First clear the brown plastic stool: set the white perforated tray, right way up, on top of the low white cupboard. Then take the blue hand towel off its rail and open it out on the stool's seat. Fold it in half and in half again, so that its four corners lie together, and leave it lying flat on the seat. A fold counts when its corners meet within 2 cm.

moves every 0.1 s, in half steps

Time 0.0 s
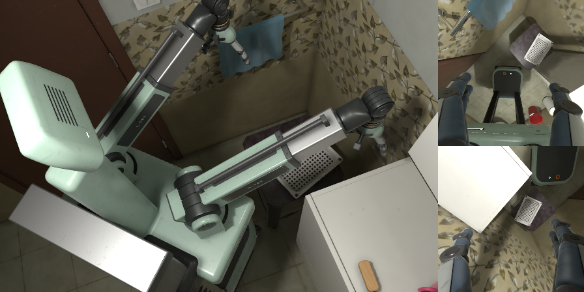C565 R576786378500600500410500544126t500425646i512574647m488574647e553733370 L477770456500600500590500456126t500575645i512426647m488426647e459719441

R498498500t500501500i500499500m500499500 L498498500t500499500i500501500m500501500
R494504508500510498500t500503501i500498501m500498501 L496504502500504500500t500497501i500502501m500502501
R488514520502526494500t500506503i500495502m500495502 L490514502500512500500t500493503i500505502m500505502
R481526536504546490500t500502500i500499500m500499500 L484528504500520500500t500497501i500502501m500502501
R473536548506562488500t500508503i500493502m500493502 L478538504500528500500t500492503i500507502m500507502
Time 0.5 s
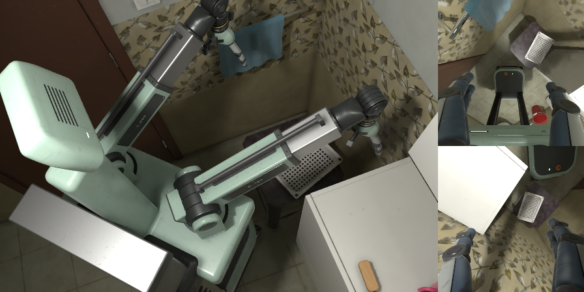C565 R574789381504600501418503558124t500429647i512570648m488570648e551735372 L475773456500600501587500450124t500570647i512429648m488429648e458721441

R469542556508574486500t500501498i500498499m500498499 L474546504500532500500t500499498i500502499m500502499
R465546563510582484500 L472550506502536500500
R463548567512586482500t500499497i500500498m500500498 L472552506502538500500t500501497i500500498m500500498
R461550567512588482500t500503499i500497499m500497499 L470554506502540500500t500498499i500502499m500502499
R461550569512588482500 L470554504500540500500t500496499i500503499m500503499
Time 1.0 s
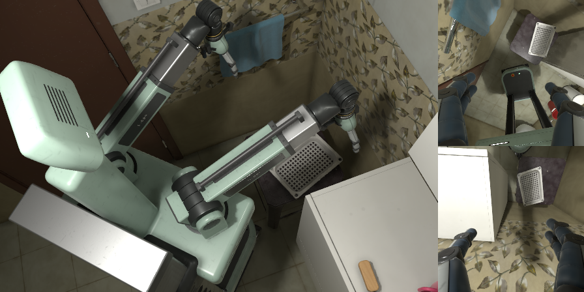C565 R567799394516599501464505593116t500433646i512566647m488566647e538744380 L470783457501600501571500429116t500567646i512434647m488434647e453730441

R461552567514588482500t500505500i500495500m500495500 L468556504500540500500t500496500i500504500m500504500
R463552569514588482500i500496500m500496500 L470554506502540500500t500496500i500505500m500504500
R463552567516588482500t500504500i500495500m500495500 L470554506502540500500i500505500m500505500
R463552569516588482500t500509500i500496500m500496500 L470554504502540500500t500498500i500505500m500505500
R463552567516588480500t500509500i500495500m500495500 L468554504500540500500t500498500i500505500m500505500
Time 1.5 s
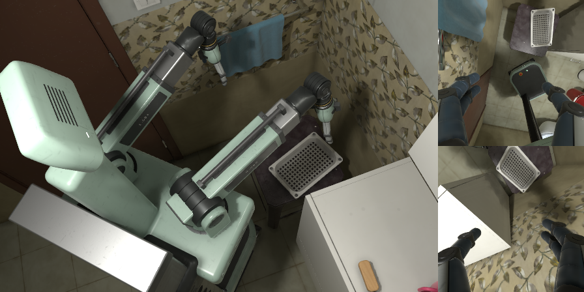C565 R560810408528596497525496597101t500442646i512559647m488559647e525754392 L464795458501600502548501412105t500562646i512440647m488440647e447740440

R463552567516586480500t500508500i500496500m500496500 L468554504500540500500t500498500i500505500m500505500
R463554567518586480500t500506500i500495500m500495500 L468554504502540502500t500500501i500501500m500501500
R463554567518586480500t500506500i500490500m500490500 L470554504502540502500t500492501i500507501m500507501
R463554567518588478500t500498500i500497500m500497500 L470552504502538502500t500495500i500505500m500505500
R463556569518586478500t500506500i500491500m500491500 L470552504502538500500t500490499
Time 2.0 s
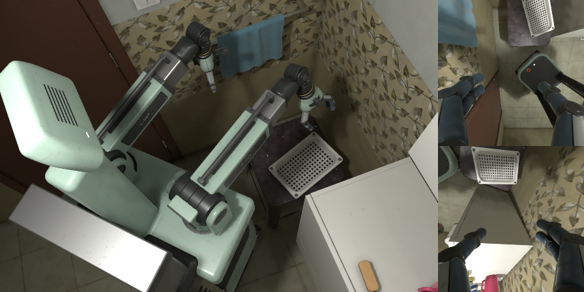C565 R553821421537592487574479564086t500448646i512551647m488551647e516765408 L458806459501600502522502402091t500556646i512448647m488447647e441749440

R463556569518586476500 L470552504500540500500t500497499i500504499m500504499
R463558569518586476500t500508500i500491500m500491500 L470552504500540500500t500493500i500504500m500504500
R461558569518586474500t500507500i500495500m500495500 L470552504500540500500t500499500i500505500m500505500
R461560569520586474500t500507500i500495500m500495500 L470550504502540500500t500497500i500505500m500505500
R461560569520586474500t500506500i500495500m500495500 L470550502502540500500t500497500i500505500m500505500
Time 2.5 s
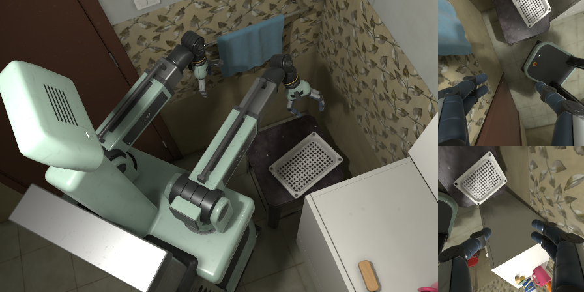C565 R546833435541587473591459509066t500459646i512542647m488542647e509777427 L452817460501600502494502400079t500550646i512454647m488453647e436758440

R461560569520586472500i500495500m500495500 L470550502502540502500i500505500m500505500
R461562569518584472500t500505500i500495500m500495500 L470550502502538502500t500496500i500505500m500505500
R461560569518582472500t500505500i500495500m500495500 L472548504502538502500i500505500m500505500
R461558567518580472500t500505500i500495500m500495500 L474546504502536500500t500496500i500505500m500505500
R465552559516574474500t500505500i500495500m500495500 L476540502500534500500
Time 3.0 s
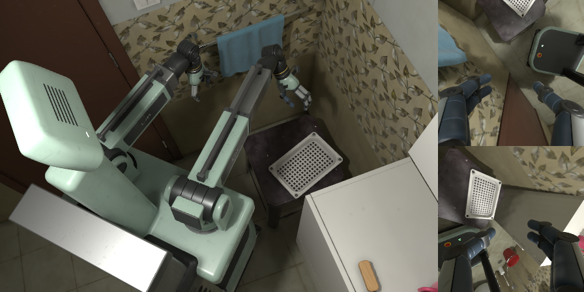C565 R538845448539583460570445454052t500466646i512535647m488535647e505789448 L446827461501600503467503406067t500545646i512460647m488460647e431766439

R469546550514564478500t500502500i500498500m500498500 L478534502500528500500t500496500
R477532536510546484500t500508498i500494499m500494499 L484524500500520500500t500495500
R486518520t500502500i500499500m500499500 L492514500t500498500i500502500m500502500
R494506508502512496500t500506499i500495499m500495499 Lt500495500i500505500m500505500
Rt500497500i500499500m500499500 L498500500500502500500t500499500i500501500m500501500
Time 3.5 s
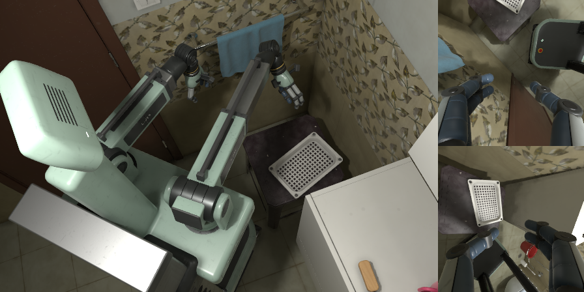C565 R534851454535582455551443436043t500471645i512531646m488531646e504796459 L444831461502600503457503410061t500541646i512463647m488463647e428770439

R500500500 Lt500499500i500499500m500499500
Ri500501500m500501500
L500500500
R500502500 L500502500
R500508500e500510500 L500510500e502510498
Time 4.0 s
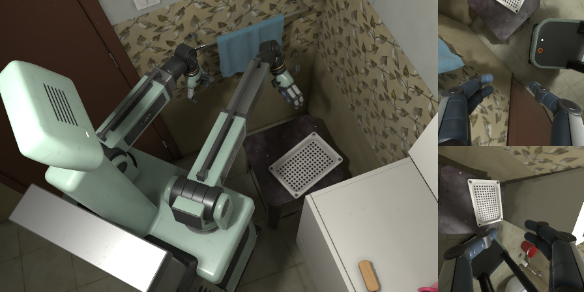C565 R534851454535582455550443436045t500468645i512530646m488530646e504796459 L444832461502600503457503410060t500539646i512462647m488462647e428770439

R500518500e500518500 L500518498e502520498
R500526500e500528498 L500526498e502530498
R500534500e500538498 L500534500e502538498
R500542500e500544498 L500542500e502546500
R500552500e500552500 L500552500e502554498
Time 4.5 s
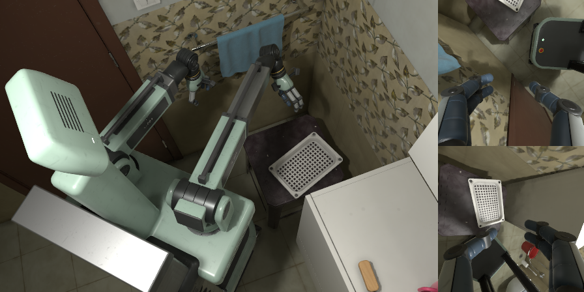C565 R534858454535582455550443436045t500468645i512530646m488530646e504802459 L444838461502600503457503410060t500539646i512462647m488462647e428776439

R500560500e500560500 L500560500e500560498
R500566500e500566500 L500566500e500564498
R500558500e500558498 L500558500e502558500
R500548500e500550498 L500548500e500550498
R500544500e500546498 L500546500e500548498
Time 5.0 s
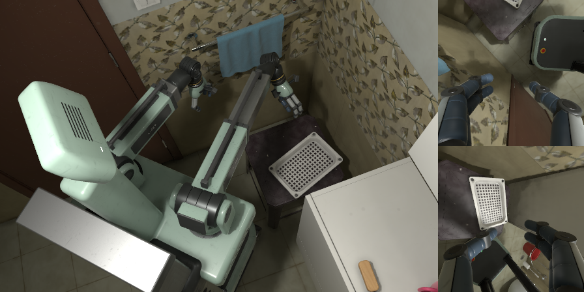C565 R535870454535582455550443436045t500468645i512530646m488530646e504814459 L444851461502600503457503410060t500539646i512462647m488462647e428788439

R500542500e500544498 L500542500e502546500
R500544500e500546498 L500544500e500548498
R500548500e500550498 L500548500e500552498
R500554498e500554498 L498552500e500554498
R500550498e500550498 L498550500e502552500
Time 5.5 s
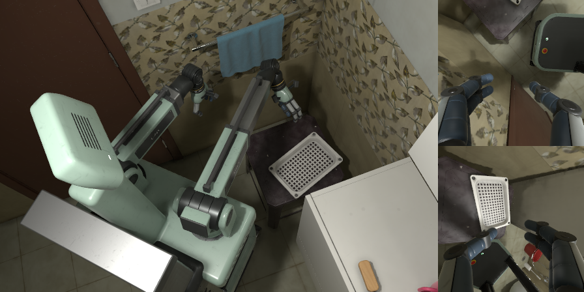C565 R535880454535582455550443436045t500468645i512530646m488530646e504824459 L444861461502600503457503410060t500539646i512462647m488462647e428798439

R500548500e498550498 L500548500e500550498
R500540500e498542500 L500540500e500544498
R500544500e498548500 L500546500e502548498
R500548500e498550500 L500548500e500552496
R500554500e500556500 L500554498e500556498
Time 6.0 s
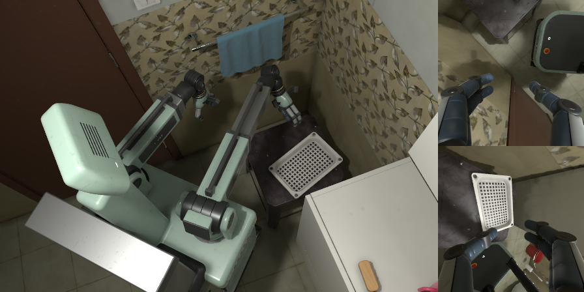C565 R535890454535582455550443436045t500468645i512530646m488530646e504834459 L444870461502600503457503410060t500539646i512462647m488462647e428808439

R500554500e500556500 L500554500e500556498
R500556500e500558500 L500556500e500558498
R500558500e498560500 L500558500e500560498
R500556500e498558500 L500556500e500558498
R500554500e498556500 L500554500e500556498
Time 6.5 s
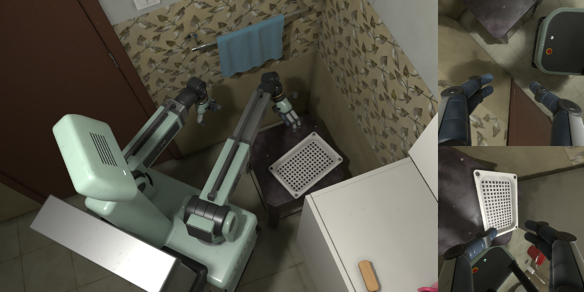C565 R535902454535582455550443436045t500468645i512530646m488530646e504845459 L444882461502600503457503410060t500539646i512462647m488462647e428820439

R500552500e498554498 L500552500e500554498
R500548500e498550500 L498548500e502550500
R500550500e498552498 L498550500e500552498
R498546500e498548498 L500546500e500548498
R500544500e498546500 L500544500e502546500
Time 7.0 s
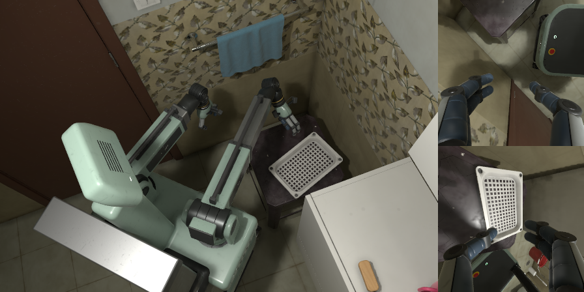C565 R535912454535582455550443436045t500468645i512530646m488530646e504856459 L444892461502600503457503410060t500539646i512462647m488462647e428830439

R500544500e500546500 L500544500e502546500
R500544500e500548498 L500544498e500548498
R500550498e500552498 L500550500e500554498
R500556498e500558498 L500556500e500558498
R500556500e500558498 L500556500e500558498
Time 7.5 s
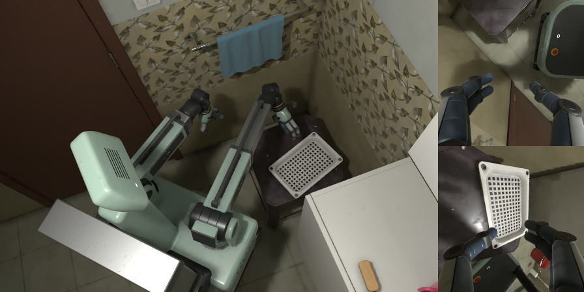C565 R535922454535582455550443436045t500468645i512530646m488530646e504866459 L444903461502600503457503410060t500539646i512462647m488462647e428840439

R500554500e500554500 L500554500e502556500
R500552500e498554500 L500552500e500554498
R500552500e498554500 L500552500e500554498
R500550500e498552500 L500550500e500552498
R500548500e498550500 L500548500e500550498
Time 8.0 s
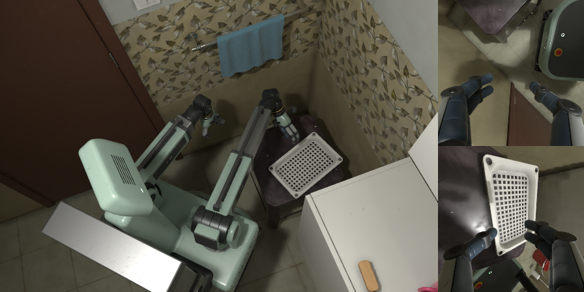C565 R535933454535582455550443436045t500468645i512530646m488530646e504877459 L444914461502600503457503410060t500539646i512462647m488462647e428851439

R500546500e498548500 L500546500e500548498
R500546500e500548500 L498546500e500548498
R500544500e500546500 L498544500e500546498
R500540500e500542500 L500540500e502544498
R500532500e498536498 L500532500e500538498
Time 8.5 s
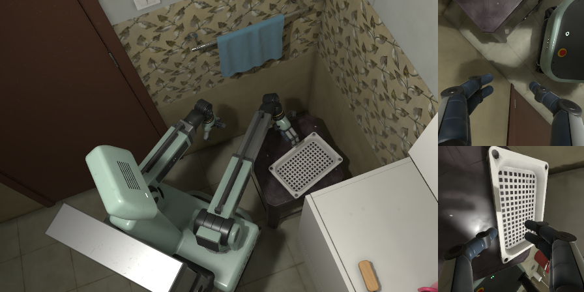C565 R535942454535582455550443436045t500468645i512530646m488530646e504887459 L444923461502600503457503410060t500539646i512462647m488462647e428861439

R500524500 L500524498
Re498516498 Le500516498
L500506500
hold
hold
hold
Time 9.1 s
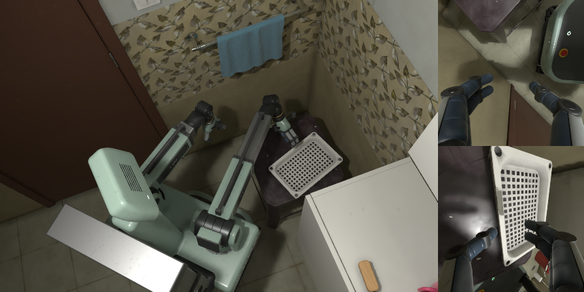C565 R535945454535582455550443436045t500468645i512530646m488530646e504890459 L444925461502600503457503410060t500539646i512462647m488462647e428864439

R498518496
R498534490
R500550484
R504558482
R508560480t500503500i500497500m500497500
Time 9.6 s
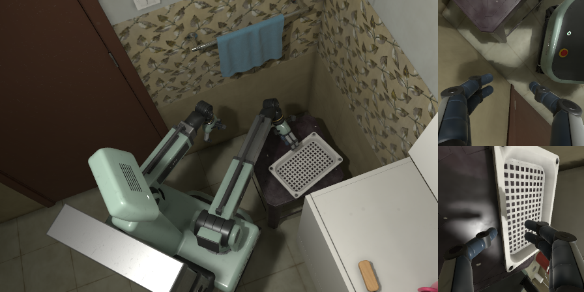C565 R535952452535582455550442436045t500468645i512530646m488530646e504896457 L444925461502600503457503410060t500539646i512462647m488462647e428864439

R510556480t500502500i500499500m500499500
R510546480t500503500i500497500m500497500
R510536482t500503500i500497500m500497500
R508524488t500505499i500496499m500496499
R504516494t500503500i500496500m500496500
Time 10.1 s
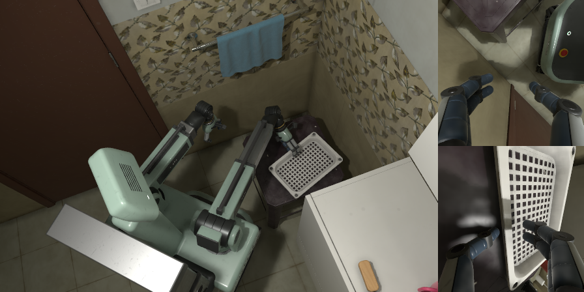C565 R536961448535582455550442436037t500473645i512527646m488527646e506903454 L444925461502600503457503410060t500539646i512462647m488462647e428864439

R502510498t500499500i500500501m500500501
R500510500t500504500i500495500m500495500
R500510500t500512497i500489497m500489497
R500510498t500520493i500481494m500481494
R500506498t500520492i500482494m500482494
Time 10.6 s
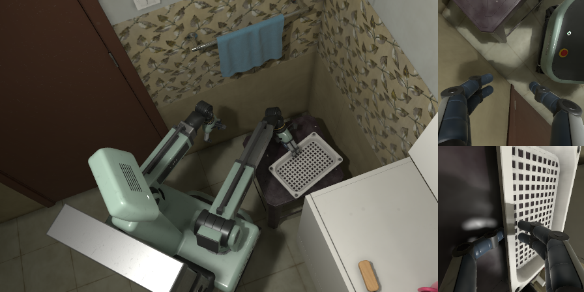C565 R537963448535582455551443435012t500487641i512516644m488516644e506905454 L444925461502600503457503410060t500539646i512462647m488462647e428864439

R500502500t500512496i500488497m500488497
Rt500485508i500510505m500510505
Rt500495504i500503502m500503502
Rt500506498i500495498m500495498
Rt500520490i500483493m500483493
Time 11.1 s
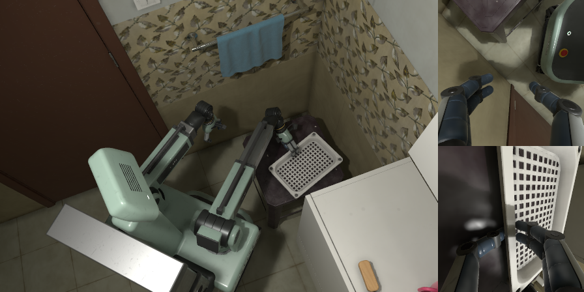C565 R537963448535582455550443436007t500489643i512513644m488513644e506906454 L444925461502600503457503410060t500539646i512462647m488462647e428864439

Rt500518491
hold
Rt500514493i500487495m500487495
hold
hold
Rt500515493
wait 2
R500484500496500496500t500515492i500486494m500485494
R500466500490500492500
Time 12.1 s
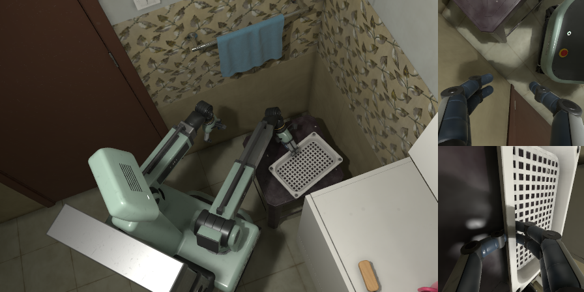C565 R537962448536581454550441436000t500494642i512509644m488509644e506905454 L444925461502600503457503410060t500539646i512462647m488462647e428864439

R498448502486500488500
R498436502484500486500t500516491i500485493
R498432502484500486500
R500438500484500488500
R498456500488500490500t500515492i500483492m500483492
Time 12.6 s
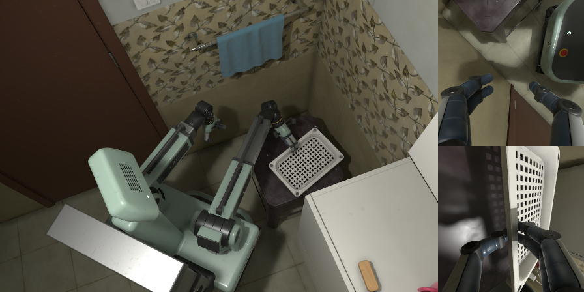C565 R537950448542573446545431443000t500494641i512510645m488510645e502900458 L444925461502600503457503410060t500539646i512462647m488462647e428864439

hold
hold
hold
hold
R500498500
R502484496500496500500
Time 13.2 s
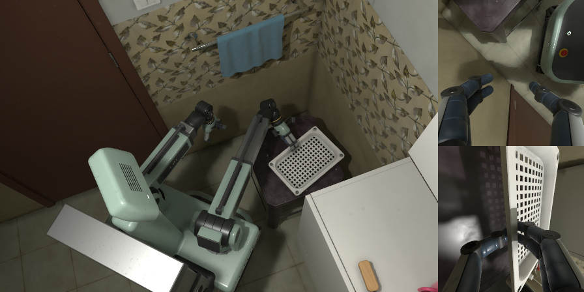C565 R536948448544571444543429444000t500494642i512510645m488510645e501899459 L444925461502600503457503410060t500539646i512462647m488462647e428864439

R504460490500490500500
R508434484500482500500
R510414478500476500500
R512396474500472500500
R512382470498468500500
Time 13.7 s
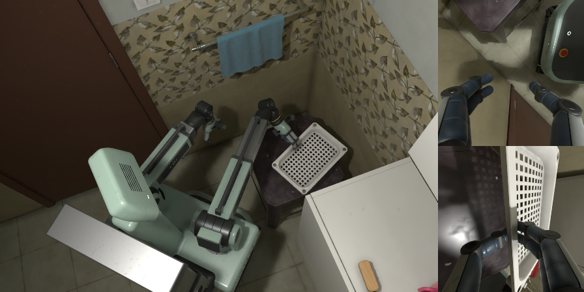C565 R538936445550571451550430450000t500494642i512510645m488510645e499888452 L444925461502600503457503410060t500539646i512462647m488462647e428864439

R514370468498464500500
R513362466498460498500
R515358466500460498500
R515356466500458498500
R517356466498458498500t500514493m500483491
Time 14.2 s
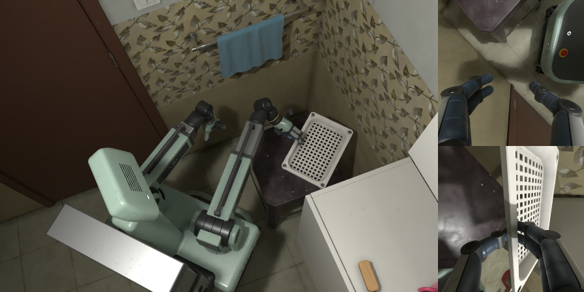C565 R541909439561571466562430465000t500494642i512510645m488510645e495865437 L444925461502600503457503410060t500539646i512462647m488462647e428864439

R517354466498458498500
R519356466498458498500
R522356468500456498500
R523358466500456498500
R525358464500456498500
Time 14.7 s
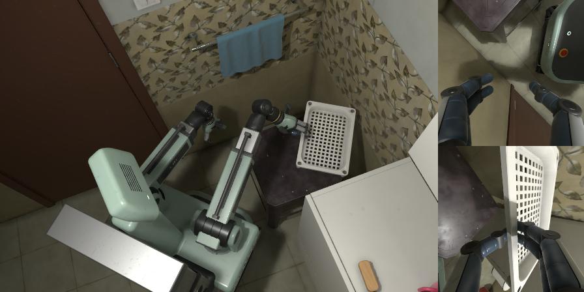C565 R546880433569571486570430485000t500494642i512510645m488510645e494842419 L444925461502600503457503410060t500539646i512462647m488462647e428864439

R529360458500456498500
R533364452500456498500
R535370441498458498500
R539378431498460496500
R543390421500464496500
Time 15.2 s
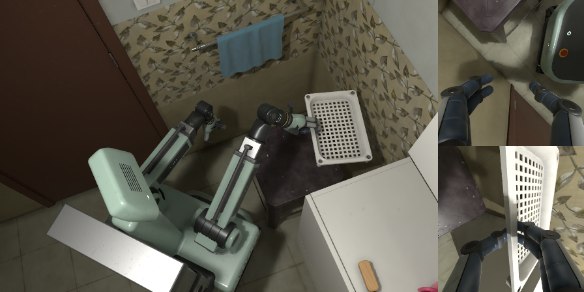C565 R552853423570571507571430507000t500494642i512510645m488510645e498821400 L444925461502600503457503410060t500539646i512462647m488462647e428864439

R545404409500470498500
R548418395500476498500
R548432385500482498500
R550448377500488498500
R550462373
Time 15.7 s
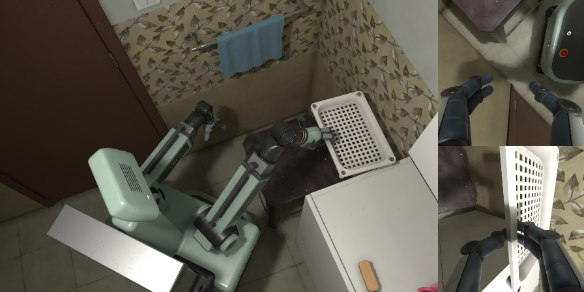C565 R562837402568571519569430519000t500494642i512510645m488510645e506809378 L444925461502600503457503410060t500539646i512462647m488462647e428864439

R550472367
R548482365
R548490363
R548496363
R548498361
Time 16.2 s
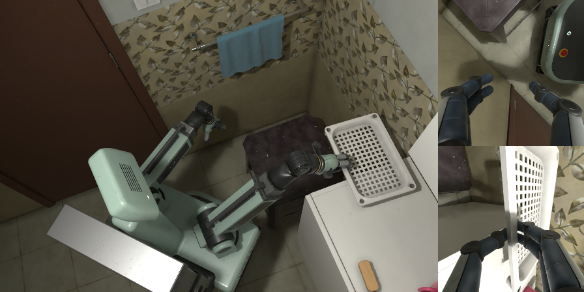C565 R571833378568571520568430520000t500494642i512510645m488510645e514807356 L444925461502600503457503410060t500539646i512462647m488462647e428864439

R548500361
R548502361500500496500
R546502363500498496500
R542506369500496494500t500514494i500483491m500482490
R536512381500494494500
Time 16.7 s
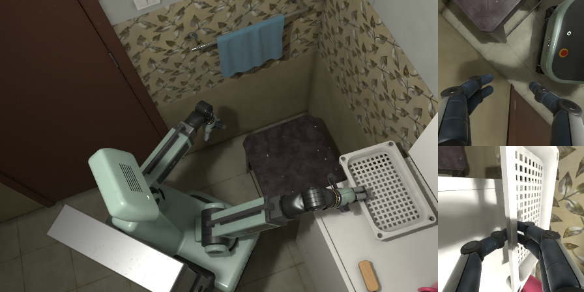C565 R582834347568570521567429520000t500494642i512510645m488510645e521808334 L444925461502600503457503410060t500539646i512462647m488462647e428864439

R529520400500494496500
R523526420
R517534440500496502500
R511538460498498504500
R508538476496498508500
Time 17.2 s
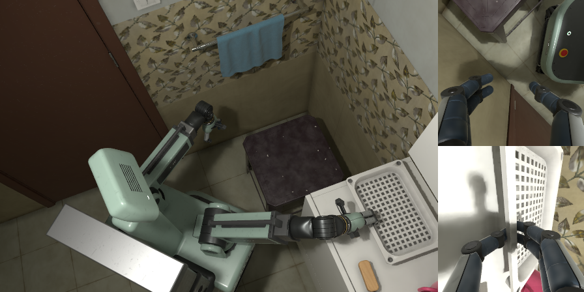C565 R587840331568570524566428523000t500494642i512510645m488509645e525812320 L444925461502600503457503410060t500539646i512462647m488462647e428864439

R504536490496500510500
R502530498494500512500
R500524500494500512500
R498516500496500510500
hold
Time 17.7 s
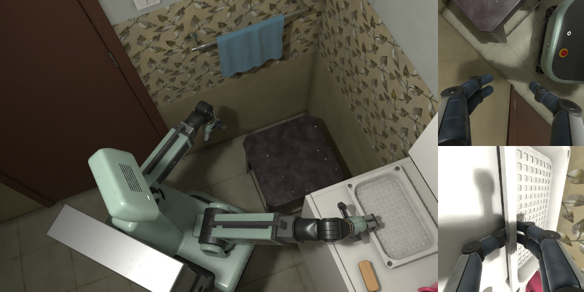C565 R587846329562575522571434525000t500494642i512510645m488510645e529814320 L444925461502600503457503410060t500539646i512462647m488462647e428864439

L500500500
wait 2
R500506502t500509496i500483492m500483492
Rt500506497i500485493m500485493
Rt500503499i500492497m500492497
R500504502500500502500t500501500i500499500m500499500
R502502502t500498500i500502500m500502500
Rt500496500i500504500m500504500
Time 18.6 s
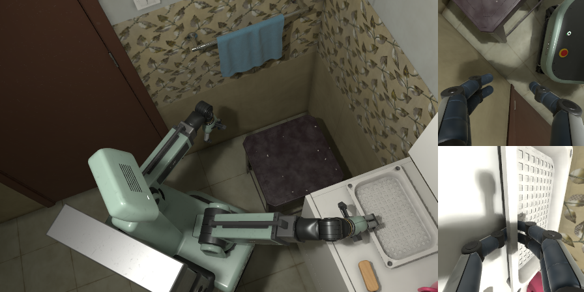C565 R587846329561576521572435525002t500493642i512513646m488512646e529813320 L444925461502600503457503410060t500539646i512462647m488462647e428864439

R502498502t500498500i500501499m500500499
Rt500498500i500502500m500502500
R500494500t500488502i500509501m500509501
R500492500t500486502m500510501
R498490500t500484502i500511501m500511501
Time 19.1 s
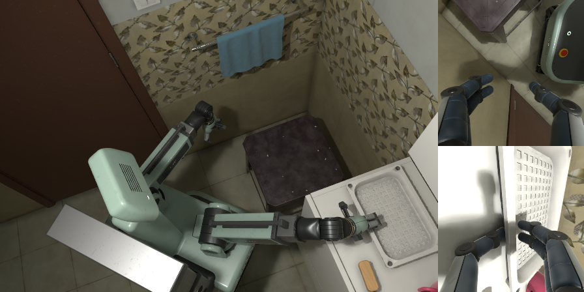C565 R587845329561576521572435525019t500484643i512521646m488521646e530813320 L444925461502600503457503410060t500539646i512462647m488462647e428864439

R494488500t500482502i500508500m500508500
R490482498t500480502i500509500m500509500
R484470494t500480502
R478454492t500480502i500506500m500506500
R474438492t500485501
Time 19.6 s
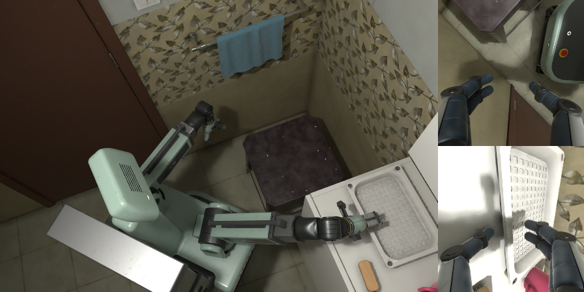C565 R585840328561576521572436525054t500460645i512531646m488531646e528809320 L444925461502600503457503410060t500539646i512462647m488462647e428864439

R476426492t500497500
R480424494t500506500
R486436496t500508500
Rt500507500
R496480500
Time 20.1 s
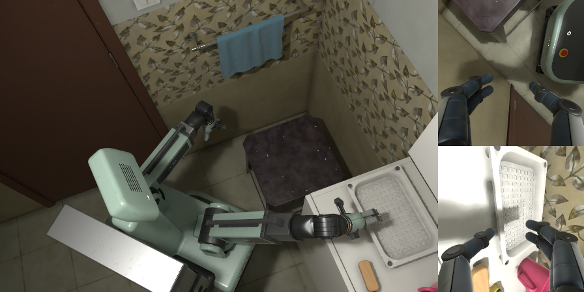C565 R581828327561576521572435525051t500465645i512532646m488532646e526798318 L444925461502600503457503410060t500539646i512462647m488462647e428864439

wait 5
R500498502
hold
hold
R502496526504494498500 L504498508506498502500
R503492554508488496500 L508496516514496504500t500499500
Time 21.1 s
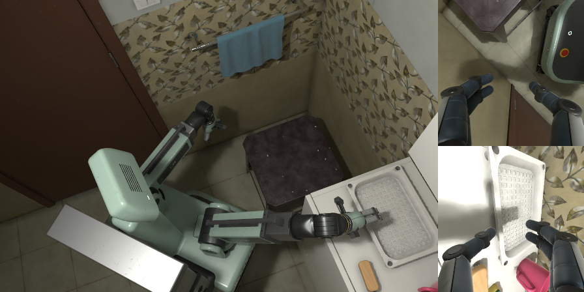C565 R582827329561576523571435526050t500466645i512532646m488532646e526797319 L444925462501600504457505410060t500539646i512462647m488462647e428864439

R503490586514480494500 L514492524522494506500
R504488608518476494500 L518490528526492506500
R504488624520472492500 L520490532530492506500
R502488634522468492500 L523488534534490505500m500501500
R498490638522466492500 L523488536536490505500
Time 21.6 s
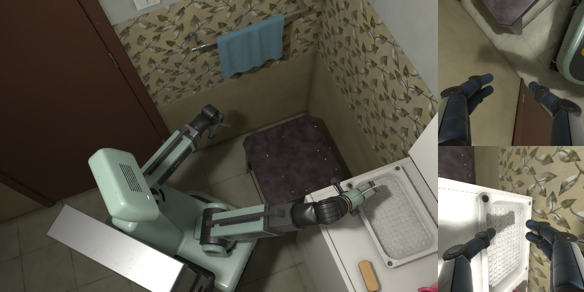C565 R583825352559569543563428529050t500466645i512533646m488532646e528799327 L448924468496597524462521410059t500539646i512462647m488462647e433864435

R496494640524466492500 L523486534536490505500
R494498640524468492500 L521486534536492505500
R492500640524468492500 L522486532536492503500t500499500i500501500
R490504640524468492500 L520486532536492503500
R490506640524470492500 L520486530536492503500
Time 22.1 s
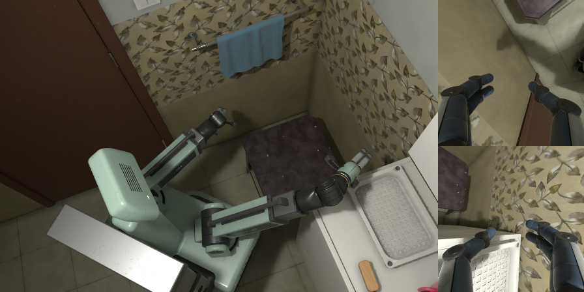C565 R581825381550557565552420530050t500466645i512533646m488532646e531804339 L452921475491588547466542415058t500538646i512463647m488463647e439866430

R488510640524470492500 L518486528538492503500
R486514640524470492500 L516486528538492503500t500499500m500501500
R484518640524472490500 L516484526538492503500
R484520640524472490500 L516484526538494503500
R482524638524474492500 L516482526538494501500
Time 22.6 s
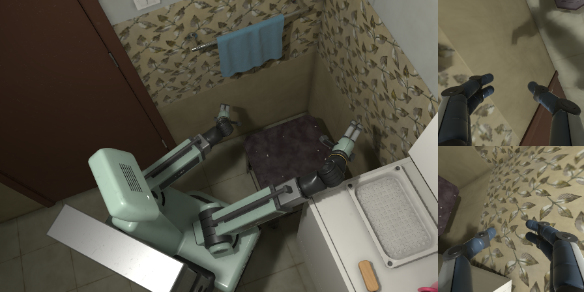C565 R579828410538542582541413526050t500466645i512533646m488533646e534814353 L455918481486572567469562427057t500537646i512463647m488463647e444870425

R480526638524474492500 L516482526538494501500t500499500i500501500m500501500
R476530636526474492500 L516480524540494501500
R474532636526474490500 L516480524540496501500
R472536634528476492500 L518478522542496501500
R468538632528476492500 L516476522542496501500i500501500m500501500
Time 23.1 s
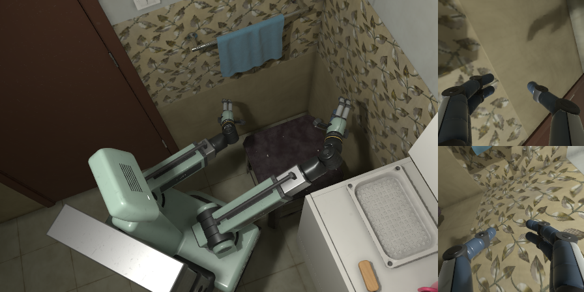C565 R573834439524525594532407516050t500466645i512533646m488533646e537826370 L459913487482551584471579446055t500537646i512464647m488464647e449877421

R464544631530476492500 L516476522544496499500
R460548627532476492500 L516474522546498499500
R456556623534478491500 L516474520546498499500
R452560619534480491500 L516472520548500499500t500499500i500501500m500501500
R446568613534480491500 L516470518548500499500
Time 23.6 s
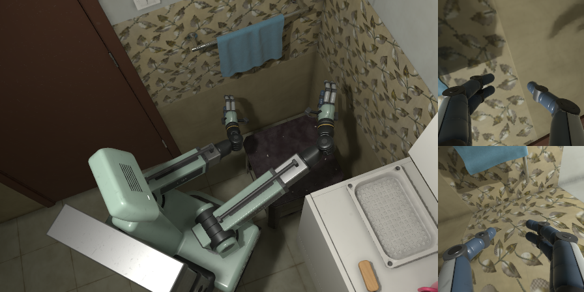C565 R565844464509501600524403499050t500466645i512533646m488533646e539845388 L462907491481522596472592473054t500536646i512465647m488465647e453886420

R440572607536482493500 L514470516550502499500
R435578601536484493500 L512470514552502497500i500501500
R433582597538486493500 L512470512552504497500
R431584593538488495500 L510470510552504497500
R427588589538490495500 L510470510552506499500t500499500i500501500m500501500
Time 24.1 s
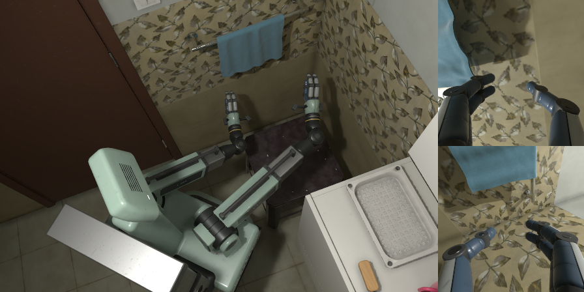C565 R551860485497476597522405477050t500466645i512533646m488533646e535870407 L465900494483487598474596508053t500536646i512465647m488465647e455898421

R425588587538492495500 L510470508552506499500
R423590585540494495500 L510468508552508499500
R421590583540496497500 L508468506552508497500i500501500m500501500
R419590579540496497500 L506468506550508497500
R421586575538498497500 L506468504548508497500
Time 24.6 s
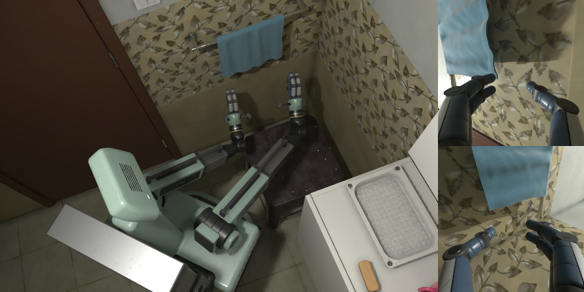C565 R535878502492450586521415452050t500466645i512533646m488533646e526898428 L466893495487454588476587542051t500535646i512466647m488466647e456909427

R423582571536500497500 L506470504546508499500t500499500i500501500m500501500
R431574561532502500500 L506474502542506499500
R441562551526502500500 L504480502534506499500
R460540533 L502486500524504500500
R480520516508500500500
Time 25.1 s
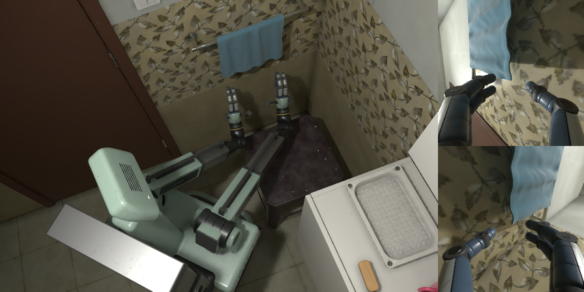C565 R523890512493435575520425437050t500466645i512533646m488533646e517919446 L468889495490434574479574563050t500534646i512467647m488467647e457917435

L500496500
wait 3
L500498500
hold
L500496500
hold
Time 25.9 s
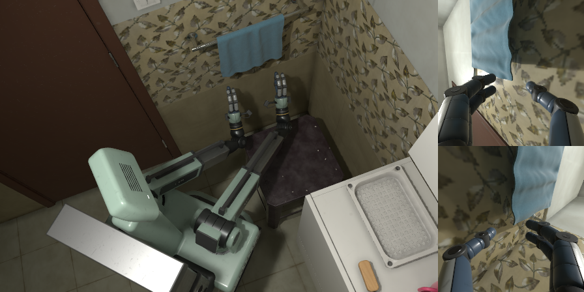C565 R523891513493434575520425437050t500466645i512533646m488533646e516921447 L468888495490433573479574565050t500534646i512467647m488467647e457917436

hold
hold
R498480514t500501500 L498480514i500501500m500501500
R496460528 L496464528t500498500
R495444538t500504500i500497500m500497500 L495452540t500499500
R493440540t500500501i500500501m500500501 L495450542
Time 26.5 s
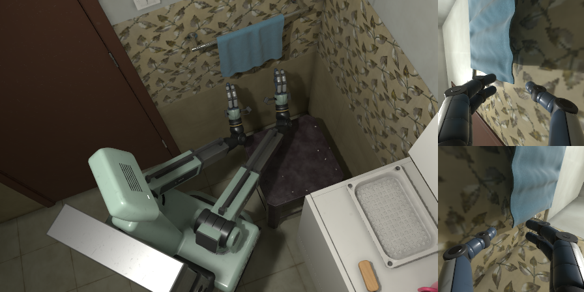C565 R523886516492434575520425437048t500467645i512532646m488532646e516917450 L467884499490433573479574565049t500533646i512467647m488467647e456914439

R495438542t500503500i500497500m500497500 L495448544t500499500i500502500m500502500
R495442540t500499500i500499500m500499500 L495450542
R496456528t500500499i500499500m500499500 L496462530i500501500
Rt500499500 L498478516
R498488506
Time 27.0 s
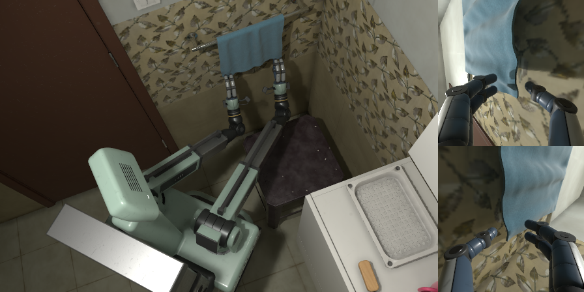C565 R522876523493434575520425437046t500468645i512531647m488531647e516908456 L467876506490433573479574564046t500532646i512469647m488469647e456907445

hold
hold
hold
R500492506t500502500i500498500m500498500 L498492504t500497499i500502499m500502499
R500484512t500507499i500494499m500495499 L498486510t500492498i500506499m500506499
R500478518t500502500i500498500m500499500 L496482514t500496499i500503499m500503499
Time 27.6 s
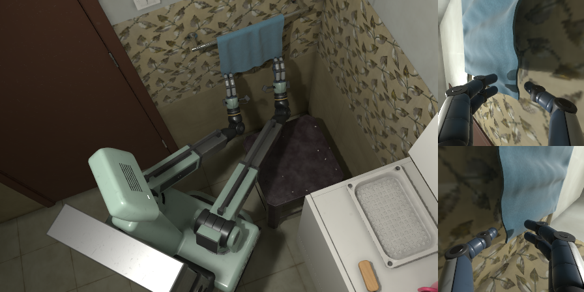C565 R522875524493434575520425437043t500469645i512529647m488529647e516907457 L466874507490433573479574564042t500530645i512471646m488471646e456906446

R500476518t500510497i500492498m500492498 L496482514t500489497i500509498m500509498
R500482514t500500501i500500501m500500501 L498486510t500499500i500501500m500501500
R500488508t500507499i500495499m500495499 Lt500492498i500506499m500506499
Rt500498501i500501501m500501501 Lt500504502i500498501m500498501
Rt500504500i500495500m500496500 Lt500499502i500502501m500503501
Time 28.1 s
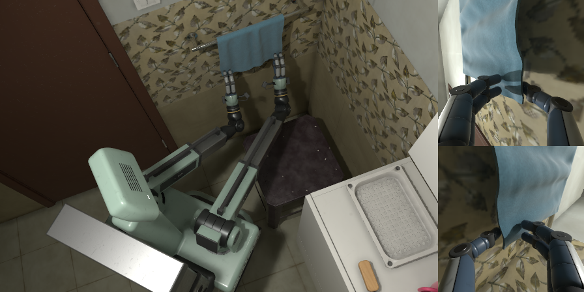C565 R522872527493434575520425437031t500476645i512524646m488525646e516905459 L466872509490433573479574564028t500522644i512477645m488477645e455904448

Rt500503501m500496501 Lt500499502i500502501
Ri500495500 Lm500503501
Rt500504500i500495500m500495500 Lt500495500i500504500m500504500
Rt500505500i500495500m500494500 Lt500495500i500504500m500505500
Rt500505500i500495500m500494500 Lt500495500i500504500m500505500
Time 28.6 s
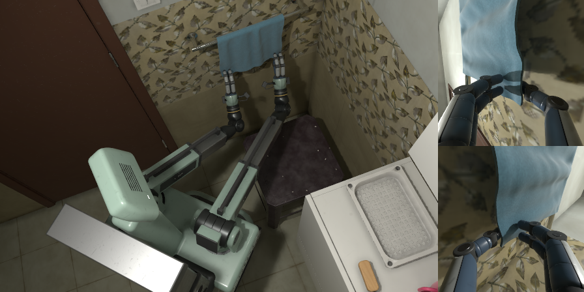C565 R522872527493434575520425437021t500481645i512518646m488519647e516905459 L466872509490433573479574564022t500519645i512480646m488481646e455904448

Rt500505500i500495500m500495500 Lt500495500i500504500m500505500
Rt500505500i500495500m500494500 Lt500495500i500504500m500505500
Rt500505500i500495500m500494500 Lt500495500i500504500m500505500
Rt500505500i500495500m500494500 Lt500495500i500504500m500505500
Rt500505500i500495500m500494500 Lt500495500i500504500m500505500
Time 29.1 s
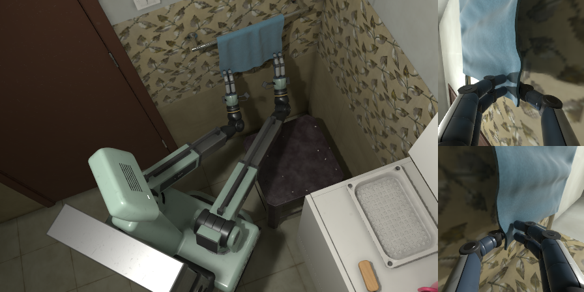C565 R522872527493434575520425437006t500488645i512511647m488511647e516905459 L466872509490433573479574564008t500512645i512485646m488488647e455904448

Rt500505500i500495500m500494500 Lt500495500i500504500m500505500
Rt500505500i500495500m500494500 Lt500495500i500504500m500505500
Rt500505500i500495500m500494499 Lt500495500i500504500m500505500
Rt500506500i500494500m500492499 Lt500495500i500504500m500505500
Rt500502499i500493499 Lt500494499i500505500m500506499
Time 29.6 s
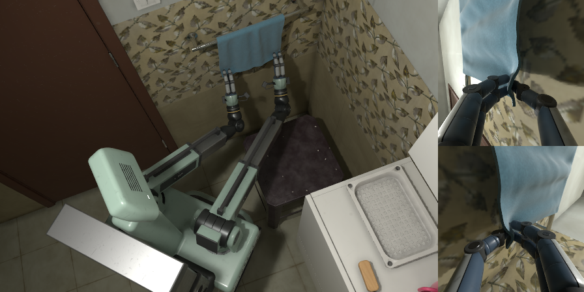C565 R522872527493434575520425437000t500491647i512507648m488507648e516905459 L466872509490433573479574564000t500506646i512490647m488492648e455904448

Rt500508496i500494497m500492496 Li500505500m500508499
Rt500519490i500486493m500484492 Lt500498499i500506500m500504499
Rt500528484i500480489m500478488 Li500507499
Rt500530483i500478488m500476487 Li500508499m500503498
Lt500491496i500506497m500508496
Lt500481491i500512494m500515493
Lt500473484i500519489m500522489
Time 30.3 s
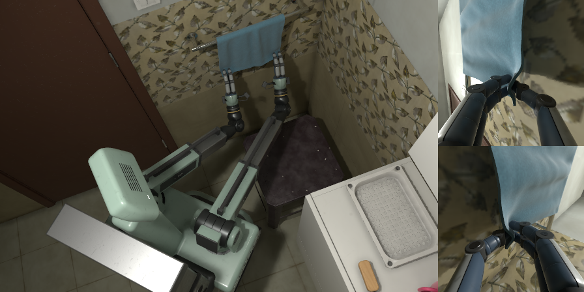C565 R522872527493434575520425437000t500493646i512504647m488506648e516905459 L466872509490433573479574565000t500506647i512494647m488494648e455904448

Lt500471482i500521488m500523487
Lm500523488
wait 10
R504508490494498496500 L502508490492498496500
R508518482486496492500 L504518478484496492500
R512530470476492488500 L505528466474494488500
R513536464468490486500 L507536458468492486500
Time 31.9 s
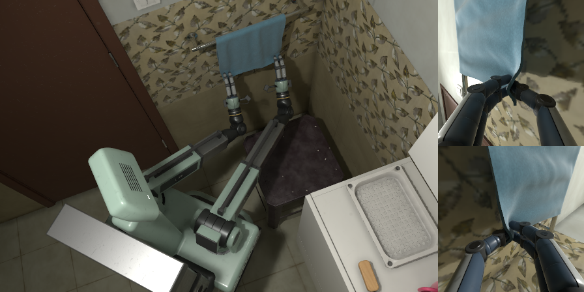C565 R523876524488441580518419444000t500493646i512504647m488506648e518904455 L467876506486440579481580557000t500506646i512494647m488495647e457903443

R517542458462490485500 L509542450462492483500
R517546454460488483500 L511548446458490483500
R519550452458488481500i500479489 L511550444456490483500
R519550452458488481500 L509550446456490483500
R519548454460488481500 L509548446458490481500
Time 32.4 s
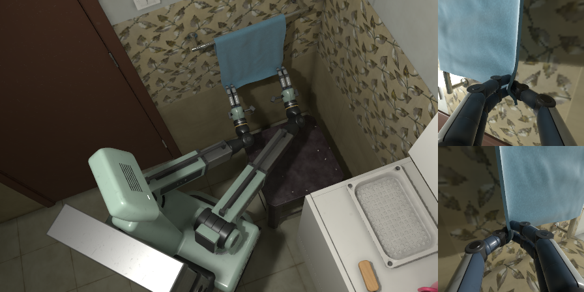C565 R526886515475468591511405470000t500493646i512504647m488506648e527900440 L468886495475468591489595530000t500506646i512494647m488495647e463898428

R517546456462490483500 L509546450460490483500
R517540460466490485500 L509540454466490485500
R514534468470492486500 L507534462470492488500
R510522478 L504522474480494492500
hold
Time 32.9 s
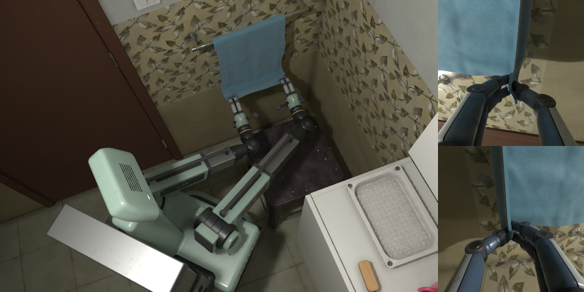C565 R529894508468489594503401490000t500493646i512504647m488505648e533895432 L470894487468490594496599509000t500506646i512494647m488495647e468893419

hold
hold
hold
R500498502500500500500
hold
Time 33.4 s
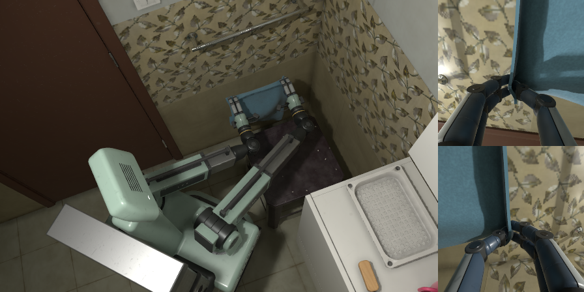C565 R529895507468491594503400491000t500493646i512504647m488505648e533894431 L470895487467491594497600508000t500506646i512494647m488495647e468893418

R500496502
hold
hold
hold
hold
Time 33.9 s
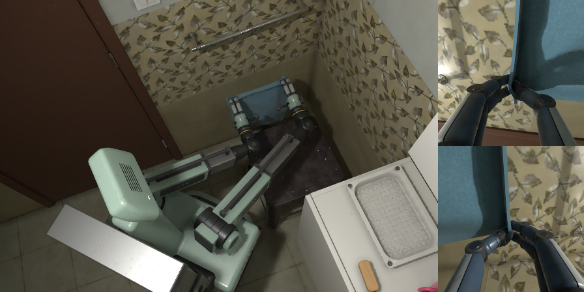C565 R529895507468491594503400491000t500493646i512504647m488505648e533894431 L470895487467491594497600508000t500506646i512494647m488495647e468893418

hold
hold
hold
hold
hold
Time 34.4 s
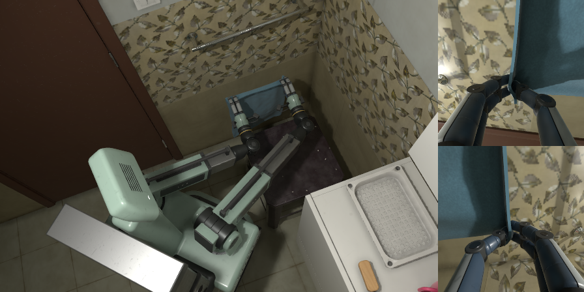C565 R529895507468491594503400491000t500493646i512504647m488505648e533894431 L470895487467491594497600508000t500506646i512494647m488495647e468893418

hold
hold
hold
hold
hold
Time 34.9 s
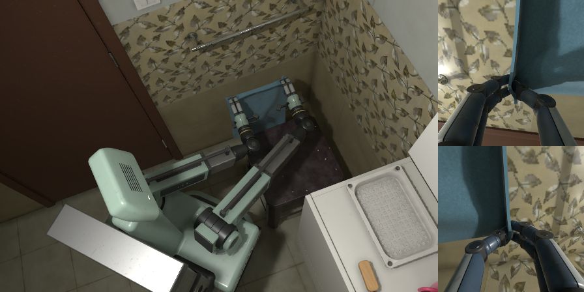C565 R529895507468491594503400491000t500493646i512504647m488505648e533894431 L470895487467491594497600508000t500506646i512494647m488495647e468893418

hold
hold
hold
hold
hold
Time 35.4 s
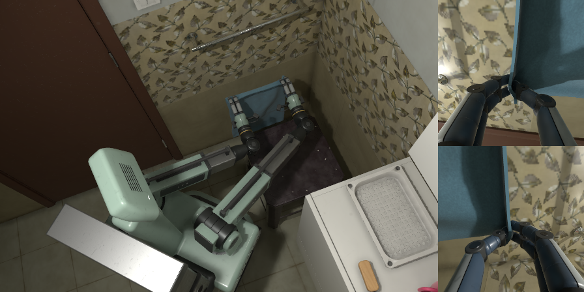C565 R529895507468491594503400491000t500493646i512504647m488505648e533894431 L470895487467491594497600508000t500506646i512494647m488495647e468893418

hold
hold
hold
hold
hold
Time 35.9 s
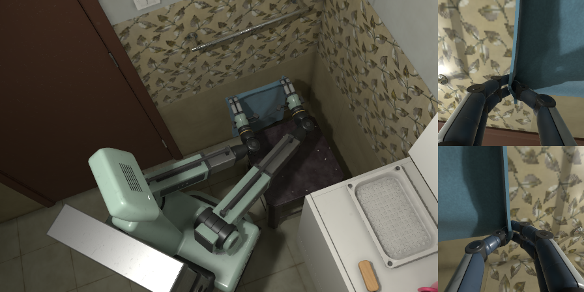C565 R529895507468491594503400491000t500493646i512504647m488505648e533894431 L470895487467491594497600508000t500506646i512494647m488495647e468893418

hold
hold
hold
hold
hold
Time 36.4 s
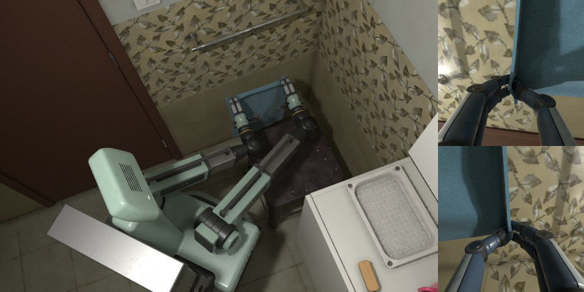C565 R529895507468491594503400491000t500493646i512504647m488505648e533894431 L470895487467491594497600508000t500506646i512494647m488495647e468893418

hold
hold
hold
hold
hold
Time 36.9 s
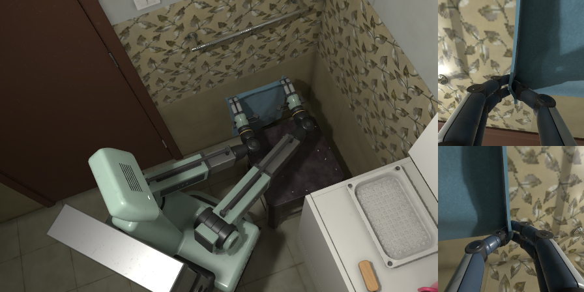C565 R529895507468491594503400491000t500493646i512504647m488505648e533894431 L470895487467491594497600508000t500506646i512494647m488495647e468893418

hold
hold
hold
hold
hold
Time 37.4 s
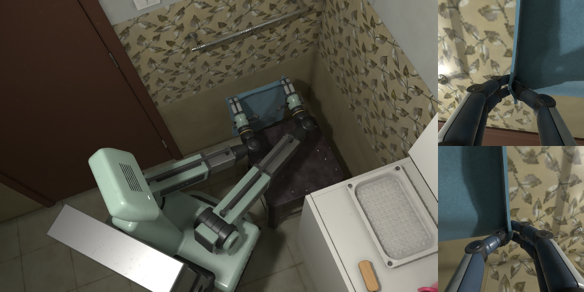C565 R529895507468491594503400491000t500493646i512504647m488505648e533894431 L470895487467491594497600508000t500506646i512494647m488495647e468893418

hold
hold
hold
hold
hold
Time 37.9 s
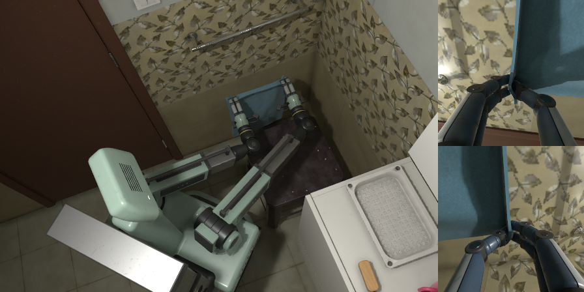C565 R529895507468491594503400491000t500493646i512504647m488505648e533894431 L470895487467491594497600508000t500506646i512494647m488495647e468893418

hold
hold
hold
hold
hold
R506506486494500498500 L504506486494502496500
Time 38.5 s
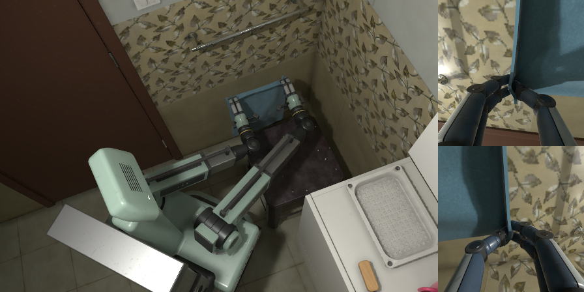C565 R529895507468491594503400491000t500493646i512504647m488505648e533894431 L470895487467491594497600508000t500506646i512494647m488495647e468893418

R514514470488498496500 L510516468484506492500
R521524450480496492500 L515526448474508488500
R527532438474494490500 L519532436468510486500
R531538428470494490500 L523536428462510485500
R533542424468496488500 L525540422460510483500
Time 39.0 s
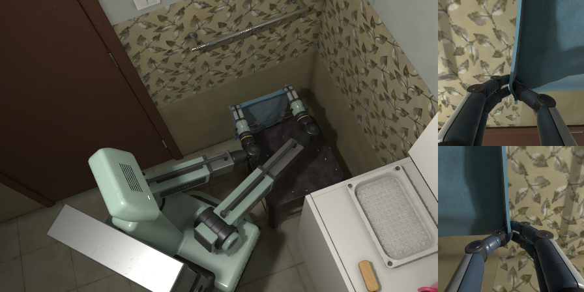C565 R533901498465506594498400505000t500493646i512504647m488505648e537891423 L473900477472510596504600491000t500506646i512495647m488495647e468888409

R533542422468496488500 L525542420458510483500
R533542420468498488500 L525542418456510483500
R533542422468498488500 L525542420454508483500
R533544422468498488500 L525542420454506483500
R533544422468500488500 L525542420454504483500
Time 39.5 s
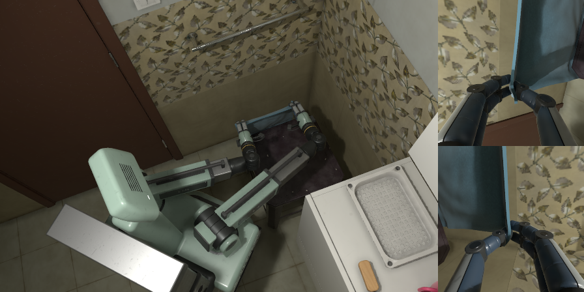C565 R539910482465529589490404527000t500493646i512504647m488505648e542888411 L479910461481541589514591461000t500506646i512495647m488496647e467880399

R533544420468500488500 L525544418454504483500
R535544419466500487500 L525544418452504485500
R535546417464500487500 L527546416452502485500
R537548415462502487500 L529548414452500487500
R537550413462502487500 L529550412452500487500
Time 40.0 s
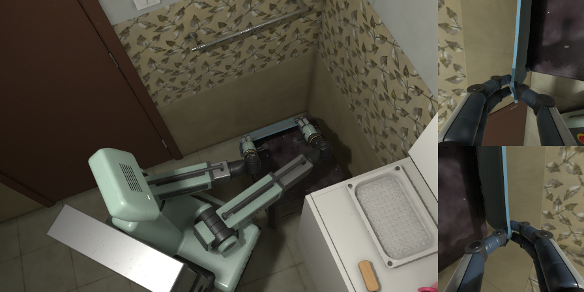C565 R545921465468552579483415549000t500493646i512503647m488505648e545884401 L485920444489569572522572434000t500506647i512495646m488496647e468875394

R539552411460502485500 L529554410452500487500
R539552409460502485500 L529556408452500487500
R537554407458502485500 L529558408452498487500
R537556409456500485500 L529560408452498487500
R537558409454500485500 L529560408454496487500
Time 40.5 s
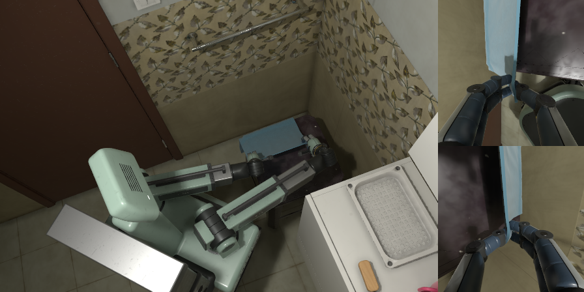C565 R551931447474573564477431569000t500493647i512503647m488505647e547883394 L491931426495587549527548417000t500506647i512495646m488496647e470875391

R537558409454500485500 L527562408454496487500
R535558411452500485500 L527562408456496487500
R535558411452500485500 L527560410456498487500
R535558411452500485500 L527560410456498487500i500519490
R535558413454500485500 L527562410458498489500
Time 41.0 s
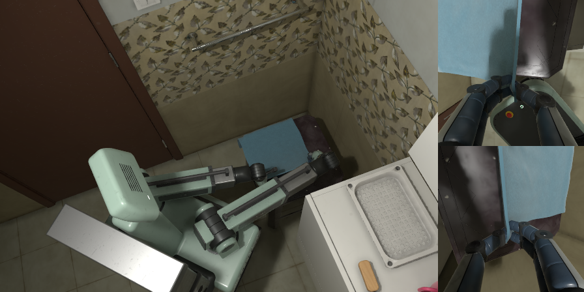C565 R559946426483593534471462588000t500492647i512503646m488504647e548884392 L498945405504598517532515406000t500506647i512495646m488496647e472881390

R535556415456500485500 L527560412458496489500
R533554420456498485500 L525558416460498491500
R531550424458498485500 L525552422462498491500
R529546430460498485500 L523548426466498491500
R525542436464500485500 L519544432468498492500
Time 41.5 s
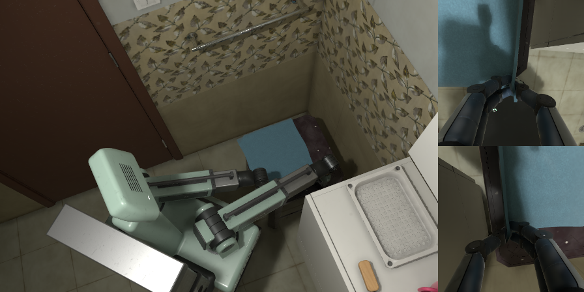C565 R565957409493600505469493595000t500492647i512503646m488504647e549890393 L505957388511599491534488407000t500506647i512495646m488496647e474889389

R523536444468500486500 L517540438470498492500
R519530452472500486500 L513534448474498494500
R517526462478500490500 L509528458478498496500
R512516476484500492500 L506518472
hold
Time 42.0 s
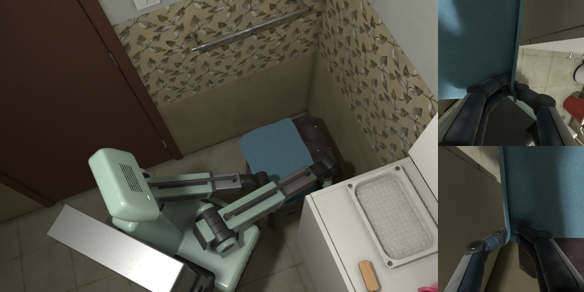C565 R569963398500599487470513595000t500492647i512502646m488504647e548896393 L508963377515596475534471411000t500506647i512495646m488496647e476897388

R504502498
L496500498498500500500
hold
hold
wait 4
R502498504502498500500
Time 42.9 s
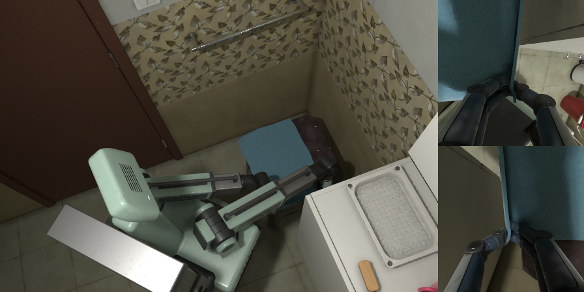C565 R569964397501599485470515594000t500492647i512502646m488504647e548896394 L509964376515595474534470411000t500506647i512495646m488496647e476897388

hold
hold
hold
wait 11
R502478504 L494480500
R502456502502500502500 L494458498498500498500
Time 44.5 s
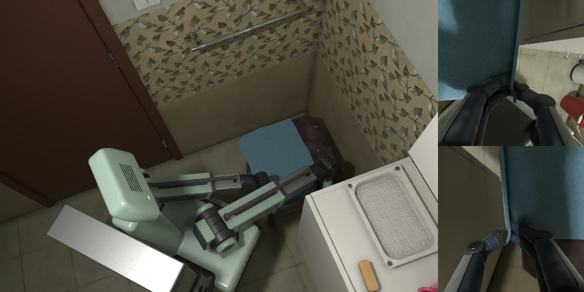C565 R569962397501599485470514594000t500492647i512502646m488504647e548896393 L509962376515595474534470411000t500506647i512495646m488496647e476897388

R502430504 L494430498496500496500
R502412506502500504500 L494414502496500494500
R500396510 L492398506496500496500
R500386514502500504500 L490388512496500496500
R496382522504500502500 L488384520
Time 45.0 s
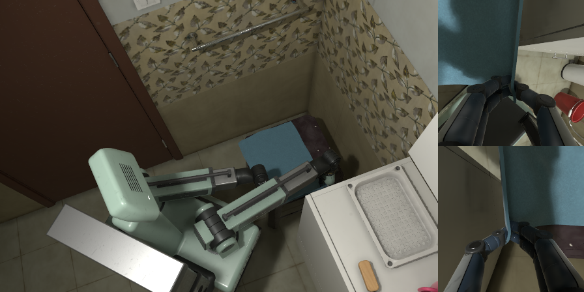C565 R569944398499599486470513595000t500492647i512502646m488504647e549882393 L508944377519594471533466412000t500506647i512495646m488496647e473883390

R492382532504498502500 L484384528500500500500
R487388548504498502500 L481390542504502502500
R481398562506498502500 L475400558508502506500
R473416582508498500500 L467418578512502508500
R467432598508498500500 L461434593516502512500
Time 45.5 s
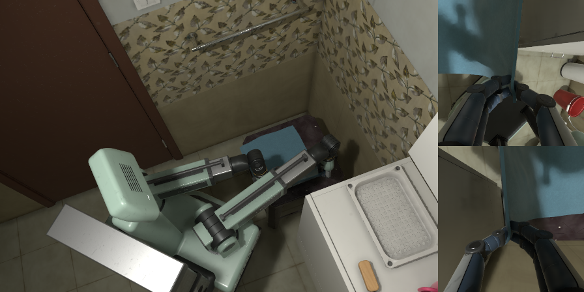C565 R565924408498599490470509595000t500492647i512503646m488504647e547864399 L505924388517595475533471410000t500506647i512495646m488496647e470866395

R464454613510496500500 L458456607520502514500
R460472619514496500500 L456472613524502518500
R460490619516496502500 L456490615528502518500
R462500617518496502500 L458502611528502520500
R466508605518496502500 L459510601528502518500
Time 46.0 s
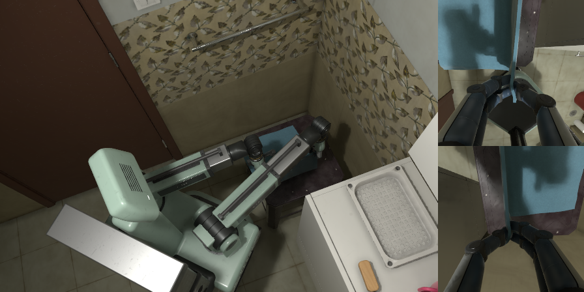C565 R558920431498600498468501595000t500492647i512503646m488504647e541860414 L497920410506599491534489406000t500506647i512495646m488496647e470860405

R471510590516498502500 L465510587524502516500
R479506562512498502500 L473508558
hold
hold
hold
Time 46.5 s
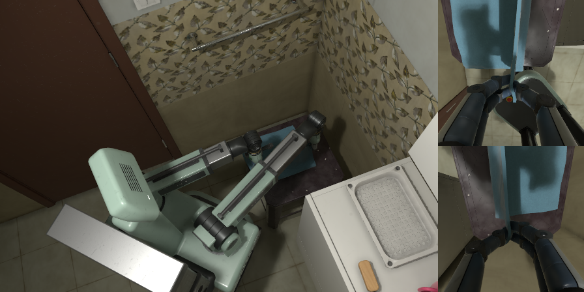C565 R554921440497600504468495595000t500492647i512503646m488504647e538861420 L494921419502600500533499406000t500506647i512495646m488496647e470861410

L494500502502500502500
hold
hold
hold
hold
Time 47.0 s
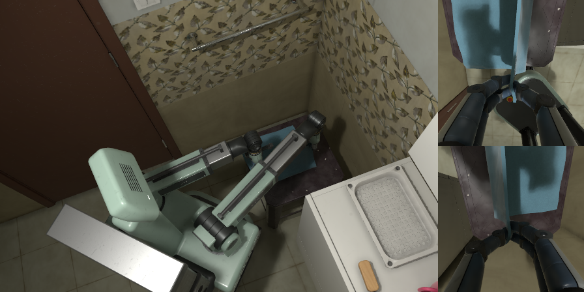C565 R554921440497600504468495595000t500492647i512503646m488504647e538861420 L494921419501600500533500406000t500506647i512495646m488496647e470861410

hold
hold
hold
hold
hold
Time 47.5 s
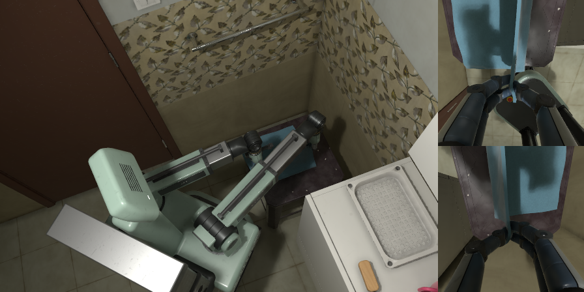C565 R554921440497600504468495595000t500492647i512503646m488504647e538861420 L494921419501600500533500406000t500506647i512495646m488496647e470861410

hold
hold
hold
hold
hold
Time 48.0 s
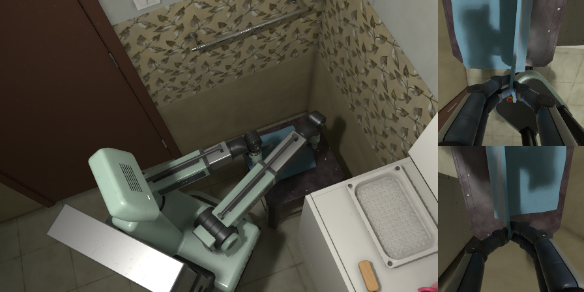C565 R554921440497600504468495595000t500492647i512503646m488504647e538861420 L494921419501600500533500406000t500506647i512495646m488496647e470861410

hold
hold
hold
hold
hold
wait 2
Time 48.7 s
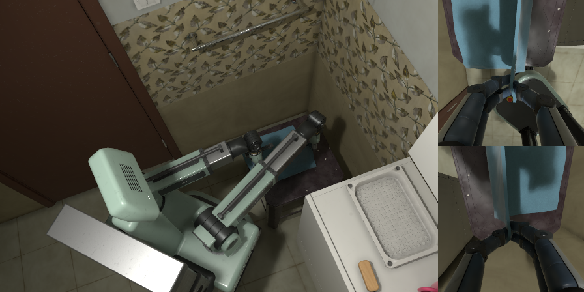C565 R554921440497600504468495595000t500492647i512503646m488504647e538861420 L494921419501600500533500406000t500506647i512495646m488496647e470861410

hold
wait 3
R490506526500498498500 L484508518
R479516548 L475518536
R467532572498498498500 L463534557
R461548585 L459548571498500502500
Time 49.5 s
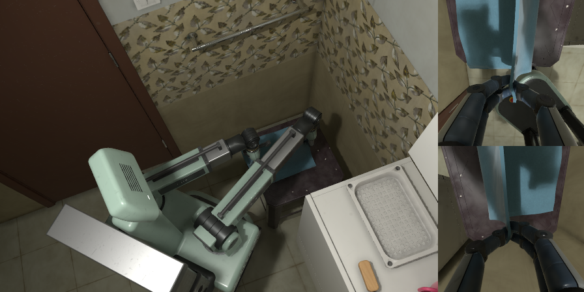C565 R551925447498600503467496594000t500492647i512503646m488504647e536863425 L491925425501600500533500406000t500506647i512495646m488496647e468863413

R461566591496498498500 L457566577
R461580593 L457580581
R467590588496498498500 L461590579
R471594580 L465596577498500502500
R477594572498500498500 L469594568
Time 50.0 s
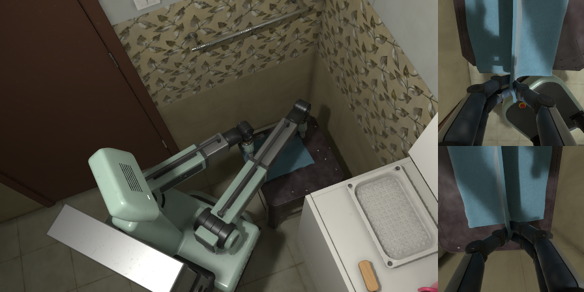C565 R544940463499600500467500594000t500492647i512502646m488504647e531876442 L485939439501600498533498406000t500506647i512495646m488496647e463875426

R479590564498500498500 L471590562
R483582554498500498500 L475582552
R485574548498500498500 L477576544500500500500
R489562538498500498500 L481564534
R490552530 L484554526498500500500
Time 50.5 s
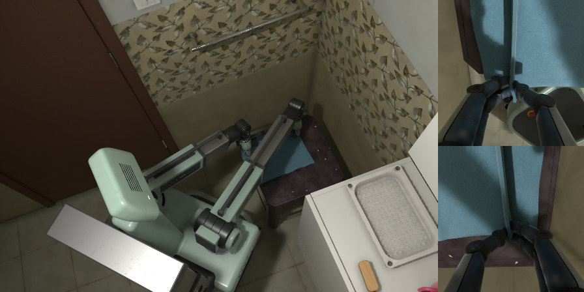C565 R540957473500600497468502595000t500492647i512502646m488504647e528890453 L481957450501600497533497406000t500506647i512495646m488496647e461889436

R494542522498498498500 L486544520
R496532516 L488534514
R498520512 L490522508
hold
hold
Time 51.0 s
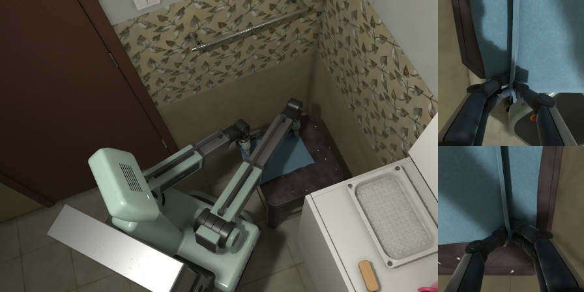C565 R540962476501600496467504594000t500492647i512502646m488504647e527896457 L480962452502600497533496406000t500506647i512495646m488496647e461894439

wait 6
Rt500525485i500484491m500481490 Lt500476486i500516492m500518491
R500500506t500514492i500494496m500491495 L494502502t500488492i500508496m500508495
R500500508t500499498i500506500m500504499 L492500504t500503498i500496500m500495499
Rt500497499i500507501m500505500 L492500506t500504499i500495501m500494500
R498500510502500500500t500491499i500514501m500512500 L490500506t500510500i500488501m500487501
Rt500493499i500510500m500510500 L492500508t500508500
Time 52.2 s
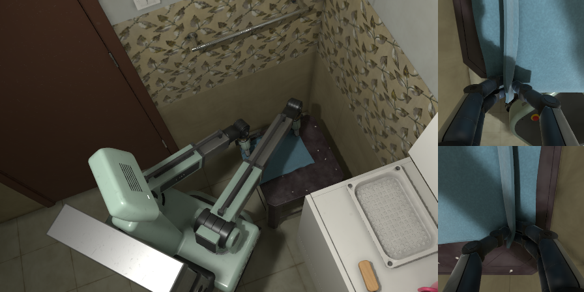C565 R540962476501600497467503594004t500489645i512510647m488509647e527896457 L479962453501600496533496406004t500511646i512490647m488490646e460894440

R494500508t500488499i500510500m500511500 Lt500510500i500491500m500491500
R494500508t500493500i500505500m500506500 L496498508t500505500i500495500
R496498508502500498500t500494500i500505500m500505500 L498498508t500505500i500495500m500495500
R496496508t500495501i500506500m500506500 L498496508t500505500i500495500m500494500
R496488508i500505500 L496490508t500505500i500495500
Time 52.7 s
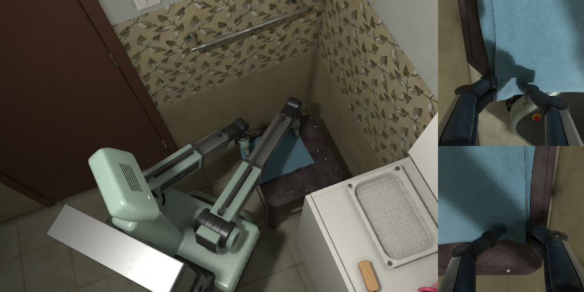C565 R539962478502600498468503595026t500477645i512521646m488520647e526896458 L479962454501600497533496406025t500521646i512480647m488480647e460894441

R496478510t500495500i500506500m500506500 L496480510t500505500i500495500m500495500
R496464508t500496500 L496464510t500504500i500495500m500495500
R496450508t500496500i500504500m500504500 L498450508t500505500i500495500m500495500
R498440504 L498440504
R498440502 L498440500t500502500
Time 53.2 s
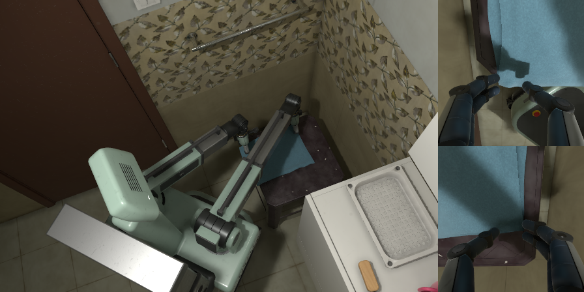C565 R538955480502600498467502595038t500472645i512527647m488527647e525890460 L478955456501600497533496406039t500528646i512473647m488473647e459888442

R500456500 L500456500
hold
L500490500
hold
hold
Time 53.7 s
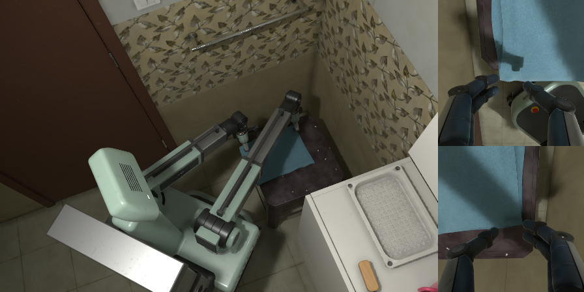C565 R539950480502600498467502595039t500471645i512528647m488528647e525885459 L478950456501600497533497406040t500529646i512472647m488472647e459884442

hold
R488500484500510496500i500501500m500501500 L492498500504510496500
R473502466502520490500t500498500i500502500 L486498500508522490500t500501500
R457502447502534484500 L476500502512534482500
R447504433504542480500t500498500i500502500m500502500 L470500502514542478500i500499500m500499500
R439504423504550478500 L466500505516548474500
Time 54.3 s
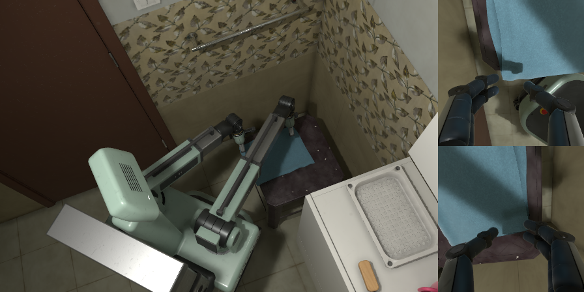C565 R533951473509600498483503598042t500470645i512529647m488529647e516886452 L475950456509600501517499402041t500530646i512472647m488472647e452884439

R433504417506554478500t500498500i500502500m500502500 L464500505520552474500
R431504413506556476500i500501500 L464502507520554472500m500499500
R431504411506558476500t500498500i500502500m500502500 L466504507522554474500t500501500i500499500m500499500
R431506409508558474500 L472504508522554474500
R431506409508558474500t500498500i500502500m500502500 L476506510524556476500i500499500m500499500
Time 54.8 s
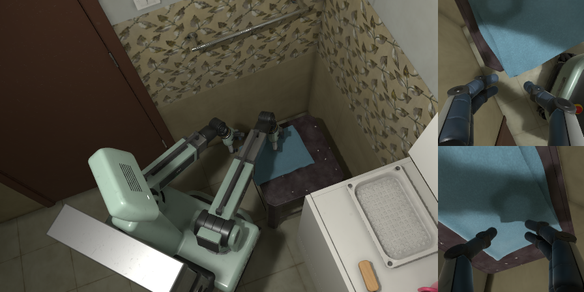C565 R520952455524597496522499598047t500467645i512531647m488531647e496887435 L469951458529595507481513403042t500530646i512471647m488471647e435886435

R431506407510558474500 L480510510524556476500t500501500
R431504407510560474500t500498500i500502500m500502500 L484512512526556476500i500499500m500499500
R431504409510560474500 L486514512526554478500
R433504411510560474500t500498500i500502500m500502500 L486514512528554480500t500501500i500499500m500499500
R435504415510558474500 L488516510528554480500
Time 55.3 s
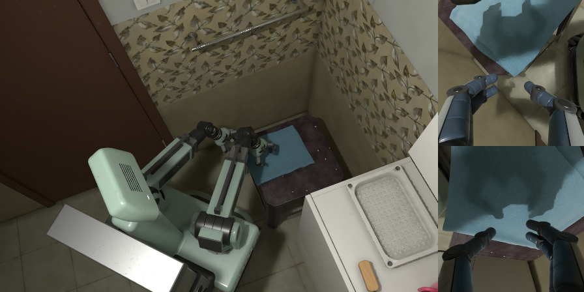C565 R506953437539592489558485580051t500465645i512533647m488533647e476890420 L466953460547588508450534420044t500531646i512470647m488470647e424891436

R437506419512558472500t500498500i500502500m500502500 L492518506530552480500t500501500i500499500m500499500
R439510425514558472500 L500520500534550479500
R445518433514556470500t500498500i500502500m500502500 L510520492536550479500t500501500i500499500m500499500
R451524441516554470500m500502500 L520520486536546479500i500499500
R457530449518548470500i500502500m500502500 L528520478536544481500
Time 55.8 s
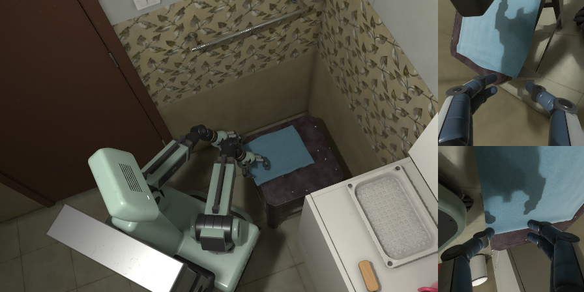C565 R494956421551584480579464550055t500463645i512535647m488535647e461895411 L467957460562578507434557452046t500532646i512469647m488469647e417899436

R465530459518540472500 L532520474532536484500
R474528468518532476500 L532516476528530488500
R484520480512522484500 L522510482518520492500
L512504490
R498504496502504498500
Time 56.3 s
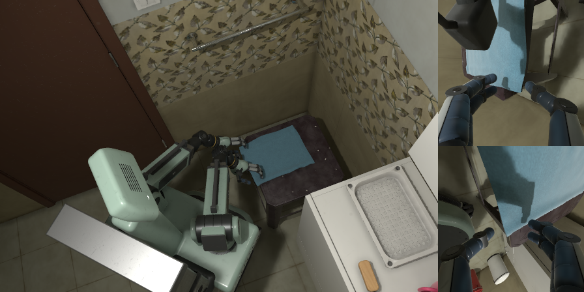C565 R489961415559577476580448528057t500463645i512537646m488536647e454902408 L472960455570571507432569476047t500533646i512469647m488469647e418904433

hold
hold
R500498500
R502504500 L502506502t500502500i500498500m500498500
R504514498 L506520502
R510524498 L512534504t500503500i500497500m500497500
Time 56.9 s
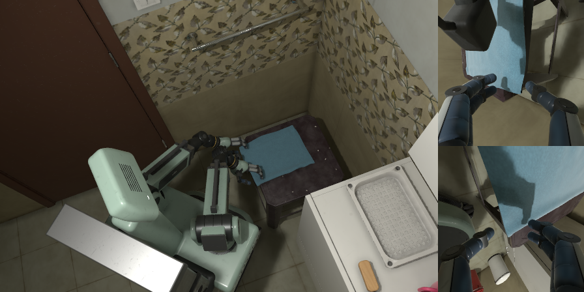C565 R489962415558578476581448528057t500463645i512537646m488536647e454903407 L473961455570571507432569477049t500534646i512468647m488468647e418905433

R516530500 L518544506
R522528502 L522542508
R528522506 L528532510
R530508508t500502500i500498500m500498500 L530514512t500499500i500501500m500501500
R526498508t500506500i500496500m500495500 L526498510
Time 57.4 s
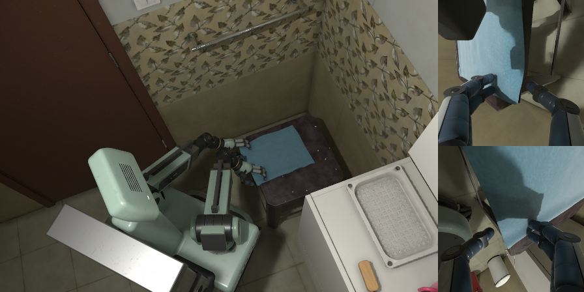C565 R493967415558578476581448528057t500463645i512537646m488536647e458907408 L477968457570571507432569477052t500535646i512466647m488466647e423912435

R518488506t500502500i500498500m500498500 L518482506t500497500i500502500m500502500
R508480502t500509499i500493499m500493499 L508470502t500492498i500506499m500506499
R500476500t500502500i500498500m500498500 L502464500t500498500i500502500m500501500
R496476498t500508498i500494499m500494499 L498464498t500491498i500508499m500507499
R496480500t500502500i500499500m500498500 L496468500t500497501i500504501m500504501
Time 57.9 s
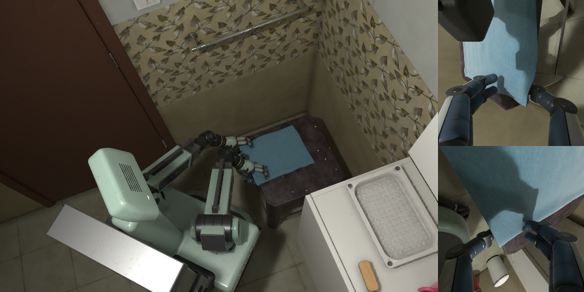C565 R496963416558578476581448528043t500470645i512531646m488530646e459904408 L479964457570571507432569477043t500530645i512470646m488470646e424908435

R498484500t500511498i500492499m500491499 L496476500t500494499i500504499m500504499
Rt500501502i500497501m500497501 L496486500t500489497i500509498m500509498
Rt500498501i500500501m500501501 Lt500498500i500502500m500502500
Rt500504500i500496500m500496500 L498498498t500494499i500506499m500506499
R502498500t500501500i500496500m500497500 L496498498t500502502i500499501m500499501
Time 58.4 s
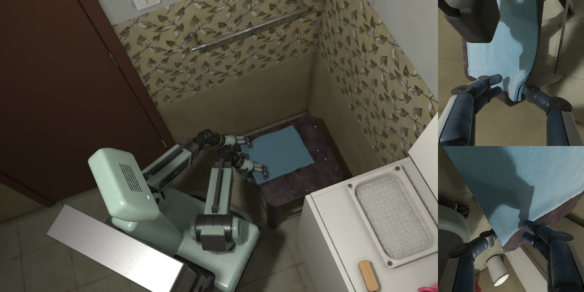C565 R495962416558578476581448528035t500474645i512527646m488526647e459903408 L479961457570571507432569477027t500521644i512477646m488477646e423905435

Rt500504500i500495500m500495500 L496500498t500494499i500505499m500505499
R502498502i500496500m500496500 Lt500501502i500502501m500502501
Rt500504500i500496500m500495500 L498500500t500498501i500503501m500503501
R502498502i500496500 L498500500i500502501m500502501
Rt500504500i500496500m500495500 L496500498t500497501i500504501m500504501
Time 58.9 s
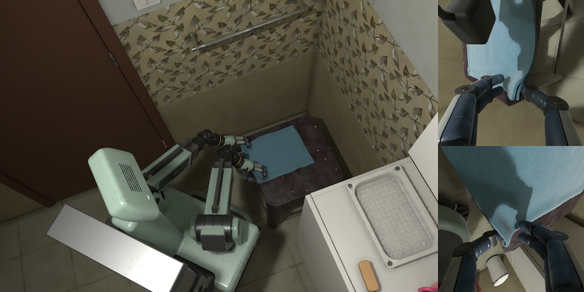C565 R496962416558578476581448528024t500479645i512521646m488520647e459903408 L478961457570571507432569477022t500519645i512481646m488480646e423905435

R502500500t500501500i500499500m500499500 Lt500496499i500503499m500503499
Rt500506499i500496499m500495499 Lt500491497i500507498m500507498
Rt500502500i500498500m500499500 Lt500499500i500501500m500501500
Rt500504499i500496499m500496499 Lt500502501
Rt500499501i500501501m500501501
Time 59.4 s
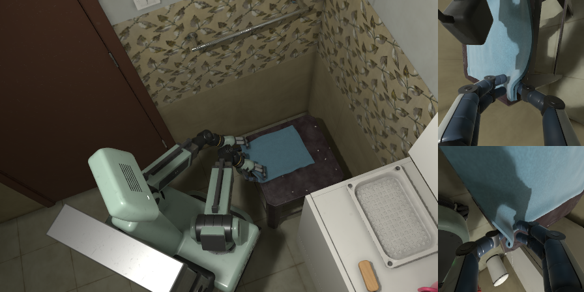C565 R496962416558578476581448528015t500484645i512516646m488515646e459903409 L478961457570571507432569477012t500515645i512485646m488485646e422905435

R500498500t500505498i500497499m500496499 Lt500497501i500504501m500504501
Rt500503501i500497501m500497501 Li500505500
Rm500496500 Lt500495500i500506500m500505500
Rt500502502i500497501m500496501 Lt500494500i500506500m500506500
Rt500504500i500495500m500495500 Lt500494500i500506500m500506500
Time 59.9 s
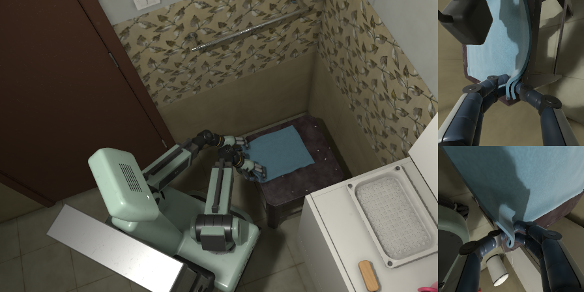C565 R496962416558578476581448528008t500487646i512513647m488512647e459903408 L478961457570571507432569477005t500511646i512490647m488489647e422905435

Rt500505500i500495500m500495500 Li500506500m500506500
Rt500506500i500494500m500494500 Lt500493499i500507499m500507499
Rt500506500i500494500m500494500 Lt500497499i500508499m500508499
Rt500505499i500493499m500493499 Li500508498m500509498
Rt500502498i500492498m500491498 Lt500487494i500511495m500511495
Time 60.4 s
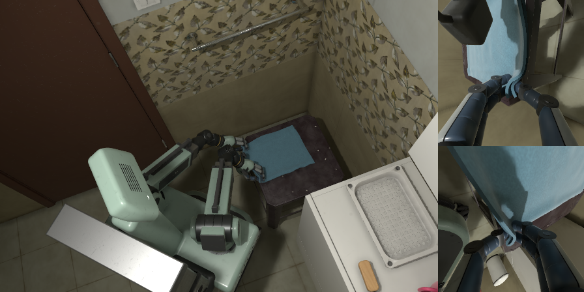C565 R496962416558578476581448528002t500490647i512508648m488508649e459903408 L478961457570571507432569477001t500512648i512494649m488493649e422905435

Rt500502498i500491498m500495498 Lt500476488i500518491m500517491
Rt500514494i500491496m500489495 Lt500469482i500523487m500523487
Rt500524488i500485492m500483491
Rt500531483i500480488m500477487 Lm500522488
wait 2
R514484506500500506500 L514484506500500504500
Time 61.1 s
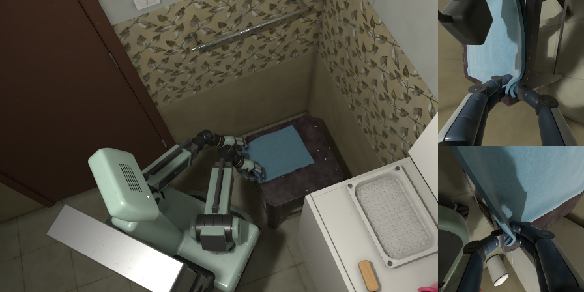C565 R496962416558578476581448528000t500491646i512505647m488506648e459903408 L478961457570571507432569477000t500509647i512495648m488494648e422905435

R530466512502500512500 L528466512502498508500
R550448519502500520500 L546448519502498512500
R562436523504500524500 L558436523502498516500
R574428527504500524500m500478488 L568428527502498516500
R580424529506498524500 L574424531502496516500
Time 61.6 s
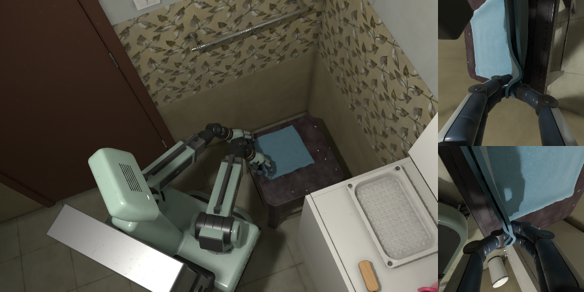C565 R507951420546586478587460527000t500491646i512505647m488506648e471892410 L488950461563577508426563477000t500509647i512495648m488494648e433896437

R586426531508496522500 L580426533502496516500
R590432533508496522500 L585430535502496516500
R595444535508496522500 L589442535502496516500
R599456537508496522500 L593454537502496516500
R601474539510496522500 L597474537504496516500
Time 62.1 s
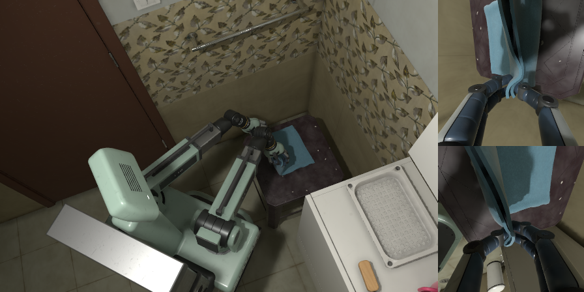C565 R525939427532593484592473527000t500491646i512505647m488506647e492879414 L505938468553584511420554475000t500509647i512495648m488494648e453883444

R601492539510496522500 L597492539504494516500
R597514535510494522500 L591514537504494516500
R588532533510494522500 L584534533504494518500
R578550527510494522500 L574550527502494518500
R566560521510494522500 L564560523502494518500
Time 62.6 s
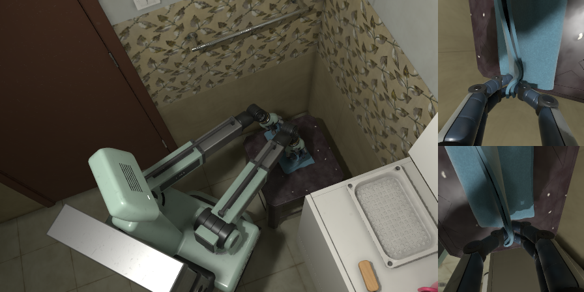C565 R543944434517598492595486529000t500491646i512505647m488506647e516880419 L523944475542590515415545473000t500509647i512495647m488494648e476884450

R556564517510496520500 L554564517504494516500
R546564513510496518500 L546562515504494516500
R538558511508496518500 L536558511504494514500
R530552510508494516500 L528552510504494514500
R522540506508496514500 L520542508504494512500
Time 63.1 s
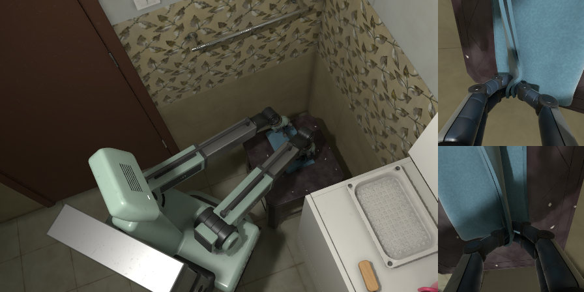C565 R551957437504600498595497532000t500491646i512505647m488505647e531889420 L531956478532593519411536471000t500509647i512495647m488494647e491893452

R514532504506496512500 L516532504502496510500
R508520502504498508500 L510520502
L504508502500498504500
R502502500
hold
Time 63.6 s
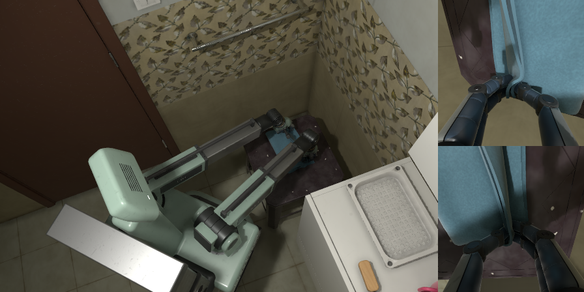C565 R553960438500600500594500533000t500491646i512505647m488505647e536893420 L532960478528594520411533469000t500509647i512495647m488494647e495896452

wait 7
Rt500528484i500481490m500480489 Lt500472484i500520489m500521489
R502498500t500519490i500489494m500487494 L502498502t500480490i500513493m500513493
R504498502t500504496i500501498m500500498 L504498502502500498500t500496496i500499497m500500497
R506498502t500498499i500506500m500505500 L506496502t500502499i500495499m500496499
R508498502t500492499i500511500m500511499 L506496502502500498500t500509499i500489499m500490499
R508498502t500494500i500509500m500508500 L506496502502500498500t500507499i500492500m500493500
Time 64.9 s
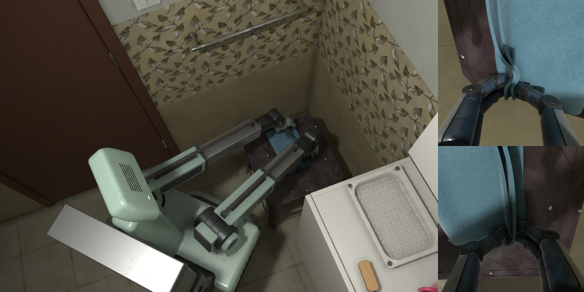C565 R554960438500600500594500533009t500486645i512513647m488512646e537893420 L533959479528594521411534469009t500514645i512488646m488488646e496896452

R508498504t500488500i500512500m500511500 L506494502502500496500t500512499i500488500m500488500
R506498504t500490500i500506500m500506500 L506494502t500510499i500494500m500494500
R506496504t500488499i500506500m500507500 L506494502502500496500t500513500i500493500m500493500
R508496502t500489499i500505500m500506500 L508492504502500496500t500513500i500493500m500494500
R508490504t500490499i500505500m500506500 L510488504504500496500t500511500
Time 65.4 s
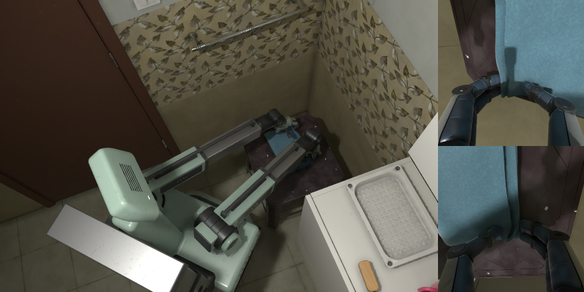C565 R555960438500600500594500533035t500471645i512523646m488523647e538893421 L535958479531593522412536470036t500530645i512477646m488477646e496896452

R510482504t500496500i500506500m500505500 L514480504504500496500t500509500i500495500m500495500
R510466504t500501501i500504500m500504500 L514466504504500496500
R508448504i500503500m500503500 L514448506t500500501i500502500m500502500
R506426502i500502500 L510426504t500492500i500505499m500506499
R502408502t500500501i500502500m500502500 L506408502498500500500t500496501i500497500m500497500
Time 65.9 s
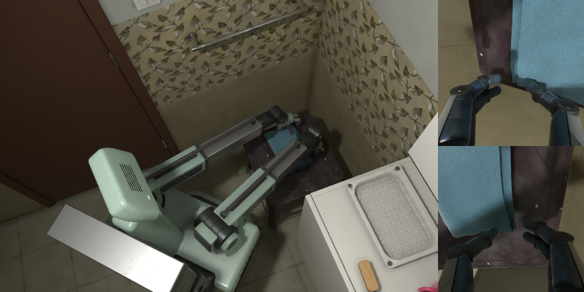C565 R557953439500600500594500533040t500470645i512528647m488528647e540887421 L538951480533592524413539471041t500534645i512475646m488476646e497890452

R500398500t500499500i500502500m500502500 L502398500496500504500t500497500
R498396500i500502500m500502500 L498394500494500506500i500494501m500493501
R498404500 L498404500494500508500
R498420500 L496418500494500508500m500498500
R498446500 L498446500
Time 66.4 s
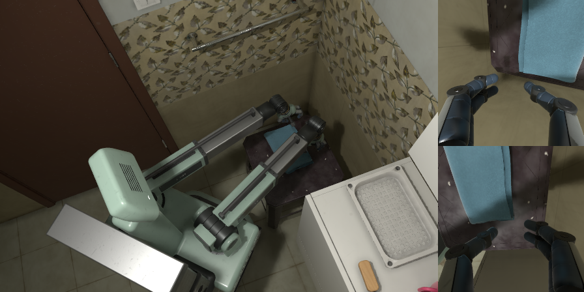C565 R557932439500600500594500533044t500469645i512530647m488530647e540871421 L537930480529594521411534469043t500531645i512471647m488470647e499873453

L498470500
hold
hold
hold
hold
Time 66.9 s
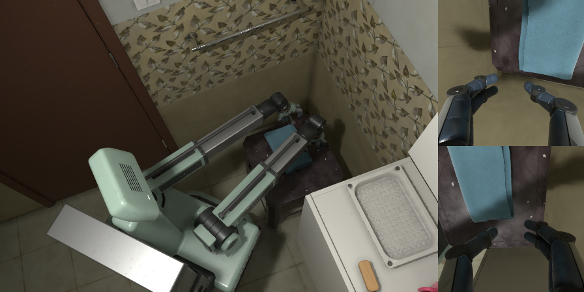C565 R557930439500600500594500533044t500469645i512530647m488530647e540868421 L537928480528594520411533469043t500531645i512471647m488470647e500870454

hold
hold
hold
hold
hold
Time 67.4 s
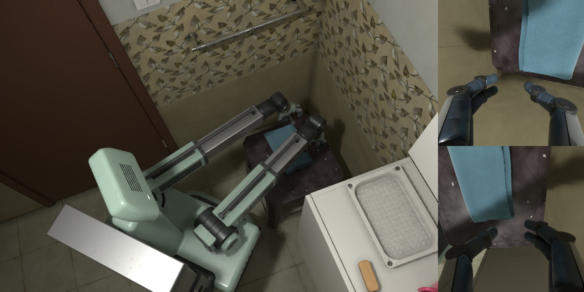C565 R557930439500600500594500533044t500469645i512530647m488530647e540868421 L537928480528594520411533469043t500531645i512471647m488470647e500870454

done
